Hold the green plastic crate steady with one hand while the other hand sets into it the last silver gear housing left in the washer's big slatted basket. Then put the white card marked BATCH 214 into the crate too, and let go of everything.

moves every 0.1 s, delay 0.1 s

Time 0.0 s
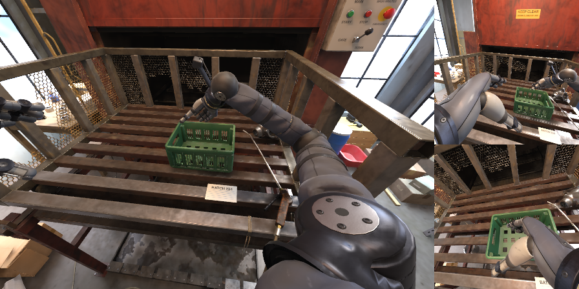C539 R473573379426567504531529590096t515488623i521606624m504606625r487607622l472604602e569575341 L429534295555564553539536416096t515512623i521394624m504394625r487393622l472396602e376582225

hold
Re496506500
Re488516500
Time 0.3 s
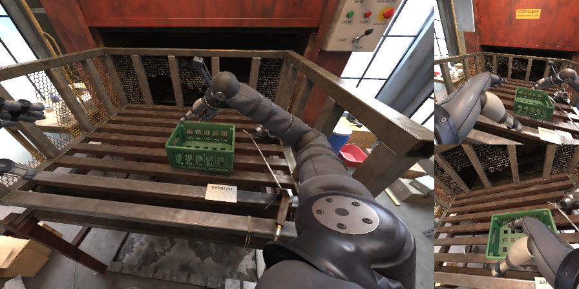C539 R473573379426567504532529590096t515488623i521606624m504606625r487607622l472604602e569575341 L429534295555564553540536416096t515512623i521394624m504394625r487393622l472396602e376582225

Re483524499
Re480525498
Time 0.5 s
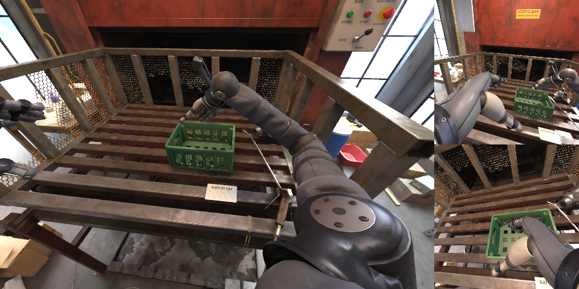C539 R473573379426567504531529590096t515488623i521606624m504606625r487607622l472604602e567578341 L429534295555564553540536416096t515512623i521394624m504394625r487393622l472396602e376582225

Re478525497
Re476526496
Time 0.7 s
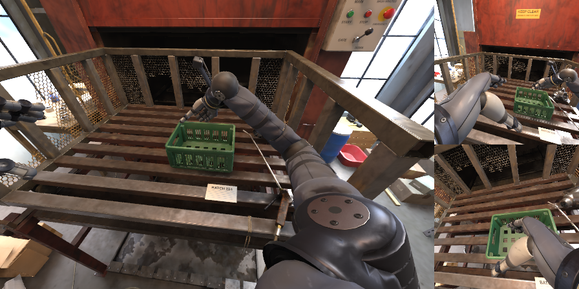C539 R473573379426567504531529590096t515488623i521606624m504606625r487607622l472604602e563584341 L429534295555564553539536415096t515512623i521394624m504394625r487393622l472396602e376582225

Re478521496
hold
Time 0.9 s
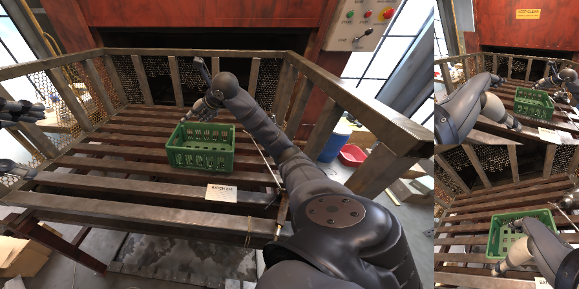C539 R473573379426567504531529590096t515488623i521606624m504606625r487607622l472604602e557590340 L429534295555564553539536416096t515512623i521394624m504394625r487393622l472396602e376582225

hold
hold
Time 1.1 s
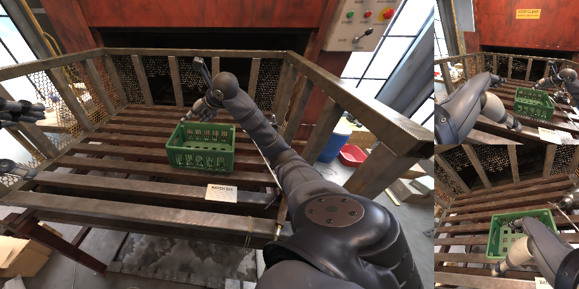C539 R473573379426567504531529590096t515488623i521606624m504606625r487607622l472604602e555592339 L429534295555564553540536416096t515512623i521394624m504394625r487393622l472396602e377582225

hold
hold
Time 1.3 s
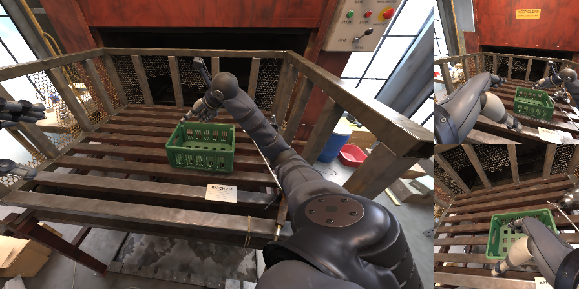C539 R473573379426567504531529590096t515488623i521606624m504606625r487607622l472604602e555592339 L429534295555564553539536416096t515512623i521394624m504394625r487393622l472396602e376582225

R500498499 L500499499
R500493499e498495500 L500493499e500494500
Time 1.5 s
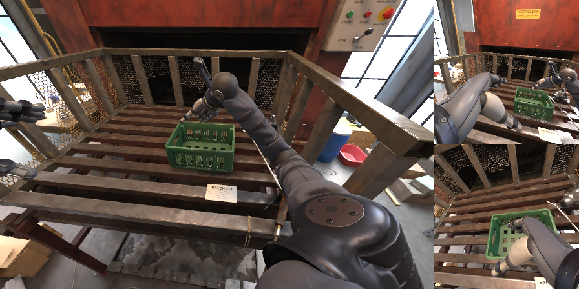C539 R473573379426567504531529590096t515488623i521606624m504606625r487607622l472604602e555592339 L429534295555564553539536416096t515512623i521394624m504394625r487393622l472396602e376582225

R500486500e498487500 L500485500e500485500
R500479500e499480501 L500478500e500479501
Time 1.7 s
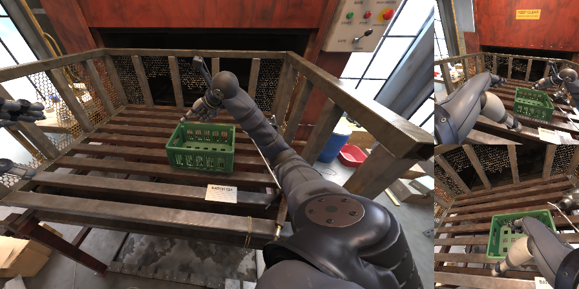C539 R473572379426567504531529590096t515488623i521606624m504606625r487607622l472604602e554593339 L429534295555564553540536416096t515512623i521394624m504394625r487393622l472396602e376582225

R500474500e498476502 L501474499e499475502
R500475500e499477501 L501476499e500476502
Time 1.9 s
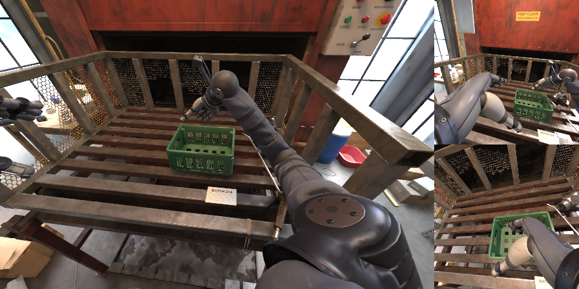C539 R473572379426567504531529590096t515488623i521606624m504606625r487607622l472604602e554593340 L429533295555564553539536416096t515512623i521394624m504394625r487393622l472396602e376582226

R500479499e500479500 L500479500e500479500
R500480500e500480500 L499480500e500480500
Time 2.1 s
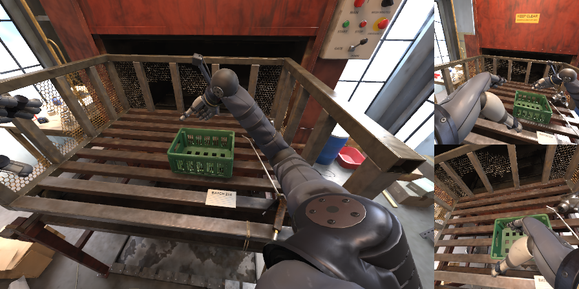C539 R473571379426567504531529590096t515488623i521606624m504606625r487607622l472604602e553592340 L429532295555564553539536415096t515512623i521394624m504394625r487393622l472396602e376581226

R500480500e500480500 L499480500e500481500
R500482500e501481499 L500482500e500482499
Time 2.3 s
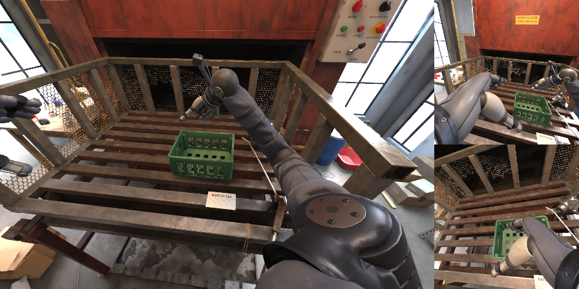C539 R473571379426567504532529590096t515488623i521606624m504606625r487607622l472604602e554592340 L429532295555564553539536415096t515512623i521394624m504394625r487393622l472396602e376581226

R500487500e503484497 L500487500e501486496
L500494500
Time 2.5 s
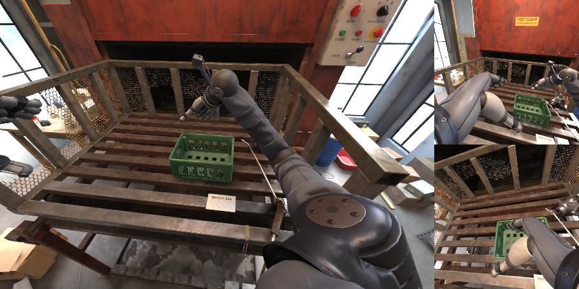C539 R473572379426567504531529590096t515488623i521606624m504606625r487607622l472604602e554593340 L429533295555564553539536416096t515512623i521394624m504394625r487393622l472396602e376581226

R500499499
hold
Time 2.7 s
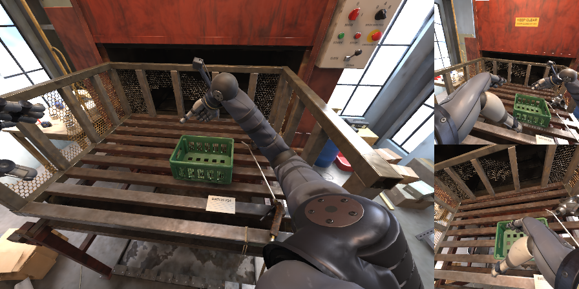C539 R473573379426567504531529590096t515488623i521606624m504606625r487607622l472604602e554593339 L429534295555564553539536416096t515512623i521394624m504394625r487393622l472396602e376582225

hold
hold
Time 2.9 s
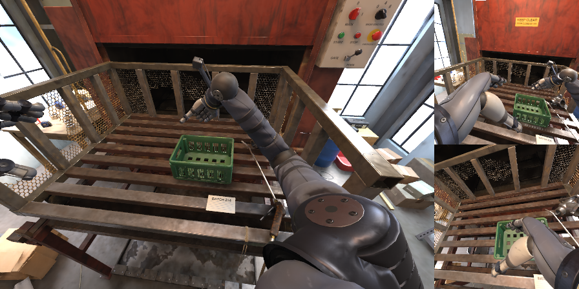C539 R473573379426567504531529590096t515488623i521606624m504606625r487607622l472604602e554593339 L429534295555564553540536416096t515512623i521394624m504394625r487393622l472396602e376582225

hold
R500499500500500501500
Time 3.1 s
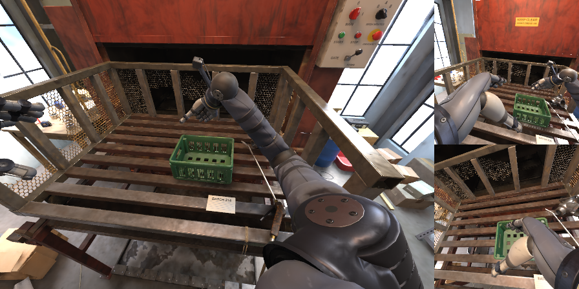C539 R473573379426567504531529590096t515488623i521606624m504606625r487607622l472604602e554592339 L429534295555564553540536415096t515512623i521394624m504394625r487393622l472396602e376582225

R498499501499501503500
R494500502497502505500e501500500
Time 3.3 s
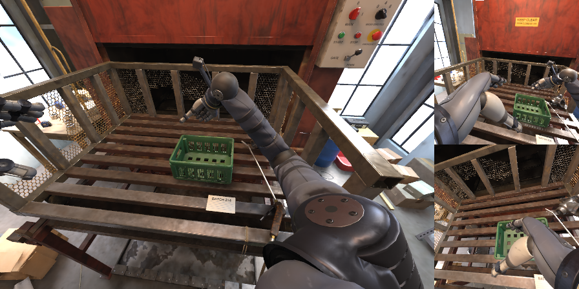C539 R473573379425566504531530590096t515488623i521606624m504606625r487607622l472604602e554593339 L429534295555564553540536416096t515512623i521394624m504394625r487393622l472396602e376582225

R491500503495503508500e502499500 L500500500
R489499504493504512500e502500500
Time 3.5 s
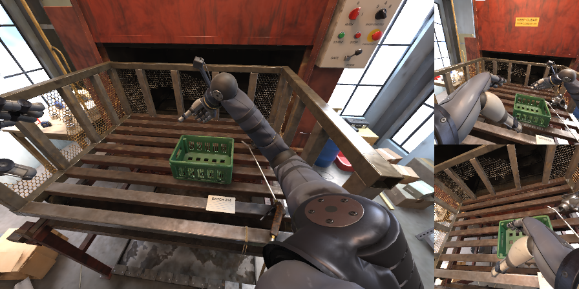C539 R471573380422563504531534589096t515488623i521606624m504606625r487607622l472604602e554593339 L429534295555564553540536416096t515512623i521394624m504394625r487393622l472396602e376582225

R487499504491504515500e502501499
R485498505489505517500e503501499
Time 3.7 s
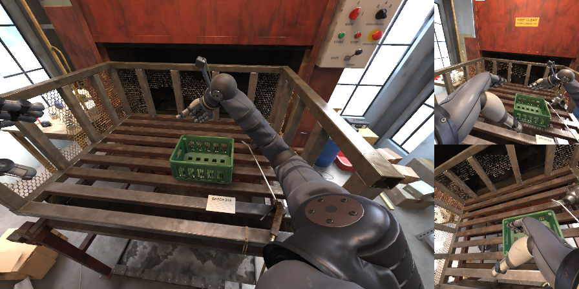C539 R468572380416555503530542585096t515488623i521606624m504606625r487607622l472604602e555592339 L429534295555564553540536416096t515512623i521394624m504394625r487393622l472396602e376581225

R484497506486507520500e503501499
R483497508483508522500e503502498
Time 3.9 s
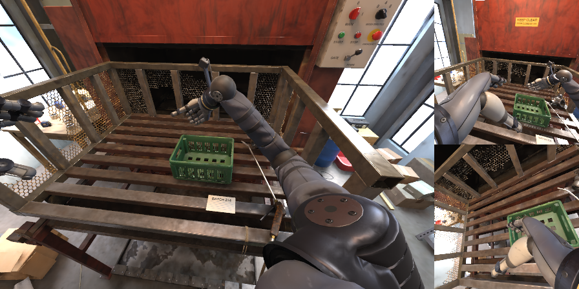C539 R464571382410543502527554580096t515488623i521606624m504606625r487607622l472604602e555593339 L429534295555564553540536416096t515512623i521394624m504394625r487393622l472396602e376582225

R483497510481509524500e504502498
R484496511478511526500e505502498
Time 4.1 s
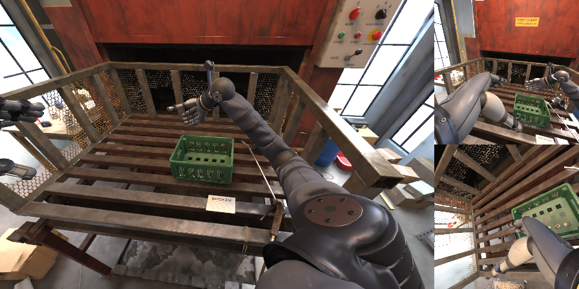C539 R460570384404526503521569569096t515488623i521606624m504606625r487607622l472604602e555593339 L429534295555564553539536416096t515512623i521394624m504394625r487393622l472396602e376582225

R487496513474512528500e505502498
R490495517471512530500e505503497
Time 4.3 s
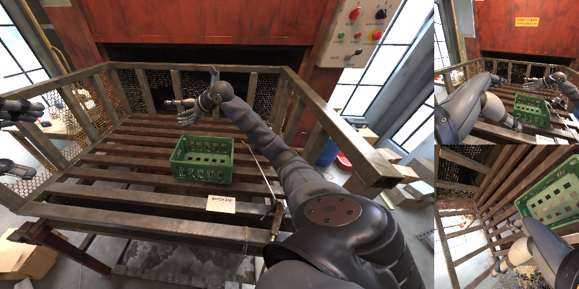C539 R456568387401507509510583554096t515488623i521606624m504606625r487607622l472604602e556594338 L429534295555564553540536416096t515512623i521394624m504394625r487393622l472396602e376582225

R492495520468513531500e505503497
R495496522466514532500e505502498
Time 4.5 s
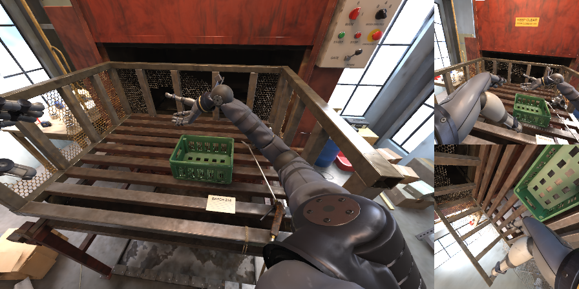C539 R454566391403486519493594533096t515488623i521606624m504606625r487607622l472604602e557594338 L429534295555564553540536416096t515512623i521394624m504394625r487393622l472396602e376582225

R500497525464514533500e506502497
R505498529461514534500e506502497
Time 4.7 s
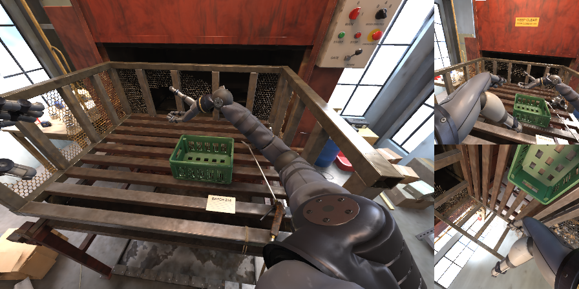C539 R454565397411470535472595509096t515488623i521606624m504606625r487607622l472604602e558594337 L429534295555564553540536416096t515512623i521394624m504394625r487393622l472396602e376582225

R509500532460513535500e506502497
R514504533460513536500e506503497
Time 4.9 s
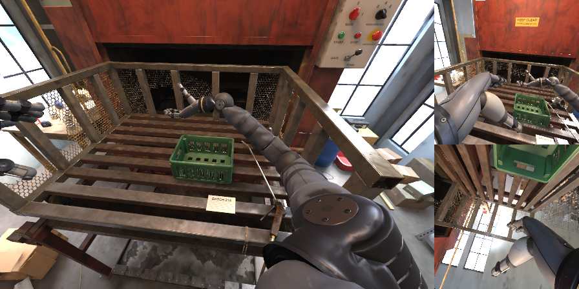C539 R456564405425462555447583486096t515488623i521606624m504606625r487607622l472604602e559595337 L429534295555564553540536416096t515512623i521394624m504394625r487393622l472396602e376582225

R519506535460513537500e506502497
R523508536461513537500e505502497
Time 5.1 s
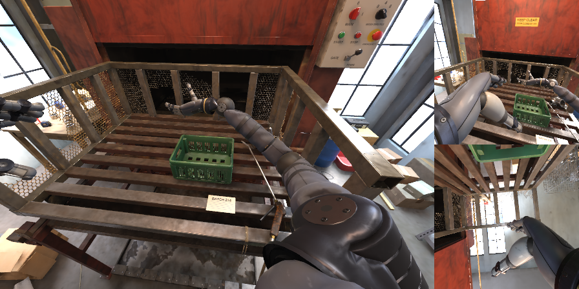C539 R460565413443463573424558470096t515488623i521606624m504606625r487607622l472604602e560595336 L429534295555564553540536416096t515512623i521394624m504394625r487393622l472396602e376582225

R526511536462513538500e505502497
R529514535465512539500e505502498
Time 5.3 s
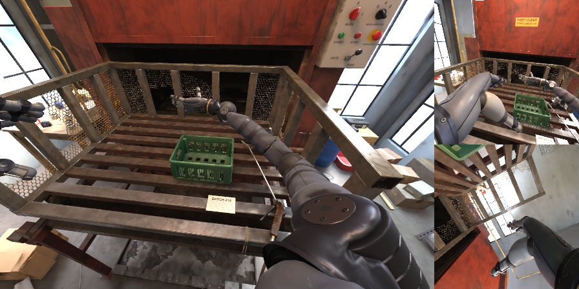C539 R466568422460473588409523466096t515488623i521606624m504606625r487607622l472604602e561596336 L429534295555564553539536416096t515512623i521394624m504394625r487393622l472396602e376582225

R533515534468512539500e505502498
R536516533470512538500e504501498
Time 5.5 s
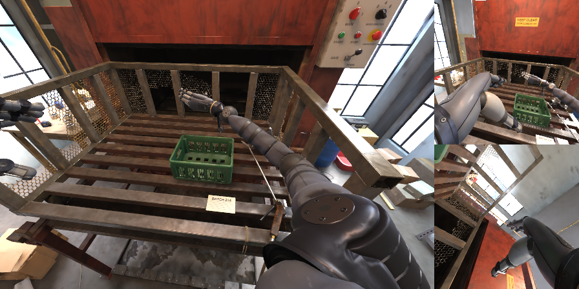C539 R473571430475488596405486474096t515488623i521606624m504606625r487607622l472604602e562596335 L429534295555564553540536416096t515512623i521394624m504394625r487393622l472396602e376582225

R537517530474511537500e504501498
R539518528478512536500e504501498
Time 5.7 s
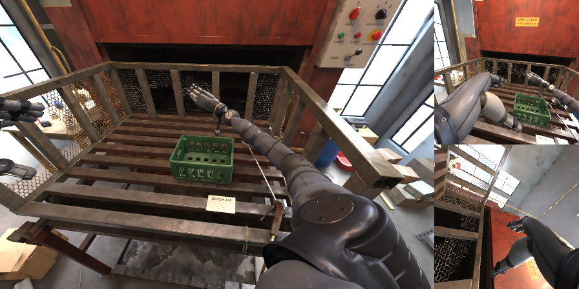C539 R482576437485504599412455489096t515488623i521606624m504606625r487607622l472604602e563597335 L429534295555564553540536416096t515512623i521394624m504394625r487393622l472396602e376582225

R539518524481512534500e504501498
R538517521484511532500e503501498
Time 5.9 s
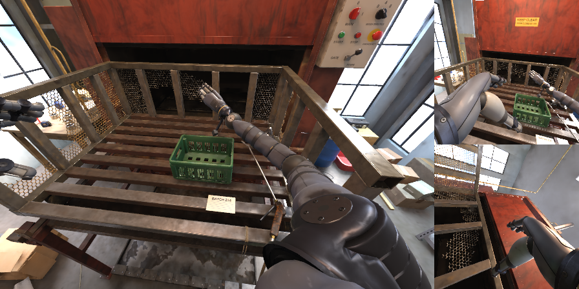C539 R491580443491517598427431505096t515488623i521606624m504606625r487607622l472604602e564597334 L429534295555564553540536416096t515512623i521394624m504394625r487393622l472396602e376582225

R536516517487511529500e503501498
R534515514490510526500e502501499
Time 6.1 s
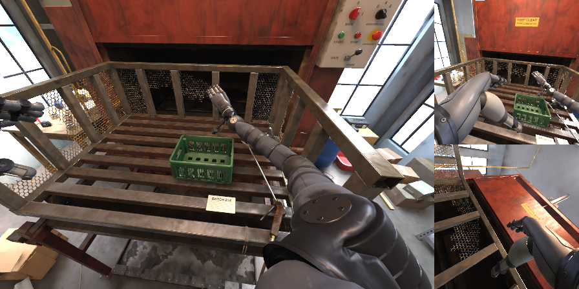C539 R500585448494526596447417519096t515488623i521606624m504606625r487607622l472604602e565597334 L429534295555564553540536416096t515512623i521394624m504394625r487393622l472396602e376582225

R531514512493509523500e502500499
R528511509495509519500e501500499
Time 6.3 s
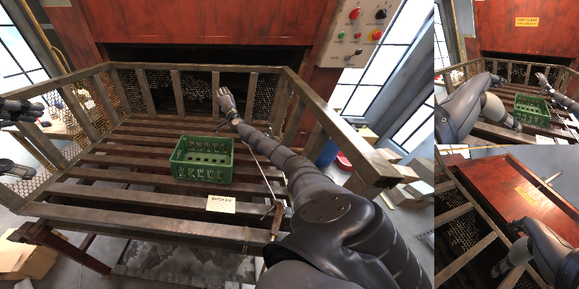C539 R507588450495532595466410528096t515488623i521606624m504606625r487607622l472604602e566597333 L429534295555564553539536416096t515512623i521394624m504394625r487393622l472396602e376582225

R524509506496508516500e501501499
R518508504497506512500e501501499
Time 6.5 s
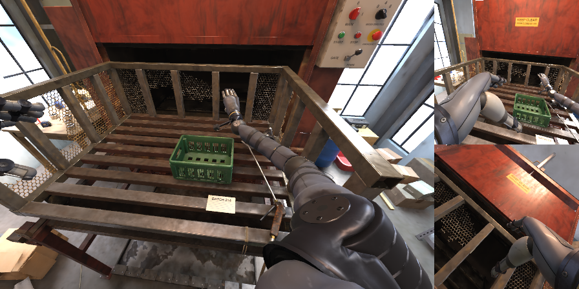C539 R513591452496535594481408533096t515488623i521606624m504606625r487607622l472604602e566597333 L429534295555564553539536416096t515512623i521394624m504394625r487393622l472396602e376582225

R512505503498504508500e501500500
R507502502499502505500
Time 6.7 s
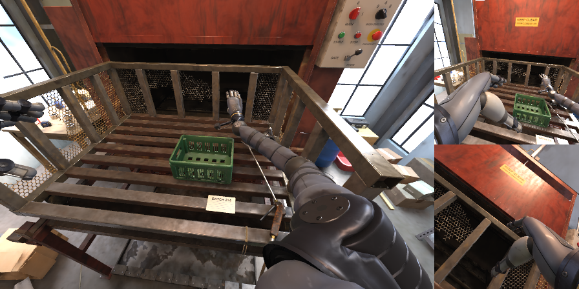C539 R517592453497536593490407536096t515488623i521606624m504606625r487607622l472604602e566597333 L429534295555564553540536416096t515512623i521394624m504394625r487393622l472396602e376582225

hold
hold
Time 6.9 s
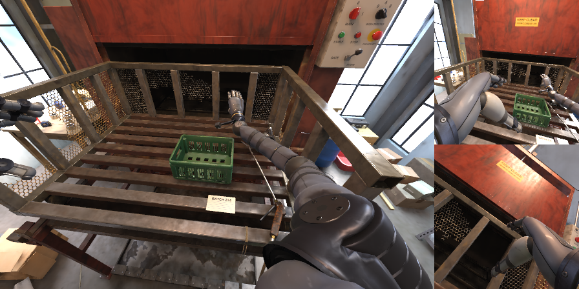C539 R518593453497536593493407536096t515488623i521606624m504606625r487607622l472604602e566597333 L429534295555564553540536416096t515512623i521394624m504394625r487393622l472396602e376582225

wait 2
Re494509496
Re490515494
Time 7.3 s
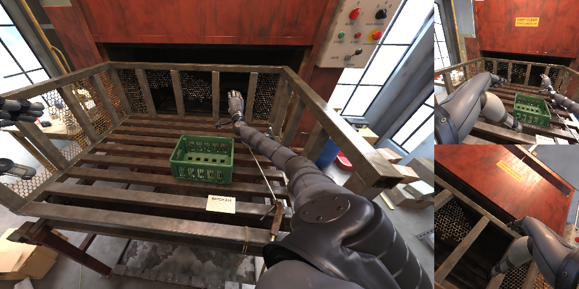C539 R518593453497537593493407536096t515488623i521606624m504606625r487607622l472604602e566597333 L429534295555564553540536416096t515512623i521394624m504394625r487393622l472396602e376581225

Re488516493
Re487516494
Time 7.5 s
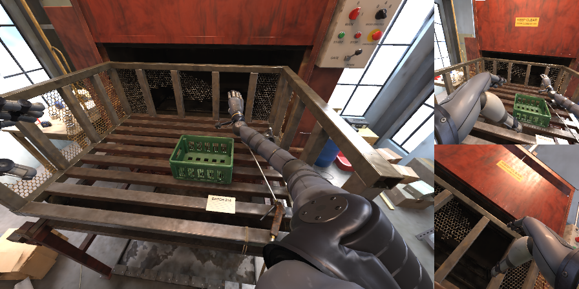C539 R518593453497537593493407536096t515488623i521606624m504606625r487607622l472604602e564601332 L429534295555564553539536416096t515512623i521394624m504394625r487393622l472396602e376582225

Re487515494
hold
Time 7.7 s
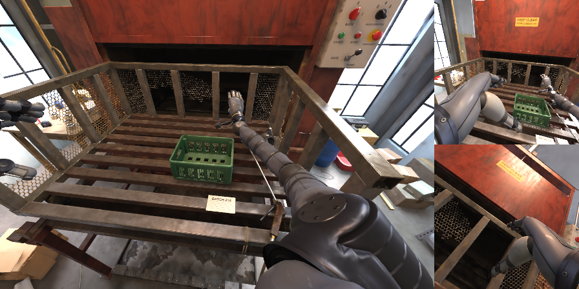C539 R518593453497537593493407536096t515488623i521606624m504606625r487607622l472604602e561604330 L429534295555564553539536416096t515512623i521394624m504394625r487393622l472396602e376582225

hold
hold
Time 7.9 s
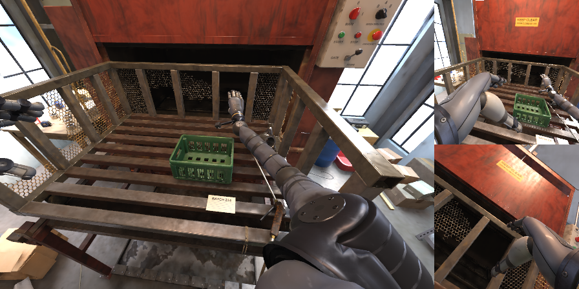C539 R518593453497537593493407536096t515488623i521606624m504606625r487607622l472604602e560606329 L429534295555564553540536416096t515512623i521394624m504394625r487393622l472396602e376581225

R501500499500501501500t500501501i500499501m500498500r500498500l500499501 L501501501t500499500i500501500m500502500r500502500l500501501
R502500499500502502500t500510501i500490501m500490500r500490500l500493504 L501504504501501501500t500490501i500510501m500510500r500510500l500507504
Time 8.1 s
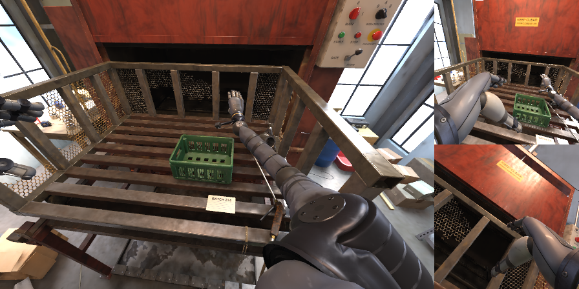C539 R518593453497537593493407536096t515488623i521606624m504606625r487607622l472604602e560606329 L429534295555564553540536416096t515512623i521394624m504394625r487393622l472396602e376581225

R503501499500503504500t500512501i500487501m500488500r500488500l500492504 L502510510501502502500t500488501i500513501m500512500r500512500l500508504
R505502499499504506500t500515501i500487500m500488500r500488500l501492504 L503516516502503502500t500486501i500513501m500512500r500512500l501508504
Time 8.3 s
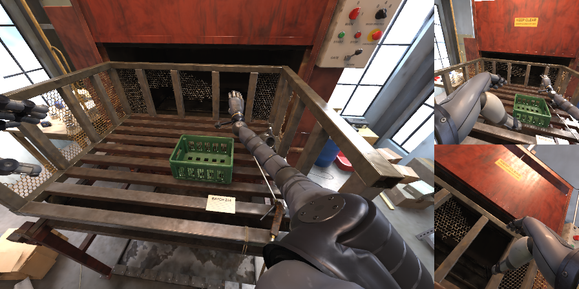C539 R519593453498537593496407536090t515494624i521598625m504600625r488600622l472600605e559606329 L429535296555564553538537415090t515506624i521402625m504400625r488400622l472400605e377582226

R508504498498507509500t500513500i500488500m500488500r500488500l501492503 L504522523503505503500t500487500i500512500m500512500r500512500l501508503
R511505498498509511500t500512500i500488500m500488500r500488500l500492503 L506528529504506505500t500488500i500511500m500512500r500512500l500508503
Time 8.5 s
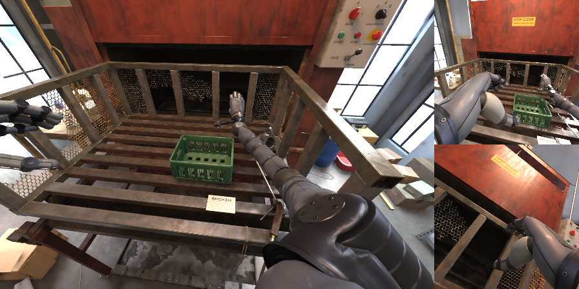C539 R520593453499537593502407537073t515503625i521590625m504592625r488592622l472595607e558607329 L430539300556564553535539415074t515498625i521410626m504408625r488407622l472405607e378586226

R512506497498510513500t500512500i500488500m500488500r500488500l500491502 L507533534504507505500t500489500i500510500m500512500r500512500l500509502
R513506497498512514500t500512500i500488500m500488500r500488500l500486501 L507536537504507505500t500494500i500501500m500501500r500506500l500508501
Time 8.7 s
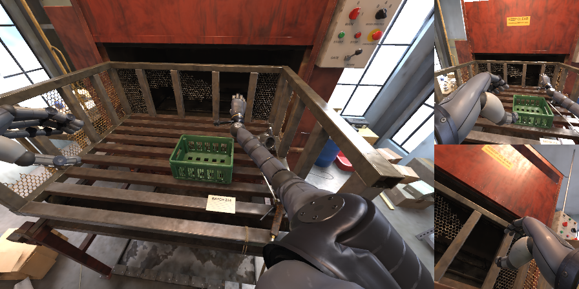C539 R523595452502539592514409538058t515511624i521582625m504584625r488584622l472589609e556609328 L432546307556565552529543414058t515490624i521417626m504416625r488416622l472411609e381591227

R513506497498512514500t500510500i500490500m500488500r500488500 L508537537505507506500t501481497i500508499m500504499r500504500l500508500
R513506497498512514500t500507500i500495500m500495500r500495500l500491499 L508537537505507506500t500501500i500501500m500501500l500504500
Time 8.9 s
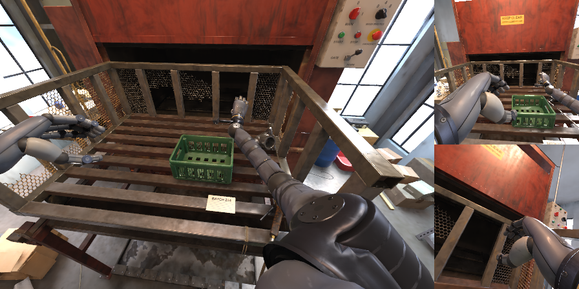C539 R526596451506541591527411538043t515518624i521574625m504576625r488576622l473580610e553611327 L434554316556566550522547414051t515485624i521419626m504418625r488420622l473417610e384597228

R514505497498512514500t500502500i500497500m500495500r500496500l500497500 L508537537505507506500t501489498i500510499m500507499
R514505497498511514500t500498500i500499500m500499500l500496500 L508537536505507506500t499507501i500499500m500502500
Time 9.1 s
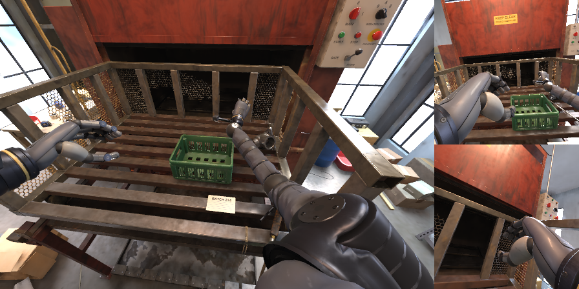C539 R529598451510543590540416536035t515522625i521571625m504572625r488572622l473575609e550612327 L435562324556567549515551415043t515480624i521423625m504420625r488421622l472420610e388601229

R514505497498511514500t500505499i500495499m500497499l500498500 L509537535505507505500
R514506497498512515500t500502500i500499500m500499500 L511537534505507505500
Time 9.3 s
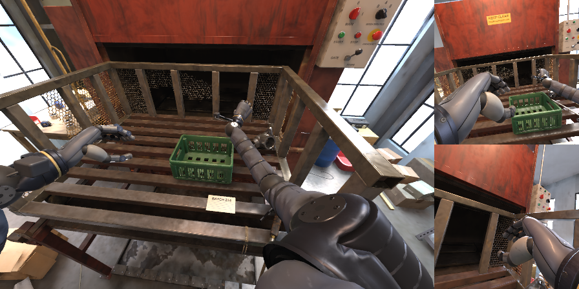C539 R533599450512546588552421533035t515521624i521570625m504571625r488571622l472573609e547613327 L437571332556567549507554416040t515479624i521425625m504423625r488421622l472419610e391604231

R514505497498512515500t500506499i500497500m500498500 L512538532504506505500
R514506497498511514500t500499500i500502500m500500501 L513538532504505505500
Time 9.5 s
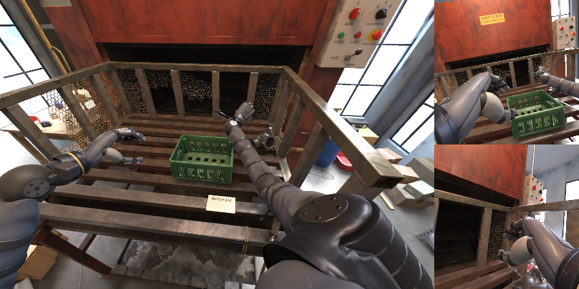C539 R536600449515548586564429529030t515524624i521568625m504570625r488571622l473573609e543613327 L440579340556568548501557418046t515484624i521422625m504422625r488421622l472419610e395607233

R518507496498511514500i500502500 L514538531504506504500
R523509495497510515500m500501500 L515539530504506504500
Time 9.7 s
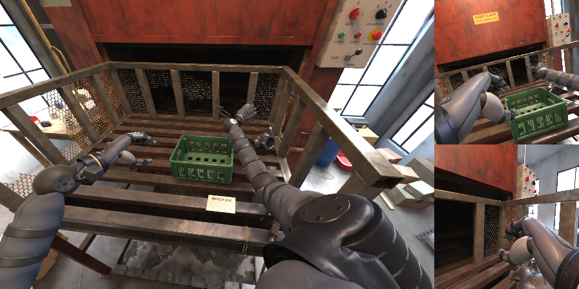C539 R539602448516551584573437524029t515525624i521568625m504570626r488571622l473573609e540613327 L443588347555568547495560420047t515484624i521422625m504422625r488421622l472419610e398608236

R528511494497508516500 L514539531504505505500
R533513492498508516500 L515539531504506505500
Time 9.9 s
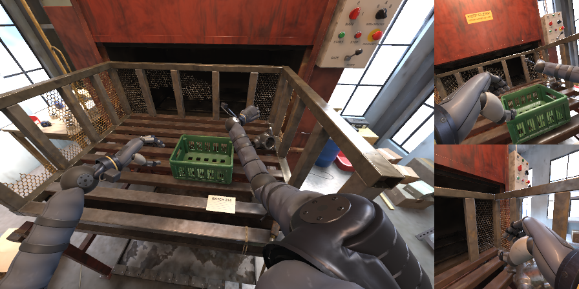C539 R545604447516555582582447520031t515524624i521570625m504570626r488571622l473573609e539612327 L447597353555569547489562422047t515484624i521422625m504422625r488421622l472419610e402609239

R539516491498507516500 L515538530504506505500
R542518490498506517500 L514537529504505505500
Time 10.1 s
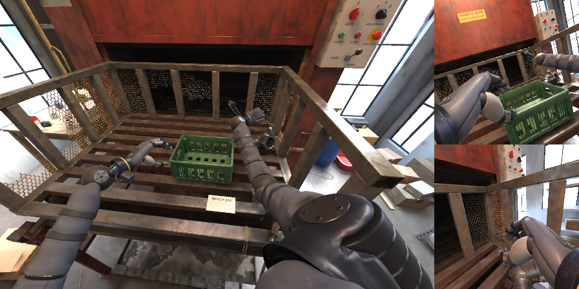C539 R552608445513558580589458516032t515524624i521570625m504570625r488571622l473573609e540613327 L450606360555570546483563424047t515484624i521422625m504422625r488421622l472419610e407610244

R542517490498505516500 L512533526504505504500e523494522
R539516491498505515500 L510528522503504504500e516488521
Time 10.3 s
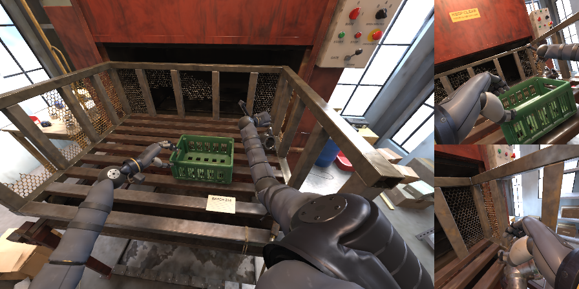C539 R562612443509561579595470513032t515524624i521570625m504570625r488571622l473573609e542615325 L453614367555570545478565427047t515484624i521422625m504422625r488421622l472419610e413610249

R532513492498504513500 L507520516502502503500e510488516
R524510493498503510500 L504513510502502502500e506491511
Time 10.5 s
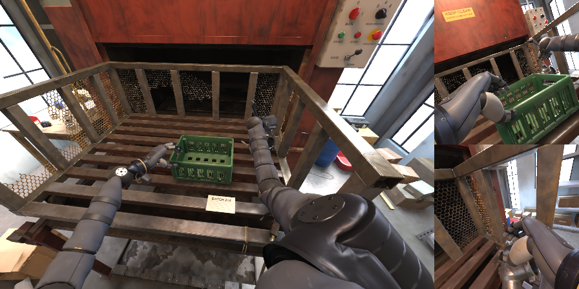C539 R570616441504562578598481510032t515524624i521570625m504570625r488571622l473573609e545616324 L455620371555570545474565429047t515484624i521422625m504422625r488421622l472419610e417607254

R516506495499502506500 L501507505e502494506
R509503497499502503500 Le499497502
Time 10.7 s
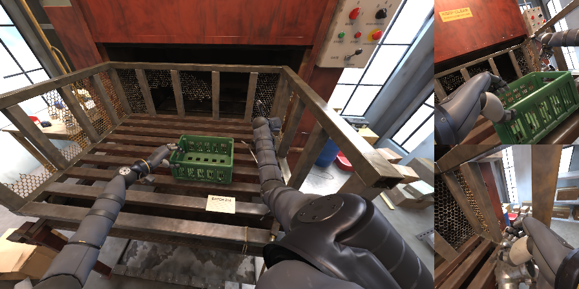C539 R574618440501563577599488508032t515524624i521570625m504570625r488571622l473573609e547616323 L456622373555570545473566430047t515484624i521422625m504422625r488421622l472419610e419605257

hold
hold
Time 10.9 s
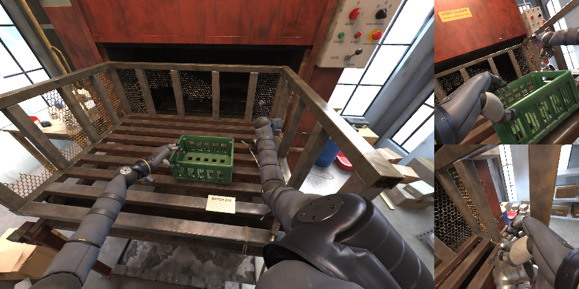C539 R576618439501564577599490507032t515524624i521570625m504570625r488571622l473573609e547616323 L456622373554570545472566430047t515484624i521422625m504422625r488421622l472419610e419604257

R500500500500500500500
hold
L500501500
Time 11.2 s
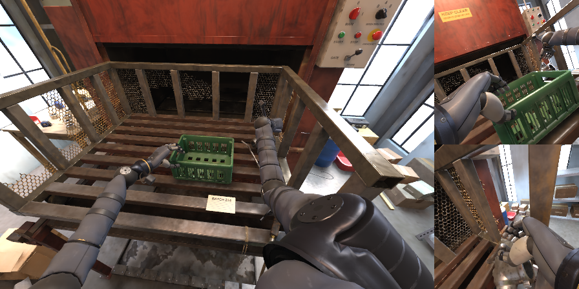C539 R576618439501564577599490507032t515524624i521570625m504570625r488571622l473573609e548616323 L456622373554570545472566430047t515484624i521422625m504422625r488421622l472419610e419604257

R501502501 L501503500
R502506504 L502507501e502499501
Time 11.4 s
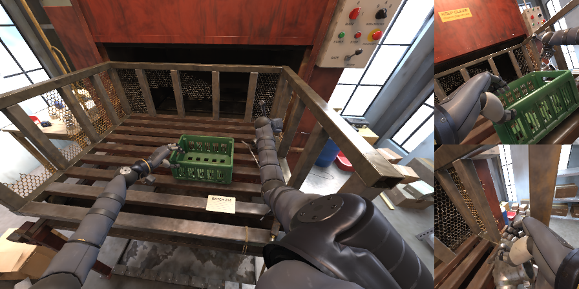C539 R576618439501564577599490507032t515524624i521570625m504570625r488571622l473573609e547616323 L456622373554571545472566430047t515484624i521422625m504422625r488421622l472419610e419604257

R504511509501499499500 L503513502e503498503
R506516513501498499500 L503518503t500496500i500504500m500504500r500504500l500502500e506498504
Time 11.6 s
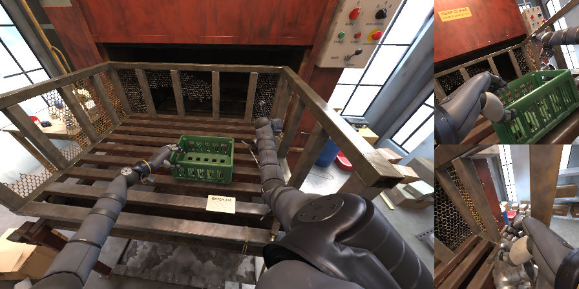C539 R577620440501564577599490507032t515524624i521570625m504570625r488571622l473573609e548615324 L456624374555570545473566430047t515484624i521422625m504422625r488421622l472419610e419604258

R507518513501498499500 L502518502t500495500i500505500r500505500l500503500e506498504
R506518512501499499500 L502515501t500495500m500504500r500505500e504498503
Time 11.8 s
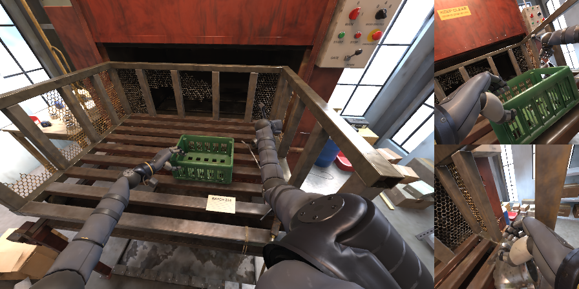C539 R578623443501563577599489508032t515524624i521570625m504570625r488571622l473573609e549614325 L457628374555570545473566430045t515483624i521423625m504423625r488422622l472420610e421604259

R503517508 L500509500t500496500i500504500m500504500r500505500l500503500e502498502
R502516505t500503500i500496500m500496500r500495500l500496500 L499504500t500496500i500504500m500504500r500505500l500503500e500498501
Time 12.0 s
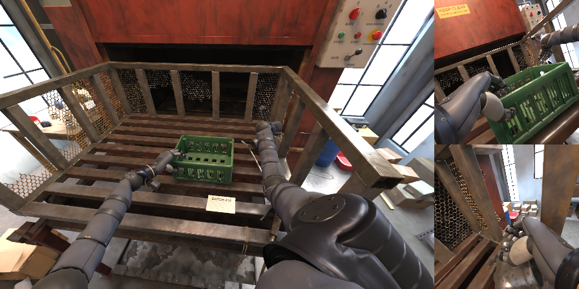C539 R579628446500563578599488509032t515524624i521570625m504570625r488571622l473573609e549613326 L457631374555570545473566430038t515480624i521427625m504426625r488426622l472422610e421603259

R501514503t500504500m500495500l500495500 Lt500496500i500504500m500504500r500505500l500503500
R500511502t500504500i500496500m500495500r500495500l500495500 Lt500496500i500504500m500504500r500505500l500503500
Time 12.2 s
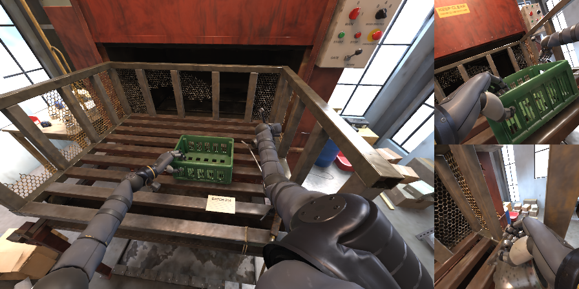C539 R580631447500563578599488509030t515524624i521569625m504569625r488569622l472572609e549612327 L457632375554570545473566430034t515478624i521429625m504429625r488429622l472424610e422603260

R500507501t500503500i500496500m500495500r500495500l500495500 Lt500496500i500504500m500504500r500505500l500504500
Rt500503500i500496500m500495500r500499500l500495500 Lt500496500i500504500m500504500r500505500l500504500
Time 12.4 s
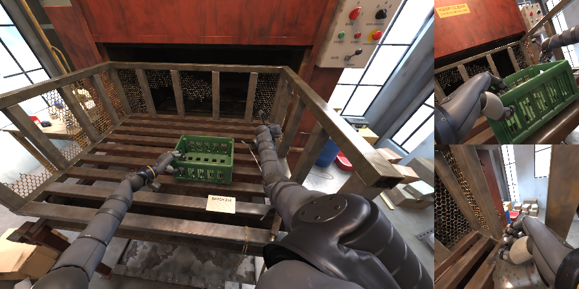C539 R580634448500563578599488509024t515527624i521566625m504566625r488566622l472568609e549611328 L457632375554570545473566430029t515475624i521432625m504431625r488432622l472426610e422603260

Rt500503500i500495500m500495500l500495500 L500500499t500501500i500504500m500504500r500505500l500504500
Rt500504500i500495500m500495500l500495500 Li500504500m500504500r500505500l500505500
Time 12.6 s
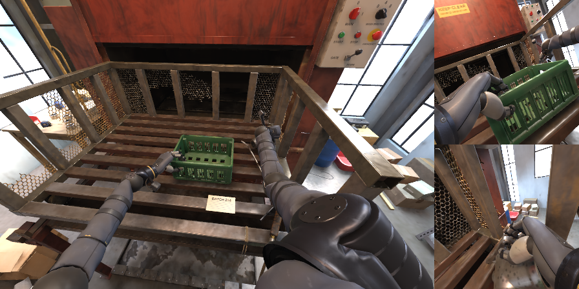C539 R580635448501563578599488509020t515529624i521564625m504562626r488565622l472565609e549611328 L457632375554571545472566430025t515474625i521434625m504434625r488436622l472429610e421603260

Ri500495500m500499499l500495500 Li500504500m500504500r500505500l500505500
Rt500504500i500495500m500500499l500495500 Li500505500m500504500r500505500l500506500
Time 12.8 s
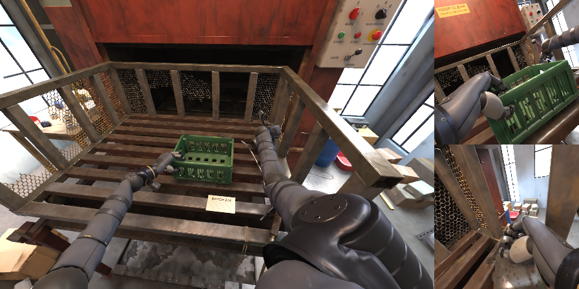C539 R580635448501563578599488509015t515531624i521560625m504561626r488566622l472562609e549611328 L457632374554571545472566430023t515475625i521437625m504436625r488439622l472431610e421603260

R499501500t500499500i500495500l501494500 Li500505500m500504500r500505500l500506500
Ri500495500l501494500 Lt500499500i500505500m500504500r500505500l500506500
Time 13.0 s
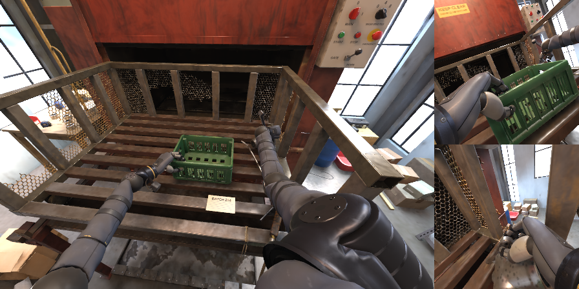C539 R580635448501563578599488509013t515532624i521557625m504561625r488566622l472559610e549611328 L457632374554571545472566430021t515475625i521439625m504439625r488442622l472435610e421603260

Rt500504499i500498499r500498499l501497500 Li500500499m500504501r500505500l500506500
Rt501510498i500496498m500497499 Lm500504501r500504500l500506499
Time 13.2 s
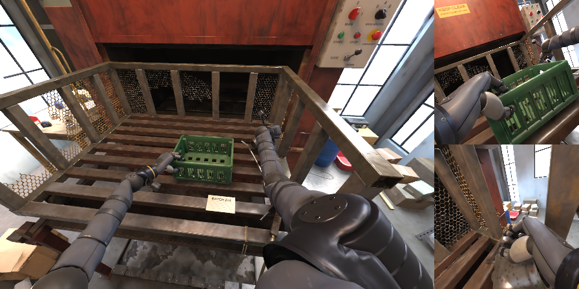C539 R580635448501563578599488509013t515531624i521556626m504561625r488566622l472557610e549611328 L457632375554570546473566430019t515475625i521440626m504441625r488445622l472439610e421603260

R498501501t502520494i499491496m500495498r500497499l501499499 Li500499500m500505500l500502499
Rt503532486i499483492m500491496r500496499 Lt500497499r500499500l500501500
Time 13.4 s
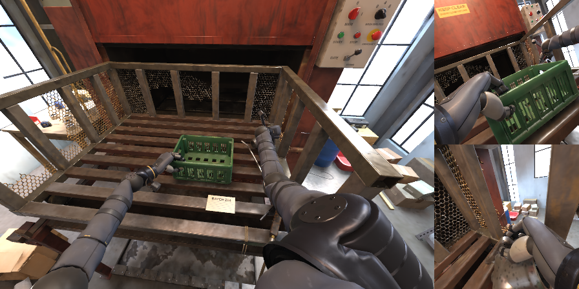C539 R580635448501563578599488509011t515532624i521556625m504561625r488565622l472556610e549611328 L457632375554571545472566430018t515475625i521440625m504444626r488448622l472442610e421603260

Rt505538480i498479489m501489495r501494498l501498499 Lt501490499i500503500m500501499r500499500
Rl501497499 Lt501485497i500507498m500502499l500501500
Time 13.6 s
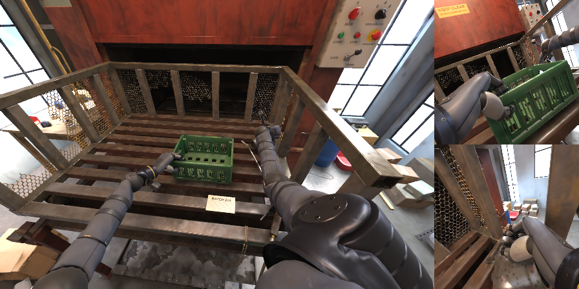C539 R580635448501563578599488509008t515534624i522555625m504560625r487565622l472557610e549611328 L457632375554571545472566430016t515474624i521439626m504447625r488449622l473442609e421603260

Ri496479490m501488495l501496499 Lt501482495i500509497m500503498r500501500l500502499
R499500501501500500500m500488495r500494498 Lt501484495
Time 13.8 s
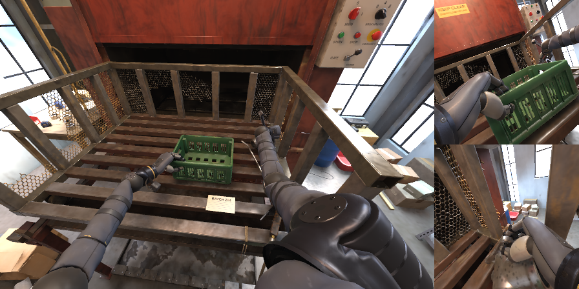C539 R580635448501563578599488509007t515535624i523555625m505560625r488565621l472557610e549611328 L457632374554571545472566430012t515471624i521440626m504447625r488448622l473442610e421603260

Ri497478489l502496499 Lt500486496i499509497m500503499r500502500
Lt500488497l499501500
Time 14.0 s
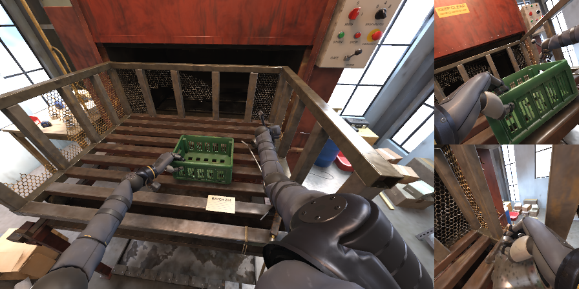C539 R580635448501563578599487510007t514536623i521555625m505560625r488565621l471557610e549611328 L457632374554571545472566430010t516470624i521440625m504449624r488448622l473443609e421603260

R499499500 Lt500487496
R499496500 Lt500485496i500510497
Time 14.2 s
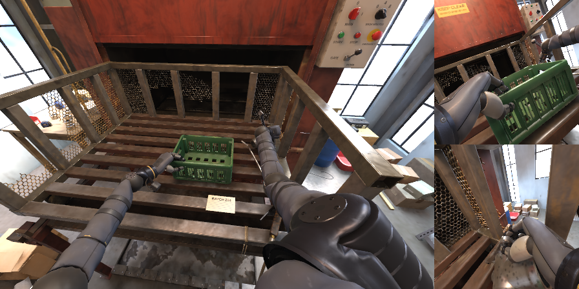C539 R580634448501563578599487510007t514536623i522555625m504560625r488565621l471557610e549611328 L457632374554571545472566430010t516470624i521441625m504449624r488450622l473443609e421603260

R498489500500500501500 Lt500484496
R496478499501499501500 Lt500486496i500509497
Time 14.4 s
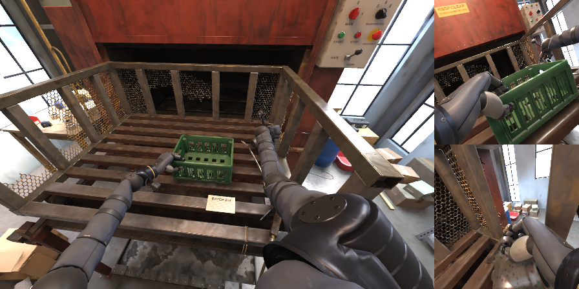C539 R580634447500563577599487510007t514536623i522555625m504560625r487565621l470556610e549612327 L457632374554571545472566430010t516470624i521441625m504449624r488450622l473443609e421603260

R495465499502497500500 Lt500484495i499510497
R495455497501495500500t511537480i498480490l502500500 Ll498501500
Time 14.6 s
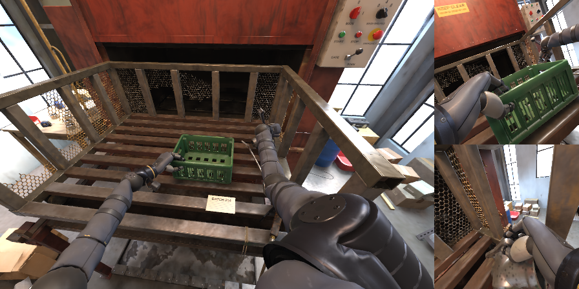C539 R578630447499563577599488512006t510535623i521553624m504559625r487564621l472554609e549612326 L457632374554571545472566430010t516470624i521441625m504449624r488450622l473443609e421603259

R495446494501494500500t514539480i498483492l500501500
R493444493501493501500
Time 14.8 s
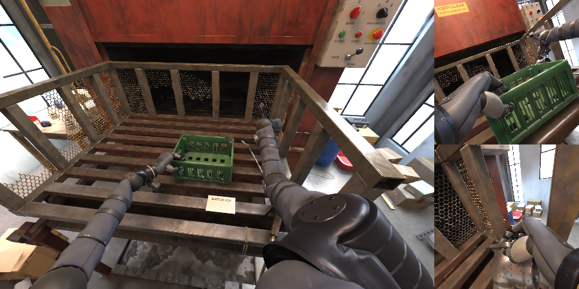C539 R577621447496563577598488516006t509534623i521552624m504559625r488564621l473554609e549612326 L457632374554571545472566430009t516470624i521441626m504449624r488450622l473443609e421602259

R492446494501493501500e508492505
R491449495501493500500t515539479
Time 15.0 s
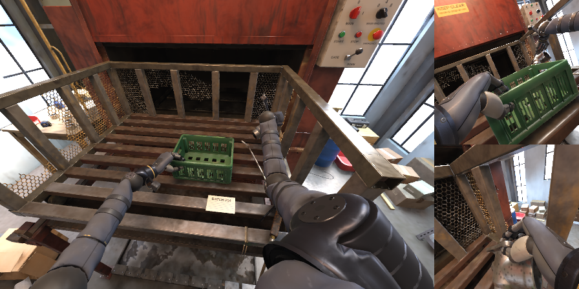C539 R575610446491563577597488521006t510534624i523552624m504558625r488564621l473554609e550612327 L457632374554571545472566430009t516469624i521440626m504449625r488450622l473442609e421602259

R489453493500492500500
R483459489500491501500
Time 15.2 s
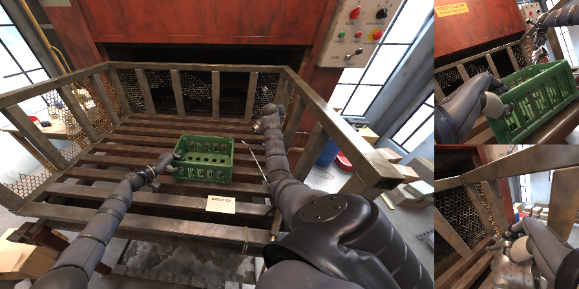C539 R573600445487563577596487526006t510534624i523552624m504558625r488564621l473554609e552610328 L457632374554571545472566430009t516469624i521441626m504449625r488450622l473443609e421602259

R475469484501489501500t516540478i496483491
R467480479501486500500
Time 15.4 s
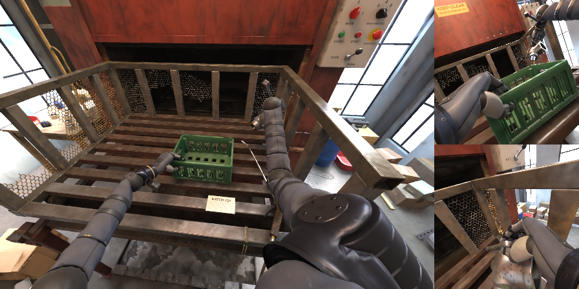C539 R569593443482563576594488533006t510534624i523552624m504558625r488564621l473554609e552608329 L457632374554571545472566430009t516469624i521441626m504449625r488450622l473442609e421602259

R460489475500484500500e503514487
R457493473500484501500e502515486 Lt499485496l499502500
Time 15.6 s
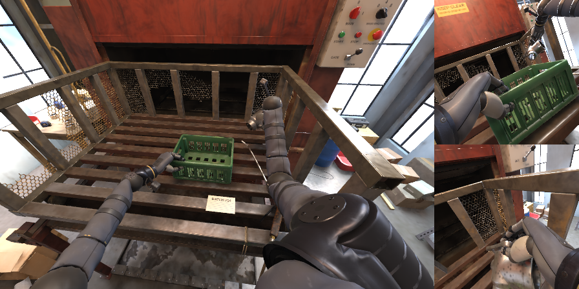C539 R561591439473563573589487543006t510534624i522552624m504558625r488564621l473554609e552611327 L457632374554571545472566430009t516469624i521441626m504449625r488450622l473442609e421602259

R456495472500484501500t517540477e500514486
R456495473500483501500e499512487
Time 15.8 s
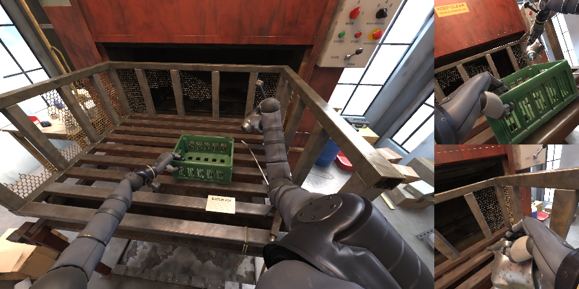C539 R551591433465563569583488554006t511534624i522552624m504558625r488563621l473554609e552614324 L457632374554571545472566430009t516469624i521441626m504449625r488450622l473442610e421602259

R455495473500483501500e498510489
R455495473500483501500e498509490
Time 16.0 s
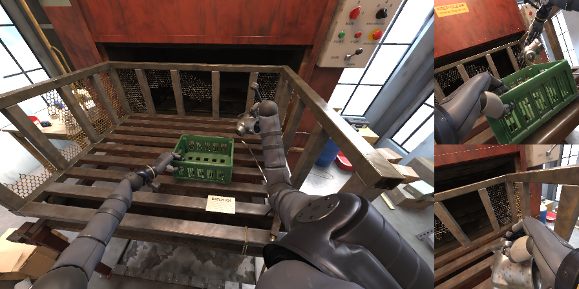C539 R541591427456563564576487564006t511534624i522553625m504558625r488563621l473554609e552617321 L457632374554571545472566430009t516469624i521441626m504449625r488450622l473443610e421602259

R455495473500483501500t518540477e498508491
R456495473500483501500e497506493
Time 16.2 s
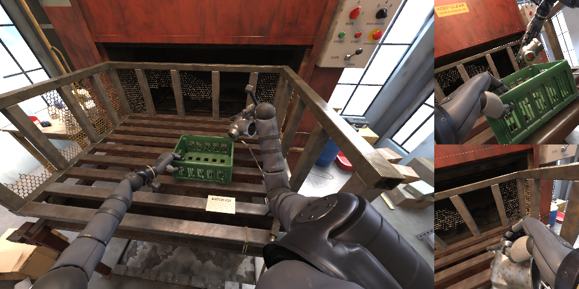C539 R530591422448563558567487573006t512534624i522553625m504558625r488563621l473554609e552619318 L457632374554571545472566430009t516469624i521440626m504449625r488450622l473443610e421602259

R456495474500484501500e497505495 Ll498503499
R455495474500484501500
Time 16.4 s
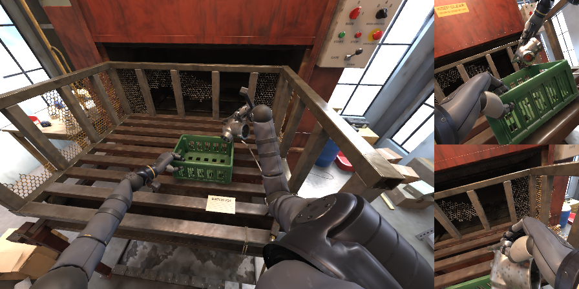C539 R520591416441563551557487581007t513534624i522553625m504558625r488562621l473554609e551621316 L457633374554571545472566430009t516469624i521440626m504449625r488450622l473443610e421602259

R456495474500484501500
R458496475499484500500
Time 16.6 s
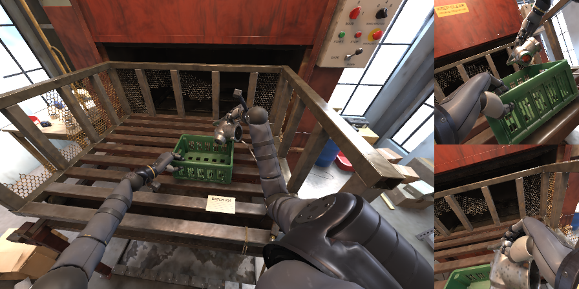C539 R510590411435562544547487587007t514534624i522554625m504558625r488562620l473554609e550622315 L457632374554571545472566430010t515469624i521441626m504449625r488450622l473443609e421602259

R464496479499486500500
R475495485500490501500i498480490r500498500
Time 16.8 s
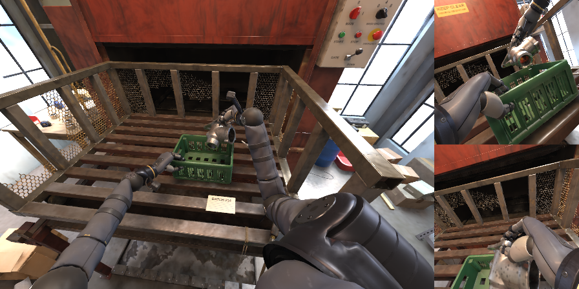C539 R501591406431563536536487592007t515534624i522554625m504558625r488561620l473554609e548623315 L457632374554571545472566430009t515469624i521440626m504449625r488450622l473443609e421602259

R485495490500494501500
R494496494
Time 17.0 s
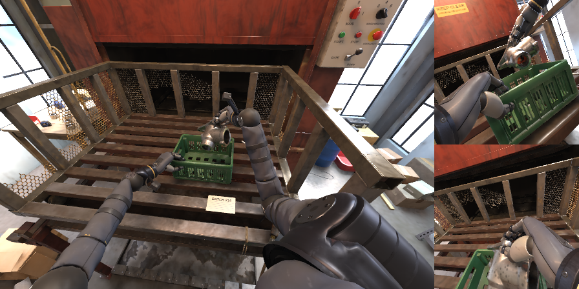C539 R496590403429563531530487594007t516534624i520555625m504558625r488561621l473554609e547623314 L458632374554571545472566430009t515469624i521440626m504449625r488450622l473443609e421602259

R499496496
Rr500497499
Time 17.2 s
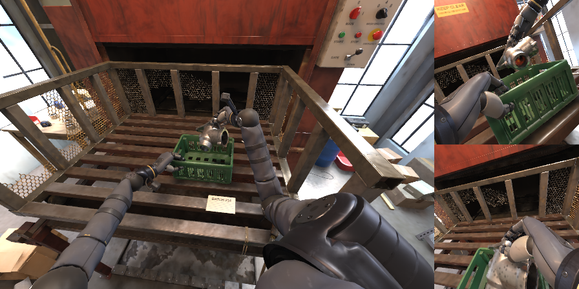C539 R494590402428563530529487595007t516535624i519555625m504558624r488560621l473554609e547623314 L458632374554571545472566430010t515469624i521441626m504449625r488450622l473444609e421602259

Lt498484495
hold
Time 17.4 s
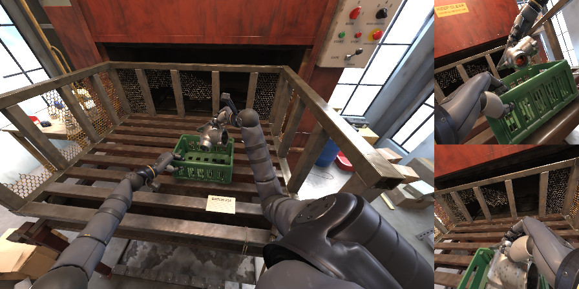C539 R494590402428563531529487595007t517534624i519555625m504558624r488560620l473554609e547623314 L457632374554571545472566430009t515469624i521441626m504449625r488450622l473444609e421602259

hold
R500499498
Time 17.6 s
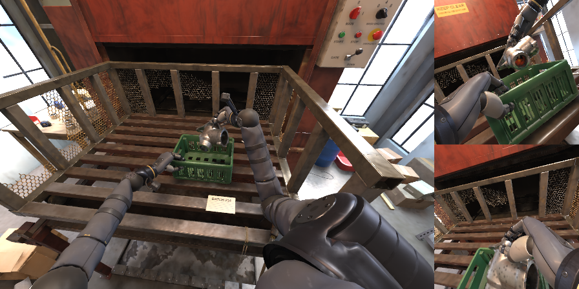C539 R494590402428563531529487595007t517534624i519555625m504557624r488559620l473554609e547623314 L457632374554571545472566430009t515469624i521440626m504449625r488450622l473443609e421602259

R500503497499499501500
R499511496
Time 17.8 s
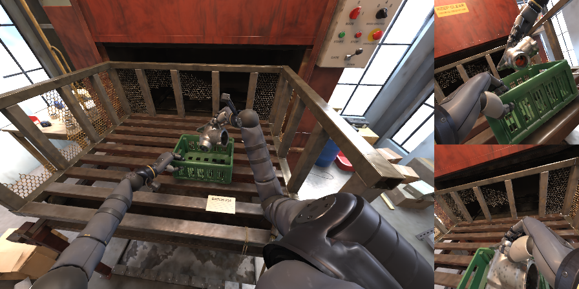C539 R494591402428563530529487595007t517534624i519555625m504557624r488559620l473554609e547623314 L457632374554571545472566430009t515469624i521440626m504449625r488450622l473443609e421602259

R499519495500499500500t511540478 Lm500503498l497502500
R499527495
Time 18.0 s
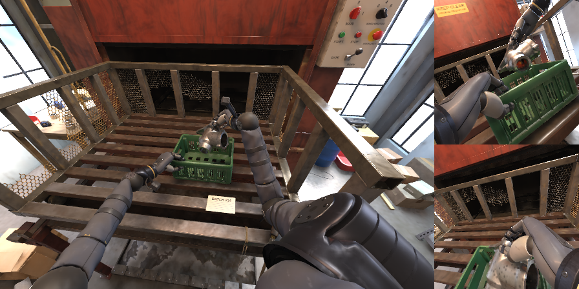C539 R494595402428563530528488595007t517535624i519555625m504557624r488559620l473554609e547624312 L457632374554571545472566430009t515469624i521440626m504449625r488450622l473443609e421602259

R500532496
R500535497
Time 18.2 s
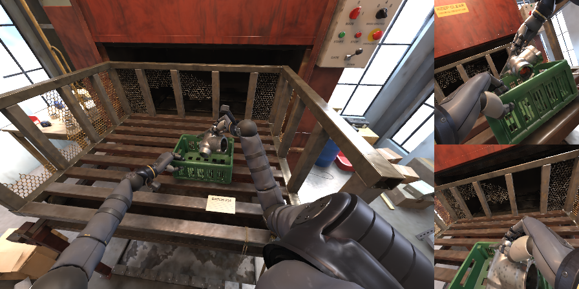C539 R494602401428563529528487595007t517535624i519555625m504557624r488559620l473554609e548627308 L457632374554571545472566430009t515469624i521440626m504449624r488450622l472443609e421602259

R500535498499500500500
R499531500496500499500
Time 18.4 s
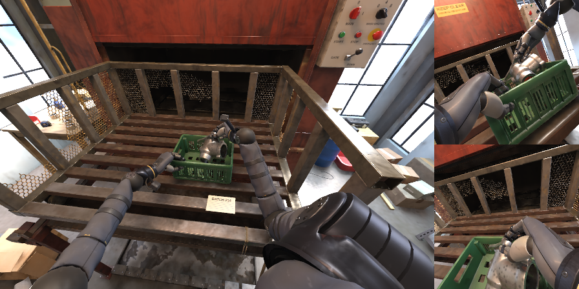C539 R494611401428563529528487595007t517535624i519555625m504557624r488559620l473554609e548630303 L457632374554571545472566430009t515469624i521440626m504449624r488450622l472443610e421602259

R498526502494500497500t510539478
R496520505491500496500
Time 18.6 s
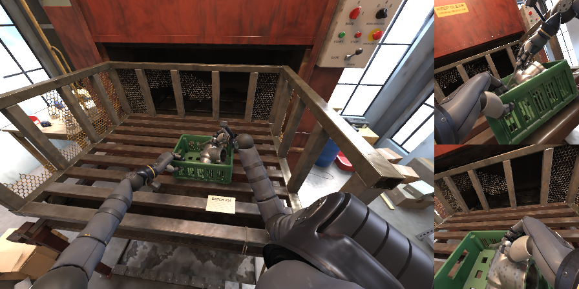C539 R493619402429565527527490596007t517535624i519555625m504557624r488559620l473554609e549631300 L457632374554571545472566430009t515469624i521440626m504449624r488450622l472443610e421602259

R495516507489500495500
R496513506490500495500
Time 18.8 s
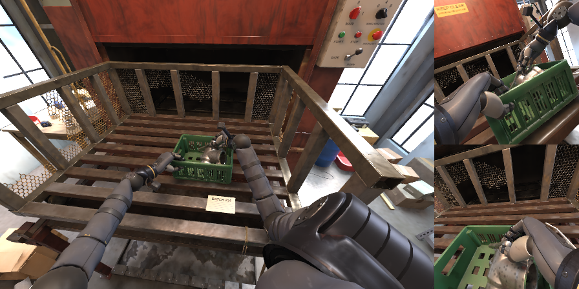C539 R492624403431569522527496596007t517535624i519555625m504558624r488559620l473554609e548631301 L457632374554571545472566430009t515469624i521440626m504449624r488450622l472443610e421602259

R498510503492500496500
R500505501495500498500
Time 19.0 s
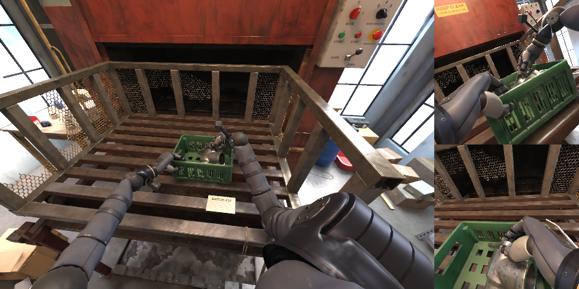C539 R492628404434573517527501596007t516535624i519556625m504558625r488559620l473554609e546629305 L458632374554571545472566430009t515469624i521441626m504449624r488450622l473443610e421602259

R501501499
R501501498t509539478
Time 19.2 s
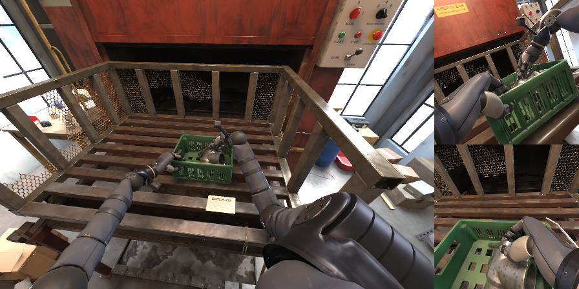C539 R492629405434574516527503596007t517535624i519556625m504558625r488559620l473554609e546629306 L458632374554571545472566430009t515469624i521440626m504449624r488450622l472443610e421602259

R499504498499500499500t507530487i501483493m500493497
Rt502511497i500494498m500498499r500499500
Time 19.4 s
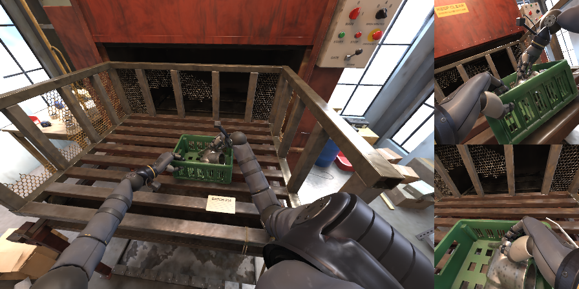C539 R491630405435574516527503596007t517535624i519556625m504558625r488559620l473554609e546629306 L458632374554571545472566430009t515469624i521440626m504449624r488450622l472443610e421602260

Rt499499500i499501500m500501500r500501500l500501500
Rt499498500i498502500m500502500r500502500l500502500
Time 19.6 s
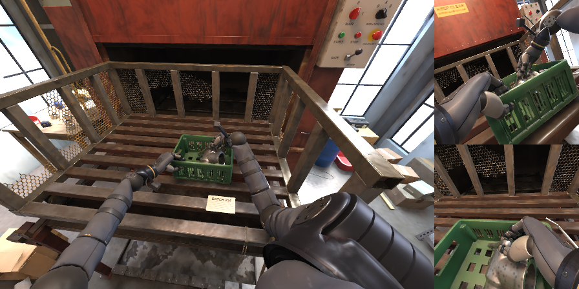C539 R491630406435574516527502596009t518534624i521557626m504559625r487560620l473554609e546629306 L457632374554571545472566430009t515469624i521440626m504449624r488450622l472443610e421602260

Rt500497500i499503500m500503500r500504500l500504500
R500502498t500496500i499503500m500504500r500504500l500505500
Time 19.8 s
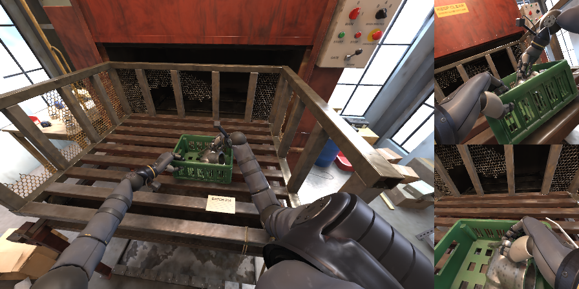C539 R491630405435574516527503596012t517533624i520559626m504561625r487561620l473556609e545628306 L457632375554571545472566430009t515469624i521440626m504449624r488450622l472443610e421602260

Rt499494500i500508499m500508500r500509501l500508500
Ri501507499m500507500l500509500
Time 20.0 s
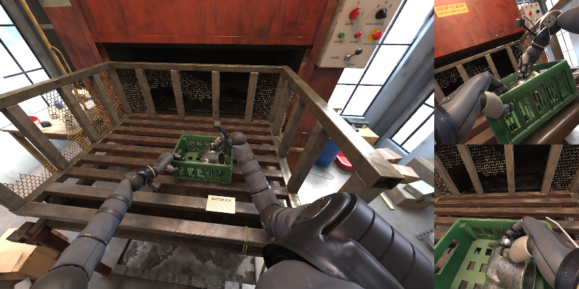C539 R491630405435574515527503596018t517530624i519562626m504564625r487564621l473559609e546628306 L457632375554571545472566430009t515469624i521440626m504449624r488450622l472443610e421602260

Rt498498500i501506498m500506500l500508500
Ri501501500m500499500r500499500
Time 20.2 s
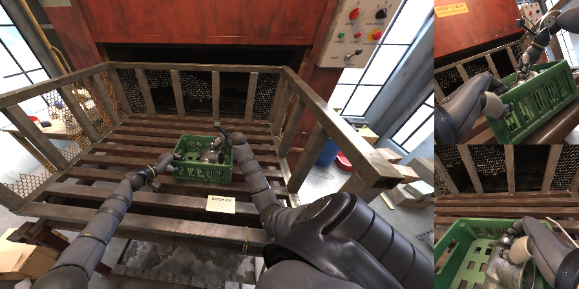C539 R491631405435574515527504596026t516527624i520567625m504569625r487570621l473565609e546629306 L457632375554571545472566430009t515469624i521440626m504449624r488450622l472443610e421602260

Ri501499500m500497500r500496500
Ri501498501
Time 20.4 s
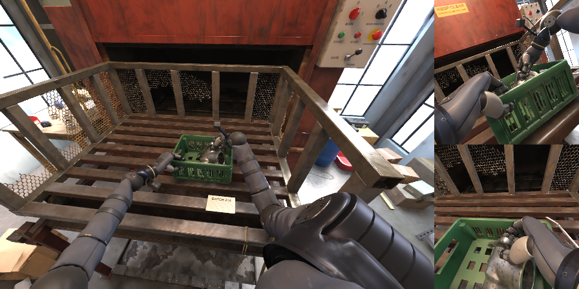C539 R491631405435574515527504596027t515527624i520568625m504569625r487569621l472568609e546629306 L457632375554571545472566430009t515469624i521440626m504449624r488450622l472443610e421602260

hold
hold
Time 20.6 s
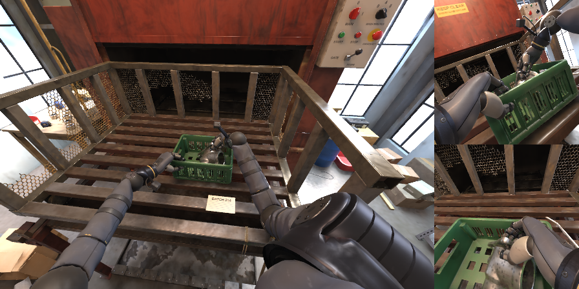C539 R491631405435575515527504596025t515527624i521567625m504567625r487567621l472568609e546629306 L457632375554571545472566430009t515469624i521440626m504449624r488450622l472443610e421602260

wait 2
R499499499
hold
R499498498
hold
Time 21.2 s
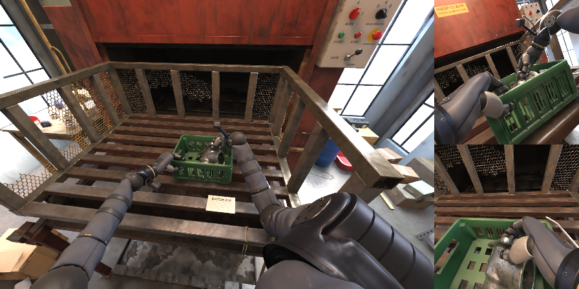C539 R491630405435575515527504596025t515527624i521567626m504567625r487567621l472568609e545629306 L457632375554571545472566430009t515469624i521440626m504449624r488450622l472443610e421602260

hold
hold
R499497499 Lt497485495m501503499l496503500
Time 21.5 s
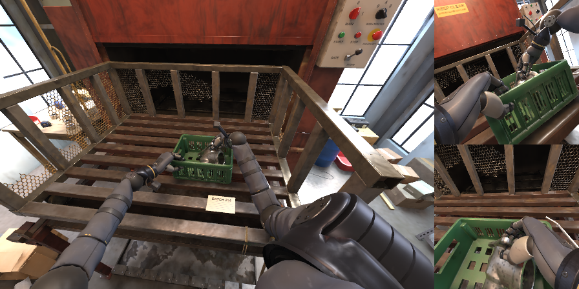C539 R491630405435574515527504596025t515527624i521567626m504567625r487567621l472568609e545629306 L457632375554571545472566430009t515469624i521440626m504449624r488450622l472443610e421602260

R499493498t500496500i500504500m500504500r500505500l500505500
R499484497t500487500i500513500m500513500r500512500l500513500e503497505
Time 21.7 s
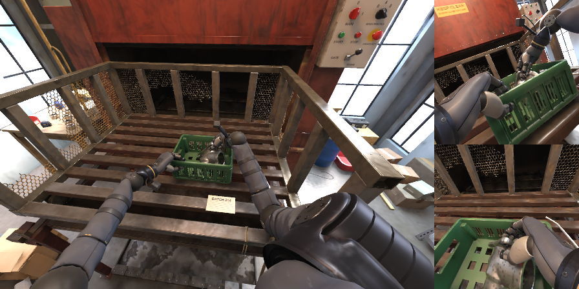C539 R491629405435574515527504596025t515527624i521567626m504567625r487567622l472569609e545628307 L458632375554571545472566430010t515469624i520440626m504449625r488450622l472443610e421602260

R499476495t500480500i500520500m500520500r500520500l500521500 Lt498484495m500502499l498505499
R498471494t500475500i500524500m500523500r500524500l500521498
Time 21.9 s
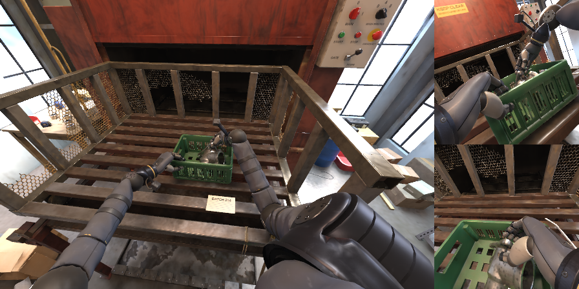C539 R491625404435574516527503596042t515519624i521575626m504576625r487576622l472578609e546628308 L458632375554571545471566430010t514470624i520441626m504449625r488450622l472443610e421602260

R498469491500499500500t500477500i500523499m500525500r500525500l500518494
R499472482500497501500t500483499i500514500l500511495
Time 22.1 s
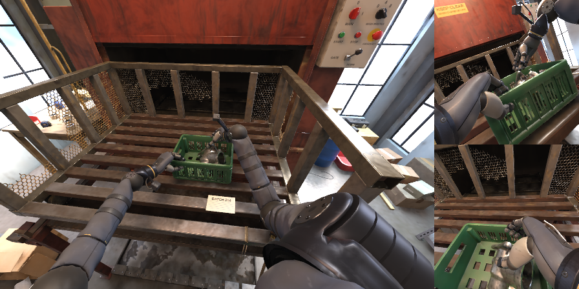C539 R491619403435574515527504596074t515503625i521592626m504591626r487592622l472593608e546627310 L457632375554571545471566430010t514470624i520441626m504449625r488450622l472444610e421602260

R500479472501494502500t500491499l500507496
R500488462501491503500i500503499l499506497
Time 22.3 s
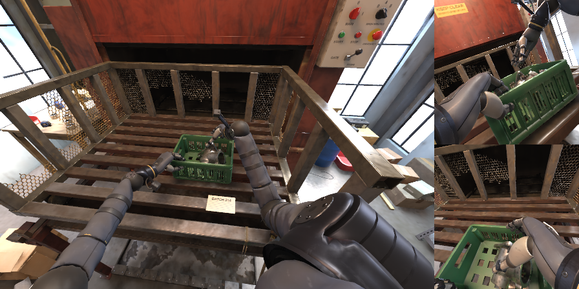C539 R491613398434574514524503597096t515492624i521602625m504603626r487603622l473599605e546626310 L458632375554571545471566430010t514470624i520441626m504449625r488450622l472444610e421602260

R500495454501488504500r500501500
R500498449500487505500
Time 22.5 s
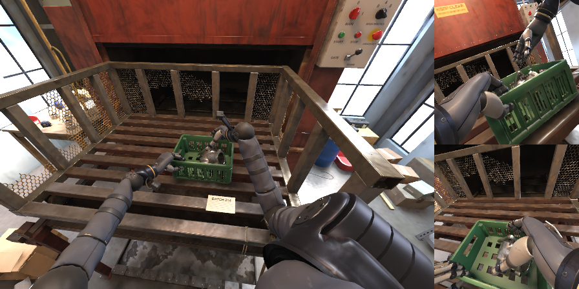C539 R491611389431572510517503599096t515490624i521603625m504604625r487604622l472601604e549628307 L458632375554571545471566430010t514470624i520441626m504449625r488450622l472444610e421602260

R500499447500487505500
R500499446501487505500
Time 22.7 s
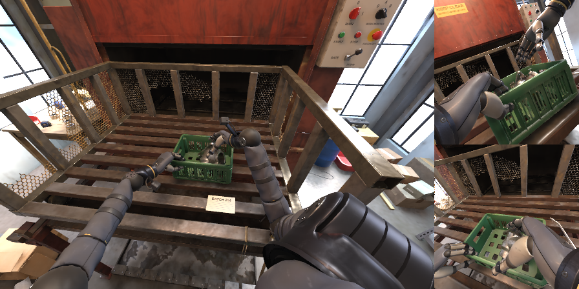C539 R491611377428569503507503600096t515490624i521604624m504604625r487605622l472603603e552631301 L457632375554571545471566430010t514470624i520441626m504449625r488450622l472444610e421602260

R500499447501487505500
R500500448501487504500
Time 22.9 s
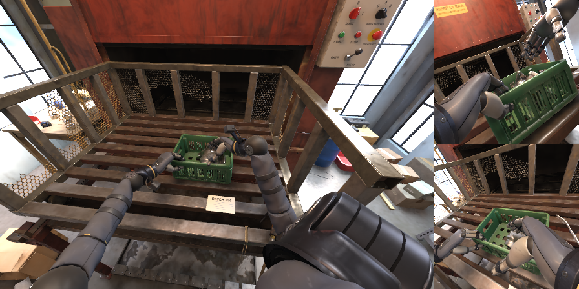C539 R491610365426567497497502600096t515490624i521604624m504604625r487605622l472603603e556633293 L458632375554571545471566430010t514470624i520441626m504449625r488450622l472444610e421602260

R501503451500488503500
R504511459500491501500
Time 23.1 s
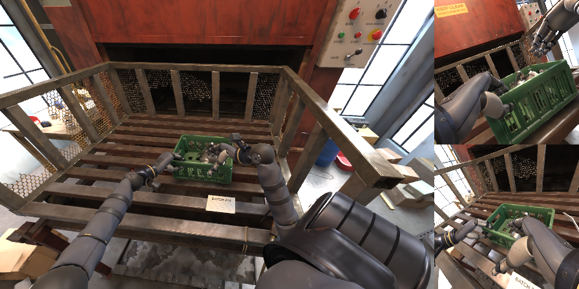C539 R491611354425565490488501599096t515490624i521604624m504604625r487605622l472603603e559634285 L458632375554571545471566430010t514470624i520441626m504449625r488450622l472444610e421602260

R506521469501495497500
R509533481501501492500
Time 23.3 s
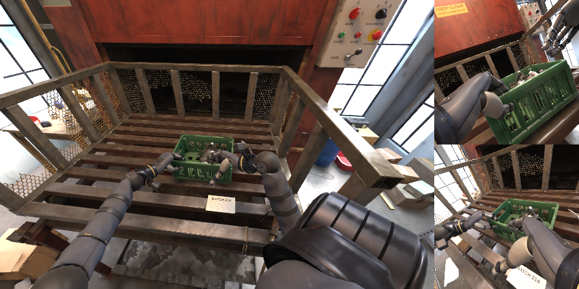C539 R492614346425565487483500598096t515490624i521604624m504604625r487605622l472603603e563635277 L458632375554571545471566430010t514470624i520441626m504449625r488450622l472444610e421602260

R512542491501505489500
R514546496501506487500e514494471
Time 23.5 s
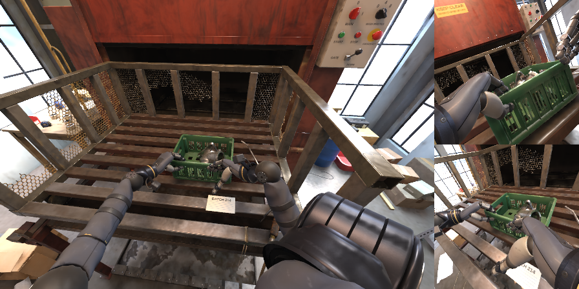C539 R494622343430571489485501599096t515490624i521604624m504604625r487605622l472603603e565635269 L457632375554571545471566430010t514470624i520441626m504449625r488450622l472444610e421602260

R514547497501507486500e517492476
R513545497502507487500e511494478
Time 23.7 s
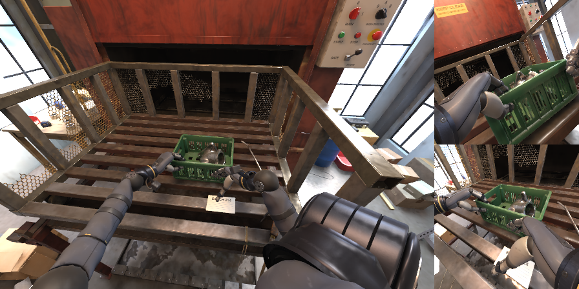C539 R498633342437577492490501599096t515490624i521604624m504604625r487605622l472603603e568634262 L458632375554571545471566430010t514470624i520441626m504449625r488450622l472445610e421602260

R512541497502507488500e512493484
R509532498501506490500e509494490
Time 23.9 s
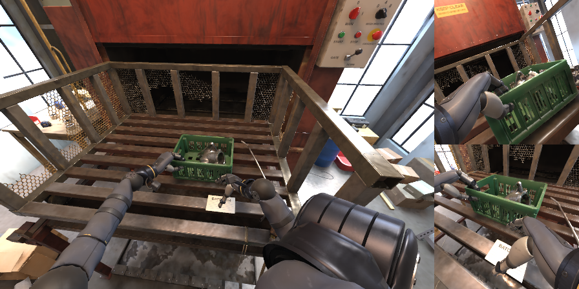C539 R501643342444583497495501600096t515490624i521604624m504604625r487605622l472603603e571632257 L457632375554571545471566430010t514470624i520441626m504449625r488450622l472445610e421602260

R506521499501503493500e501498492
R503511499e498500495
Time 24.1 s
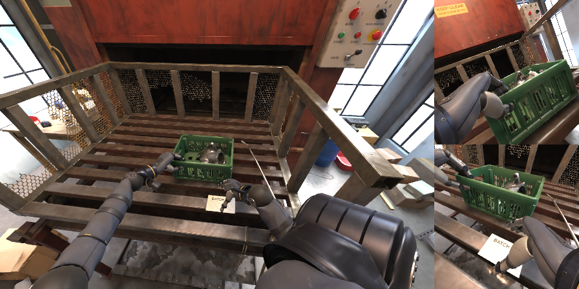C539 R503650342450587499499500600096t515490624i521604624m504604625r487605622l472603603e573631254 L457632375554571545471566430010t514470624i520441626m504449625r488450622l472445610e421602260

R500504499500501499500e499501498
Re499501500
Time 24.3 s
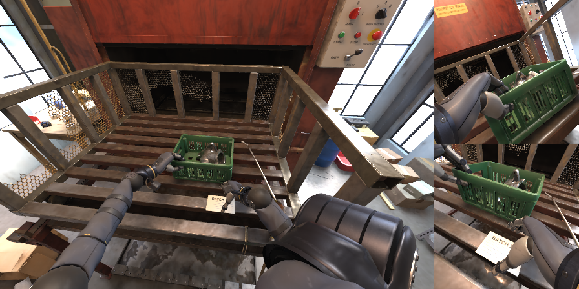C539 R504652342452587500500500600096t515490624i521604624m504604625r487605622l472603603e573631253 L458632375554571545471566430010t514470624i520441626m504449625r488450622l472445610e421602260

hold
hold
R500502499
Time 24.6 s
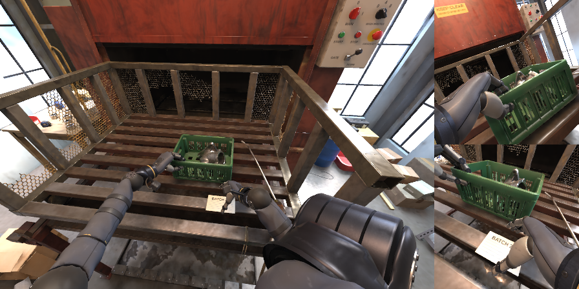C539 R504652342452588500500500600096t515490624i521604624m504604625r487605622l472603603e572631253 L458632375554571545471566430010t514470624i520441626m504449625r488450622l472445610e421602260

R499506499
R499513499e506497499
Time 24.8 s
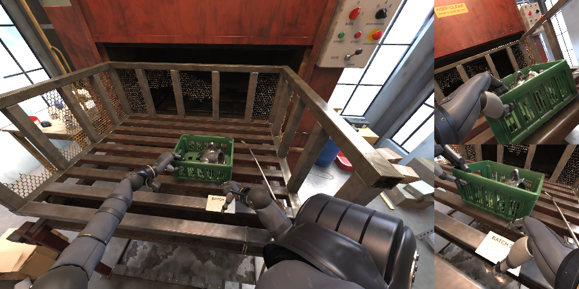C539 R504652342452588500500500600096t515490624i521604624m504604625r487605622l472603603e573631253 L458632375554571545471566430010t514470624i520441626m504449625r488450622l472445610e421602260

R499518498e512494501
R499519498e508496500
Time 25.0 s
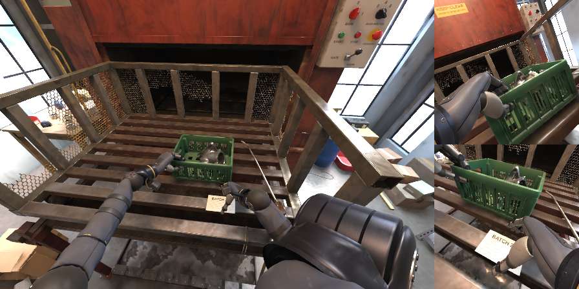C539 R504655342452588500500500600096t515490624i521604624m504604625r487605622l472603603e574630253 L458632375554571545471566430010t514470624i520441626m504449625r488450622l472445610e421602260

R499517499t500507501i500494501m500496500r500496500l500497502
R499513499t500515501i500484501m500488500r500489500l501491504
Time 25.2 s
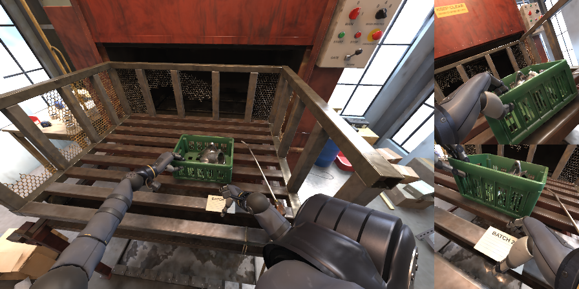C539 R504659341452588500500500600096t515490624i521604624m504604625r487605622l472603603e575629253 L457632375554571545471566430010t514470624i520441626m504449625r488450622l472445610e421602260

R500509499m500488500r500489500l501491504
R500505500t500510500i500488500m500488500r500489500l501493503
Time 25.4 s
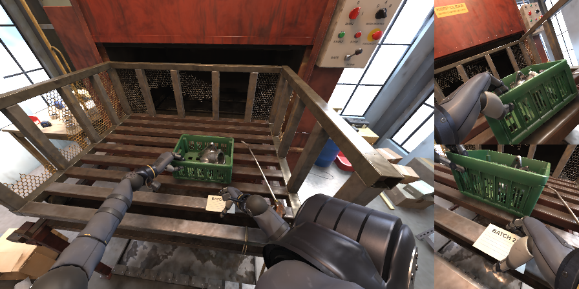C539 R504662341452588500500500600086t515497625i521596625m504599625r487600622l472599605e575629252 L458632375554571545471566430010t514470624i520441626m504449625r488450622l472445610e421602260

Rt500498500i500495500m500489500r500489500l500491503
Rt500503500i500499500m500501500r500494500l500494502 Lt499484495l496503499
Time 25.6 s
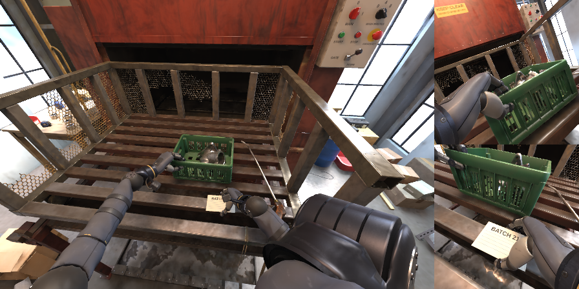C539 R504664341452588500500500600071t515504625i521589625m504591625r487592622l473594607e575629252 L458632375554571545471566430010t514470624i520441626m504449625r488450622l472445610e421602260

Rt500509500i500499500m500504500l500497501
Rt500516500i500497500m500503500
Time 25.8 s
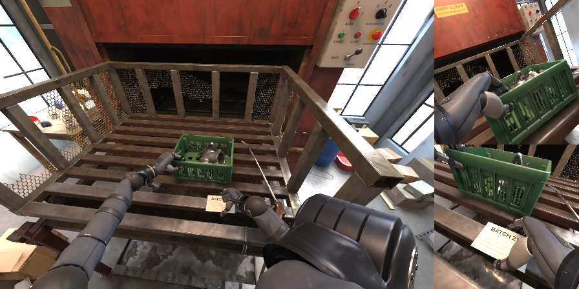C539 R504664341452588500500500600071t516501625i521587625m504586625r487586622l472589609e575629252 L458632375554571545471566430010t514470624i520441626m504449625r488450622l472445610e421602260

Rt499513500i500495500
Rt498513500i500491500m500497500r500497500
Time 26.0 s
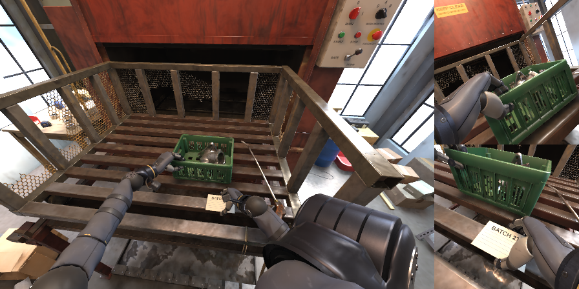C539 R504664341452588500500500600069t516506625i521588625m504590625r487586622l472590609e575629252 L458632375554571545471566430010t514470624i520441626m504449625r488450622l472445610e421602260

Rt498511500
hold
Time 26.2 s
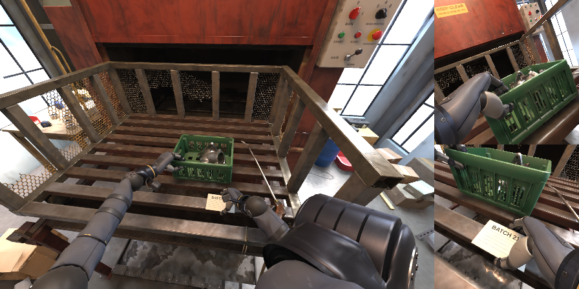C539 R504664341452588500500500600067t516507625i521588625m504589625r487586622l472590609e575629252 L458632375554571545471566430010t514470624i520441626m504449625r488450622l472445610e421602260

Rt498511500
Ri500493501l501498500
hold
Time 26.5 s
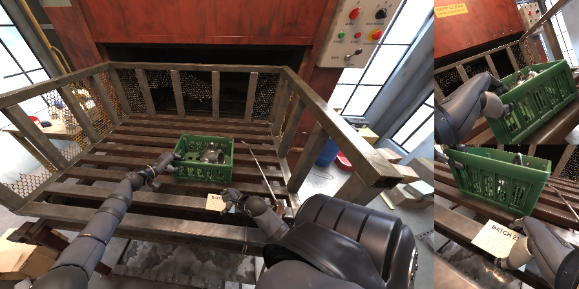C539 R504664341452588500500500600066t516506625i521587625m504588625r487583622l472591609e575629252 L458632375554571545471566430010t514470624i520441626m504449625r488450622l472445610e421602260

hold
R499501499
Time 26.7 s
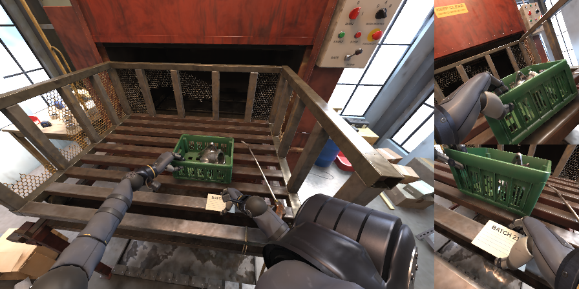C539 R504664341452588500500500600066t515507625i521587626m504588625r487583622l473590608e575629252 L458632375554571545471566430010t514470624i520441626m504449625r488450622l472445610e421602260

hold
hold
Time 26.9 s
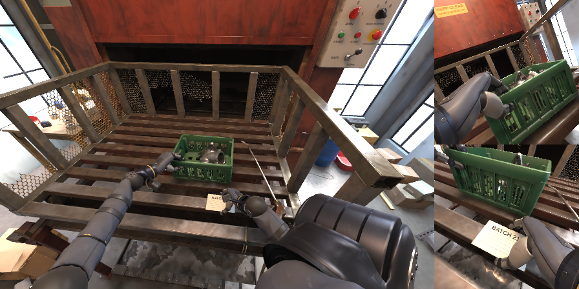C539 R504664341452588500500500600066t515507625i521587626m504588625r487583622l473590608e575629252 L458632375554571545471566430010t514470624i520441626m504449625r488450622l472445610e421602260

hold
R500497500
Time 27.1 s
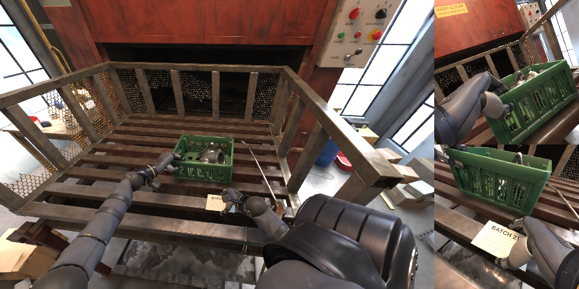C539 R504664341452588500500500600065t515507625i521587626m504588625r487583622l473590608e575629252 L458632375554571545471566430010t514470624i520441626m504449625r488450622l472445610e421602260

R500494500
R498487500
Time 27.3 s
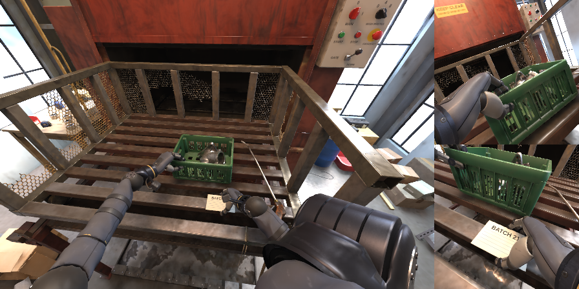C539 R504664341452588500500500600065t515507625i521587626m504588625r487583622l473590608e575629252 L458632375554571545471566430010t514470624i520441626m504449625r488450622l472445610e421602260

R496479500
R491470502
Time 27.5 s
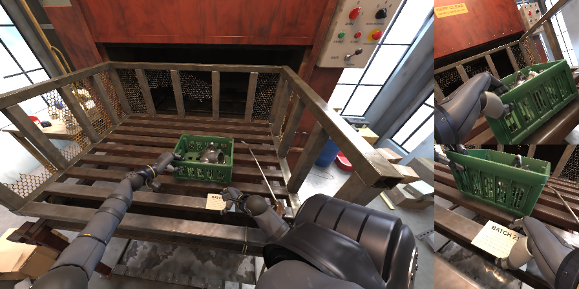C539 R503661341452588500500500600065t515507625i521587626m504588625r487583622l473590608e575629252 L458632375554571545471566430010t514470624i520441626m504449625r488450622l472445610e421602260

R486463503500499502500
R481458505500498503500
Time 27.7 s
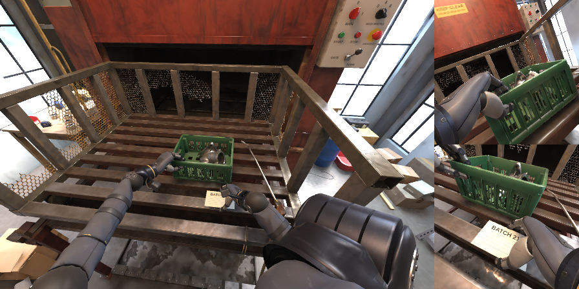C539 R502655342452588500500500600065t515507625i521587626m504588625r487583622l473590608e574630255 L457632375554571545471566430010t514470624i520441626m504449625r488450622l472445610e421602260

R477455506500498502500
R475454506500498502500
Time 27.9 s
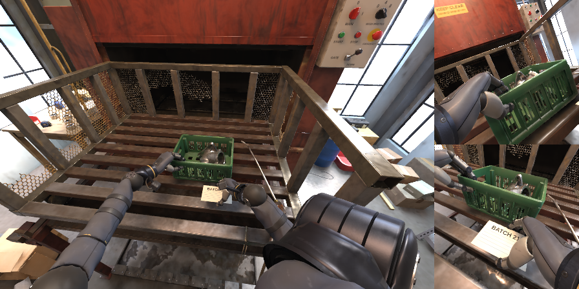C539 R498645343450586500499500600065t515507625i521587626m504588625r487583622l473590608e572632260 L458632375554571545471566430010t514470624i520441626m504449625r488450622l472445610e421602260

R475454506500498503500
R475454507500498503500
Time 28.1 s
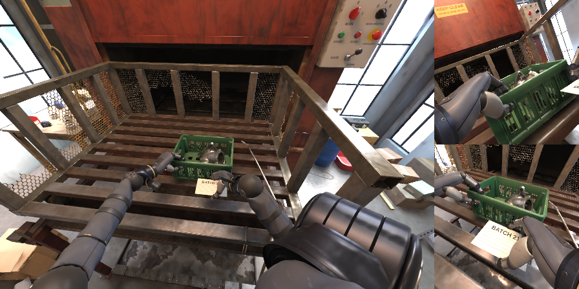C539 R493635344448586499498500600065t515507625i521587626m504588625r487583622l473590608e567634269 L458632375554571545471566430010t514470624i520441626m504449625r488450622l472445610e421602260

R477456509 Li500509497m500503498l495503500
R483464515499497498500e475492554
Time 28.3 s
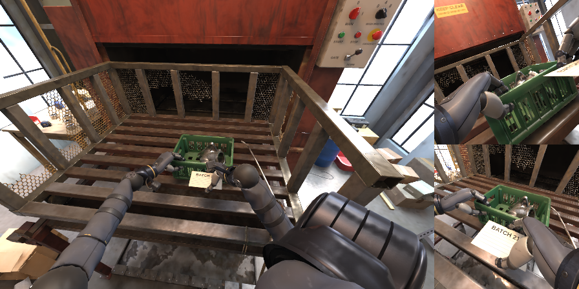C539 R487625346446584498497500600065t515507625i521587626m504588625r487583622l473590608e560635279 L458632375554571545471566430010t514470624i520441626m504449625r488450622l472445610e421602260

R489472523499496494500
R497481533499495489500
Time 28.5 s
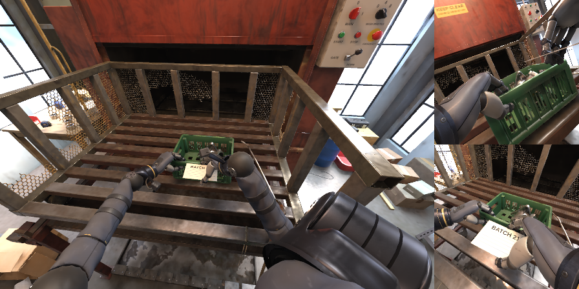C539 R483617349447585497495500600065t515507625i521587626m504588625r487583622l473590608e554634291 L458632375554571545471566430010t514470624i520441626m504449625r488450622l472444610e421602260

R502489539498495486500
R505493542498495484500t500511500i500492500l499498501
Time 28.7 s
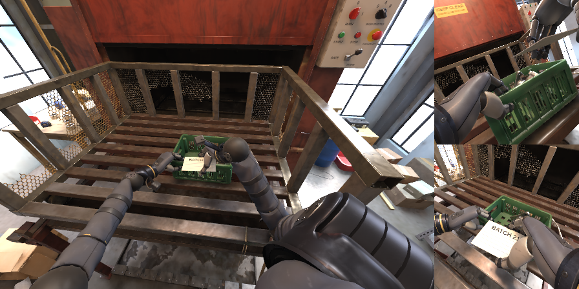C539 R483613356455589494491502600065t515507625i521587626m504588625r487583622l473590608e551630303 L458632375554571545471566430010t514470624i520441626m504449624r488450622l472445610e421602260

R505495543499494483500
R501496542499494483500
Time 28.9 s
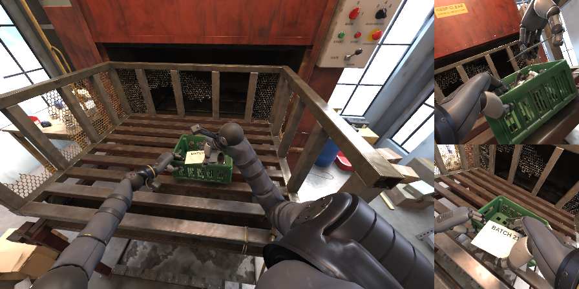C539 R484611365466594491488505599065t515507625i521587626m504588625r487583622l473590608e549624314 L458632375554571545471566430010t514470624i520441626m504449624r488450622l472445610e421602260

R496497540499495483500
R487499537499495483500
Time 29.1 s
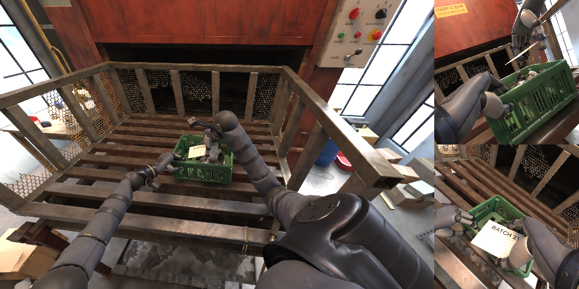C539 R486611375479597488484508598065t515507625i521587626m504588625r487583622l472590609e547617322 L457632375554572545471566430010t514470624i520441626m504449624r488450622l472445610e421602260

R478500534499494484500i500493500l501499500
R471501531499494483500
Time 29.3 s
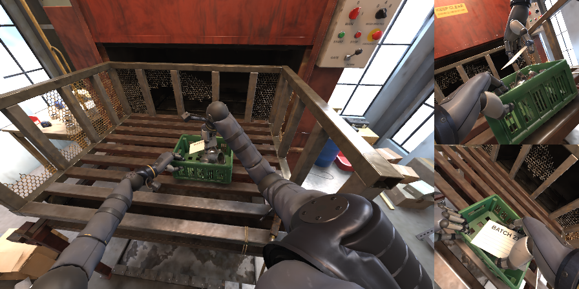C539 R484610383493599486481512597065t515507625i521587626m504588625r487583622l472590609e543610330 L457632375554572545471566430010t514470624i520441626m504449624r488450622l472445610e421602260

R468503529500495483500 Lm501502499
R468503528500495484500
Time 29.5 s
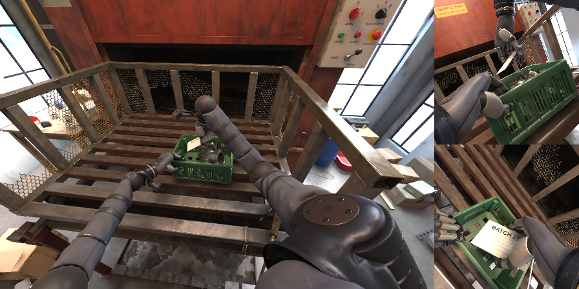C539 R479611391507599484479517596065t515507625i521587626m504588625r487583622l472590608e535603335 L457632375554572545471566430010t514470624i520441626m504449624r488450622l472445610e421602260

R470503526500494486500
R476502519500495489500
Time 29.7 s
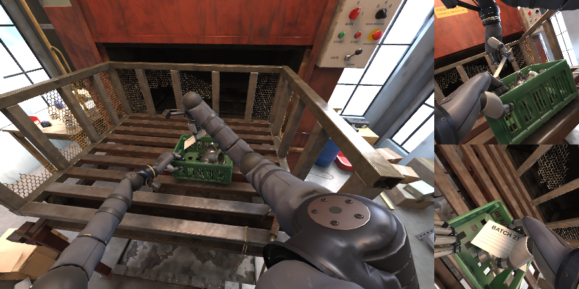C539 R473611397520597484478521595065t515507625i521587625m504588625r487583622l473590608e526595338 L458632375554571545471566430010t514470624i520441626m504449625r488450622l472445610e421602260

R484501512501497493500
R491501506501499496500
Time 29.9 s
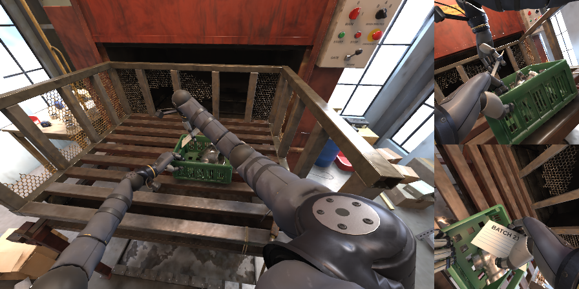C539 R469611402529594483476524594065t515507625i521587625m504588625r487583622l473590608e518589340 L458632375554571545471566430010t515470624i520441626m505449625r488450622l472445610e421602260

R495501501
hold
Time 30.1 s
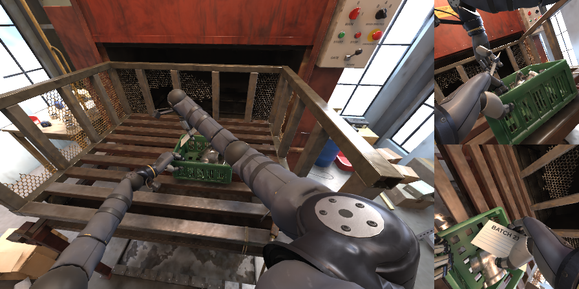C539 R467612404533593484476525594065t515507625i521587625m504588625r487583622l473590608e515586340 L458632375554571545471566430010t515470624i520441626m505449625r488450622l472445610e421602260

hold
hold
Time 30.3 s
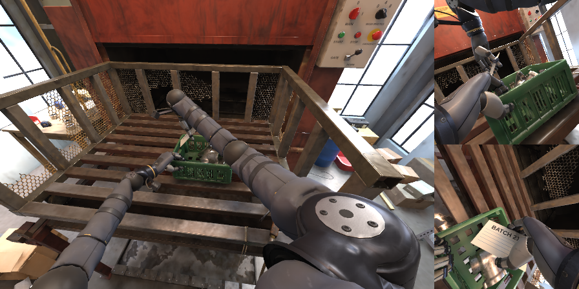C539 R466612404533593484476524594065t515507625i521587625m504588625r487583622l473590608e514586340 L458632375554571545471566430010t515470624i520441626m505449625r488450622l472445610e421602260

hold
R499503499 Lm500502499l497503499
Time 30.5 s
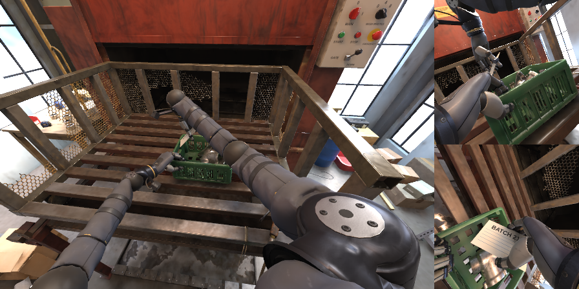C539 R466612404532593484476524594065t515507625i521587625m504588625r487583622l473590608e514586340 L458632375554571545471566430010t515470624i520441626m505449625r488450622l472445610e421602260

R499507499500501500500
R498517499
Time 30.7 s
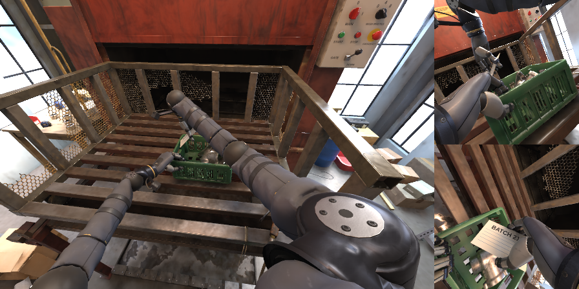C539 R466613404532593484476524594065t515507625i521587625m504588625r487583622l473590608e515586340 L458632375554571545471566430010t515470624i520441626m504449625r488450622l472445610e421602260

R498527499500501500500
R498536499500501500500
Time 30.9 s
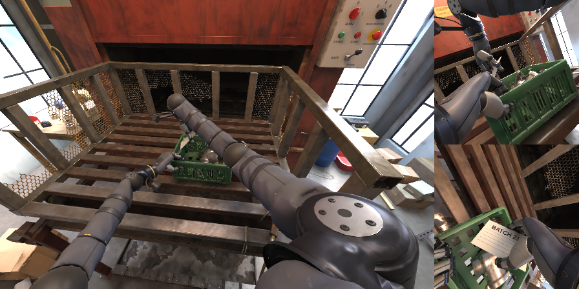C539 R466617404532593484477524594065t515507625i521587625m504588625r487583622l473590608e515588339 L458632375554571545471566430010t515470624i520441626m504449625r488450622l472445610e421602260

R499540499
R499541499
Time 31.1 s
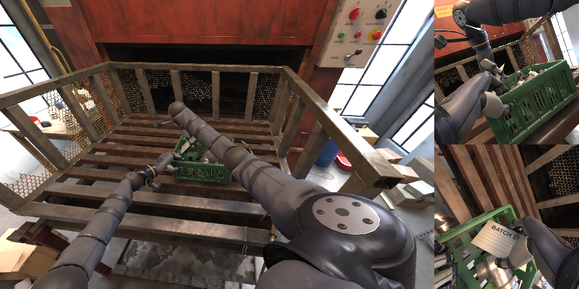C539 R466626404532593483478525594065t515507625i521587625m504588625r487583622l473590608e515591338 L458632375554571545471566430010t515470624i520441626m504449625r488450622l472445610e421602260

R500539500
R500534500
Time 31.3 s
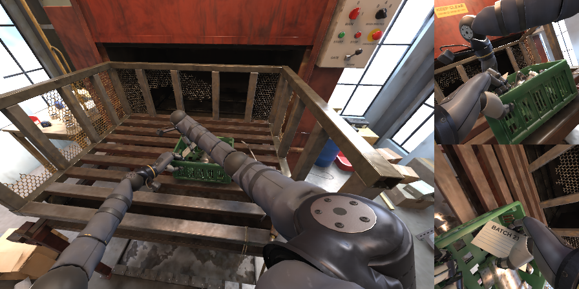C539 R466635404532593483478525594065t515507625i521587625m504588625r487583622l473590608e515594336 L458632375554571545471566430010t515470624i520441626m504449625r488450622l472445610e421602260

R500528499
R499519499
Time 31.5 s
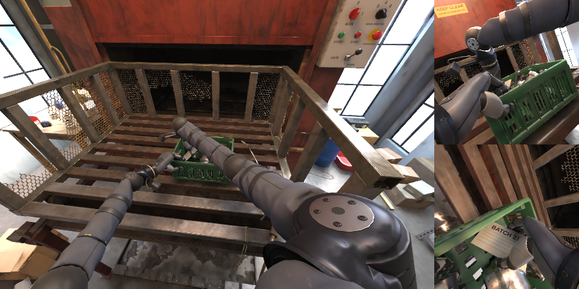C539 R466642404532593483478525594065t515507625i521587625m504588625r487583622l473590608e515597335 L458632375554571545471566430010t515470624i520441626m504449625r488450622l472445610e421602260

R499512499
R499506500
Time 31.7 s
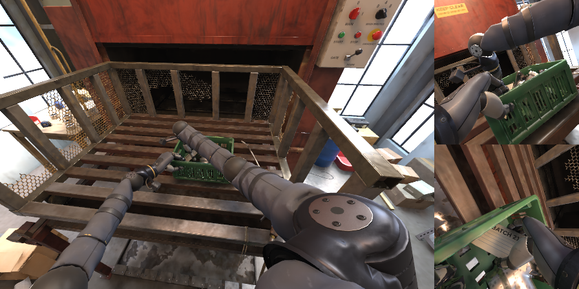C539 R466646404532593483478525594065t515507625i521587625m504588625r487583622l473590608e515598334 L458632375554571545471566430010t515470624i520441626m504449625r488450622l472445610e421602260

R499503500t500508500i500495500
Rt500503500i500498500l500499500
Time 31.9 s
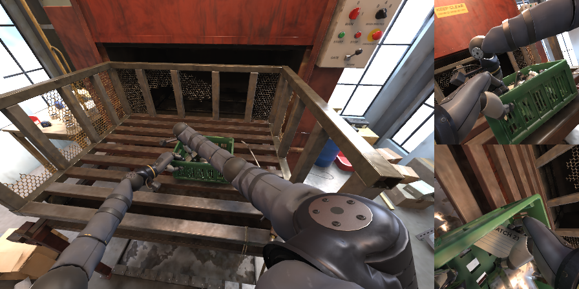C539 R466647404532593483478524594065t515507625i521587625m504588625r487583622l473590608e514599333 L458632375554571545471566430010t515470624i520441626m504449625r488450622l472445610e421602260

Rt500499500i500501500m500501500r500501500l500501500
Rt500498500i500502500m500503500r500503500l500502500
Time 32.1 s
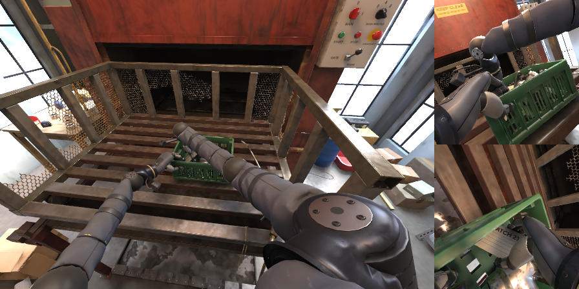C539 R466648404532593484478524594066t515507625i521588625m504588625r487583622l473590608e514599333 L458632375554571545471566430010t515470624i520441626m504449625r488450622l472445610e421602260

Rt500497500i500503500m500504500r500504500
Rt500496500i500504500m500505500r500505500l501501500
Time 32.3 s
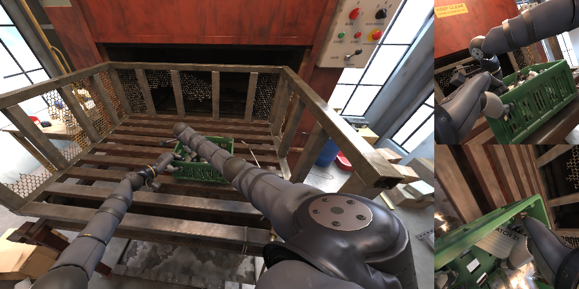C539 R466647404532593484478524594070t515505624i521589625m504590625r487585622l472592608e514599333 L458632375554571545471566430010t515470624i520441626m504449625r488450622l472445610e421602260

Rt500490500i500509500m500508500r500513500l500509496
Rt500492500m500507500l500508497
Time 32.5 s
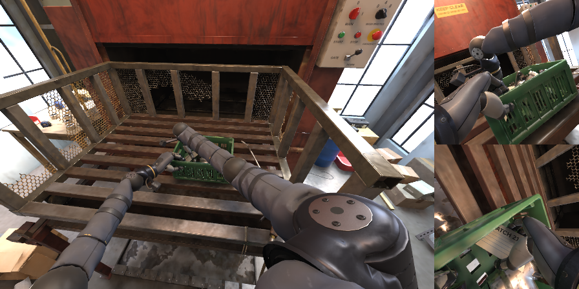C539 R466647404532593484478524594076t515502625i521592625m504593626r487589622l473593608e514599333 L458632375554571545471566430010t515470624i520441626m504449625r488450622l472445610e421602260

hold
Rl499500500
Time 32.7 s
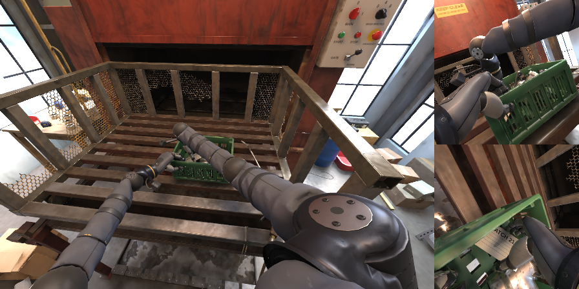C539 R466647404532593484478524594088t515495625i521598625m504598626r487598622l473599605e514599333 L458632375554571545471566430010t515470624i520441626m504449625r488450622l472445610e421602260

hold
hold
L499500499500500500500
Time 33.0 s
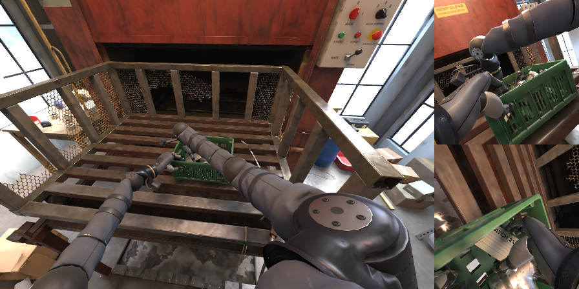C539 R466647404532593484478524594089t515495624i521599625m504599625r487599622l472599605e514599333 L458632375554571545471566430010t515470624i520441626m504449625r488450622l472445610e421602260

hold
hold
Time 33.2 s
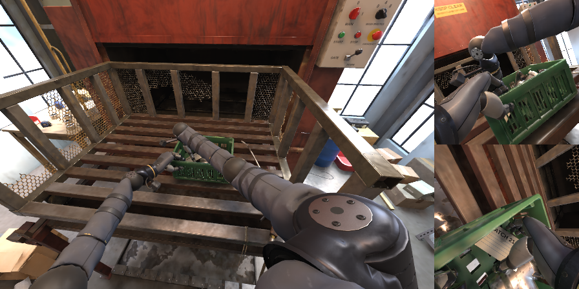C539 R466647404532593484478524594089t515495624i521599625m504599625r487599622l472599605e514599333 L458632375553572544470565430010t515470624i520441626m504449625r488450622l472445610e421602260

hold
L500500499500500500500
hold
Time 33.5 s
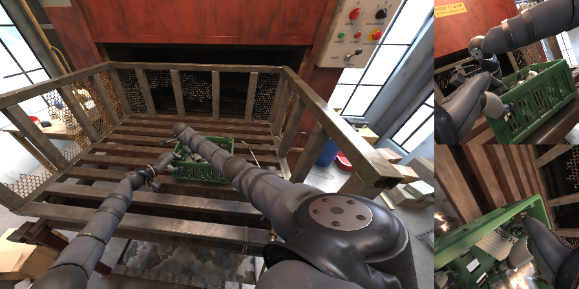C539 R466647404532593484478524594089t515495624i521599625m504599625r487599622l472599605e514599333 L458632375553572544470565430010t515470624i520441626m504449625r488450622l472445610e421602260

hold
hold
R500496499 Lt500489497i500506498m500501499l498502499
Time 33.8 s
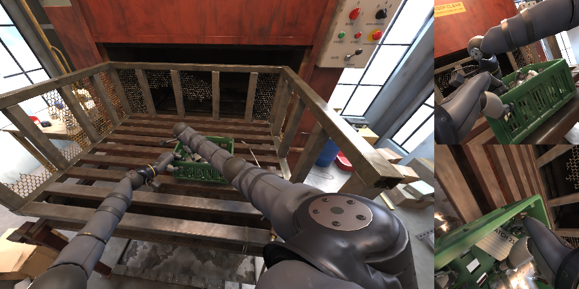C539 R466647404532593484478524594089t515495624i521599625m504599625r487599622l472599605e514599333 L458632375553573544469565430010t515470624i520441626m504449625r488450622l472445610e421601260

R500491499 Lt500497500i500502500m500501500l499501500
R500482499 Lt500501500i500499500m500499500r500499500l500499500
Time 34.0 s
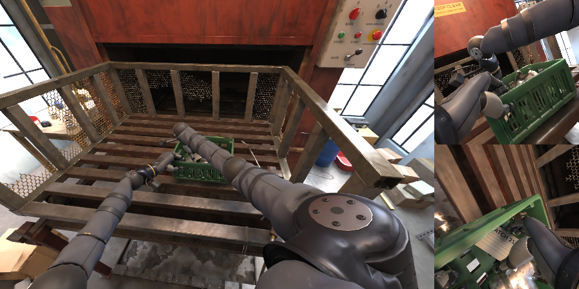C539 R466647404532593484478524594089t515495624i521599625m504599625r487599622l472599605e514598333 L458632375553573544469565430010t515470624i520441626m504449625r488450622l472446610e421601260

R500473499 Lt500502500i500498500m500498500r500497500l500498500
R500465500 L499500499501499498500t500503500i500497500m500496500r500496500l501499499
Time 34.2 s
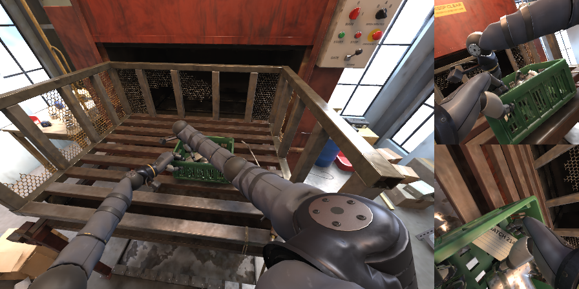C539 R466643404532593484478524594089t515495624i521599625m504599625r487599622l472599605e515598334 L458632375553573544470565430012t515471625i520439626m504448625r488450622l473445610e421602260

R500461500 L499500499501498497500t500504500i500496500m500495500r500494500l499495500
R502460499499501502500 L499497499t500511500i500488499m500487500r500479500l498479499e495500498
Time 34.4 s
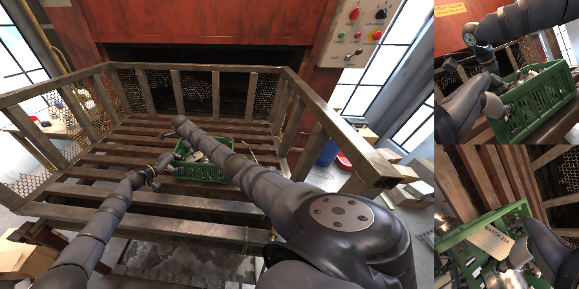C539 R466636404532593484478524594089t515495624i521599625m504599625r487599622l472599605e515596335 L458632374554572544471565430015t515472625i520437626m504446625r488447622l474444610e421602260

R505462498499501505500 L498492499t500514500i500485499m500483500r500476500l498475499e490495499
R509465498498502509500 L497484499t500508500i501489500m500485500l500484499e485492498
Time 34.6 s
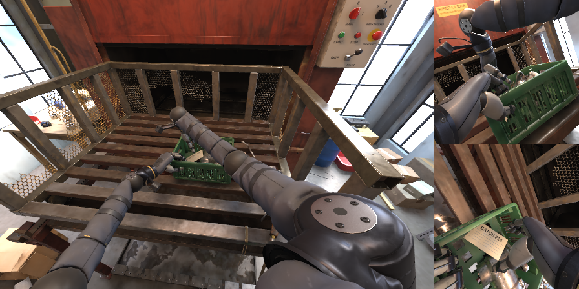C539 R466627404531594483478524594089t515495624i521599625m504599625r487599622l472599605e516593337 L457632374554571545473566430024t515476625i520433626m504441625r487440622l473436610e420602259

R512469496496503512500 L496479496t500497500i501502500m500495500r500499499l500499500e479490496
R516471495496504515500 L490474492t500502500i501497500m500491500r500496500l500497500e472489491
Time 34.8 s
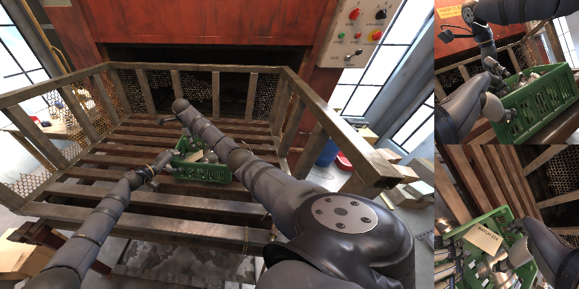C539 R468619403524595482477524595089t515495624i521599625m504599625r487599622l472599605e519592338 L457629374554571545473566430043t515484625i520423625m504429625r488424622l472420609e418601259

R517472495496505517500 L485471486t500512500i500488500m500484500r500487500l500488500
R517474495495505517500 L478468480t500515500i500484500m500483500r500484500l500486499
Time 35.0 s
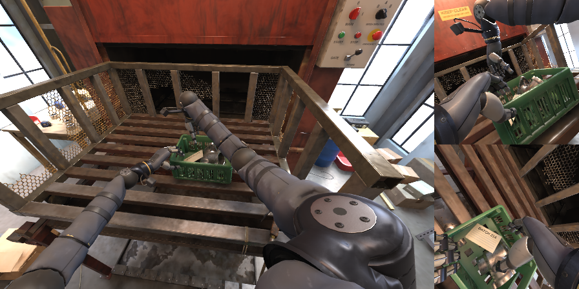C539 R470613402512597479478524595089t515495624i521599625m504599625r487599622l472599605e523593339 L455623373554571546473566430041t515482625i521425626m504426625r487425622l472422609e411598257

R516474494495504517500 L472468476
R515475494495504516500 L472472476
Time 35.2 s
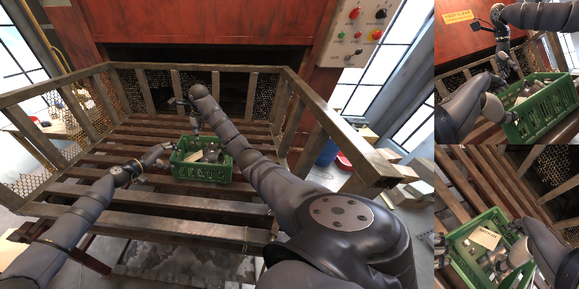C539 R474606401498597475478524595089t515495624i521599625m504599625r487599622l472599605e527595339 L450616368554571546473566430064t515493625i521413626m504413625r487413622l472409609e403596253

R514477495496504515500 L477476480
R512483497497503512500 L485483487e483488488
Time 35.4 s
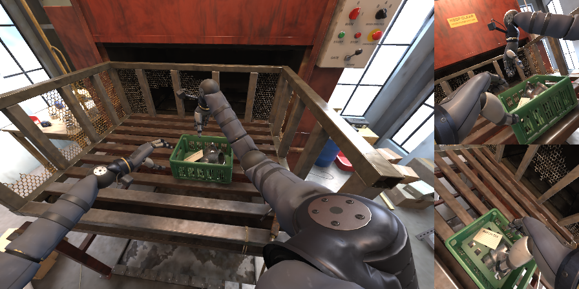C539 R477601399485595472478524594089t515495624i521599625m504599625r487599622l472599605e530596339 L444610363554571546473566430072t515496625i521410626m504410625r487409622l472408608e395593248

R509489499498502508500 L492491493
R505494500 L497497498
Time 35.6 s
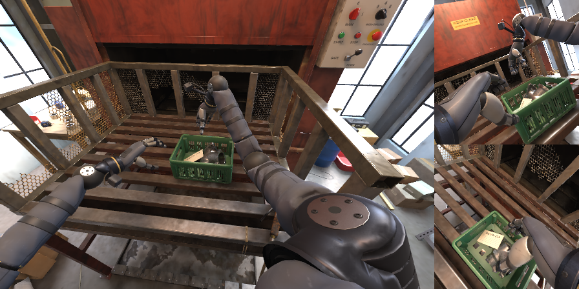C539 R479597399475593471478524595089t515495624i521599625m504599625r487599622l472599605e532597339 L440606360554571546473566430072t515497625i521409626m504409625r487409622l472408608e391590245

R501498500499500501500
hold
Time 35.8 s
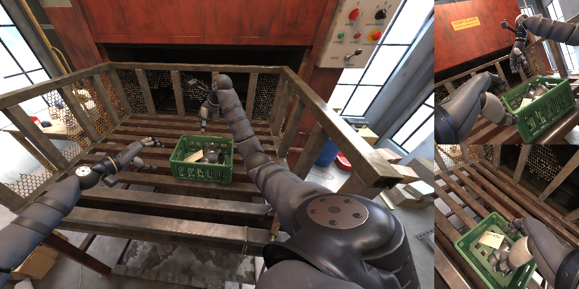C539 R480595398472591471478524595089t515495624i521599625m504599625r487599622l472599605e533597338 L439605359554571546473566430072t515497625i521409626m504409625r487409622l472408608e390590244

hold
hold
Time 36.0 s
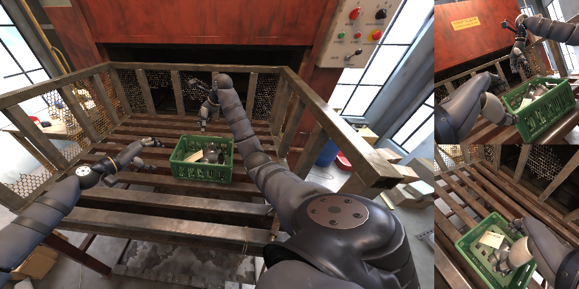C539 R480595398472591470478524594089t515495624i521599625m504599625r487599622l472599605e533597338 L439605359554571545473566430072t515497625i521409626m504409625r487409622l472408608e390590244

hold
hold
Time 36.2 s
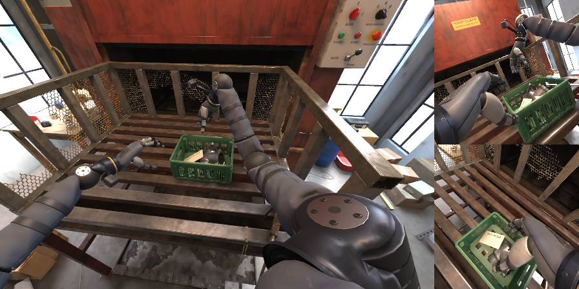C539 R480595398472591470478524594089t515495624i521599625m504599625r487599622l472599605e533597338 L439605359554571545473566430072t515497625i521409626m504409625r487409622l472408608e391590244

hold
hold
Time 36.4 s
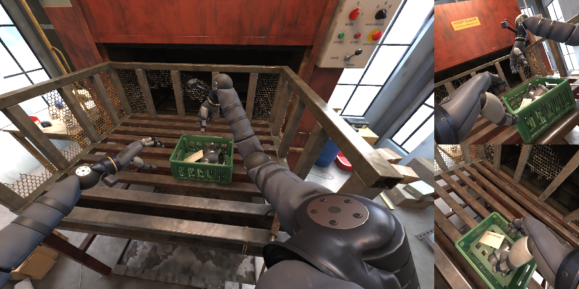C539 R480595398472591470478524594089t515495624i521599625m504599625r487599622l472599605e533597338 L439605359554571545473566430072t515497625i521409626m504409625r487409622l472408608e390590244

hold
hold
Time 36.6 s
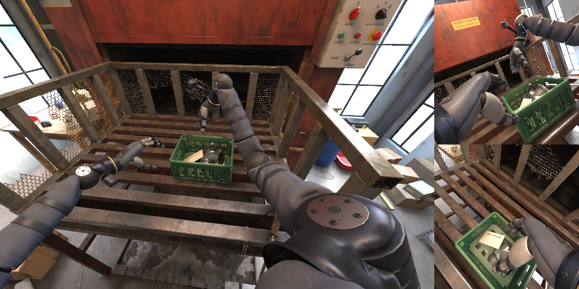C539 R480595398472591470478524594089t515495624i521599625m504599625r487599622l472599605e533597338 L439605359554571545473566430072t515497625i521409626m504409625r487409622l472408608e390590244

hold
hold
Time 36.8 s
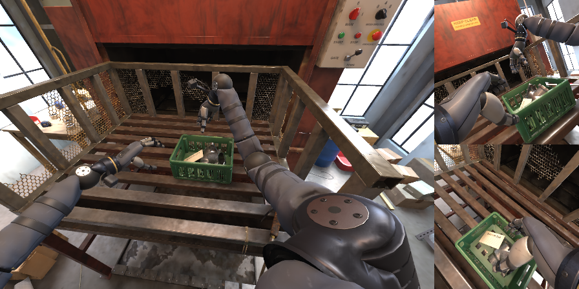C539 R480595398472591470478524594089t515495624i521599625m504599625r487599622l472599605e533597338 L439605359554571545473566430072t515497625i521409626m504409625r487409622l472408608e391590244

hold
hold
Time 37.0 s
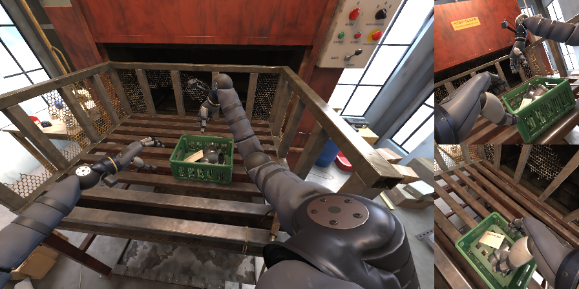C539 R480595398472591470478524594089t515495624i521599625m504599625r487599622l472599605e533597338 L439605359554571545473566430072t515497625i521409626m504409625r487409622l472408608e390590244

done
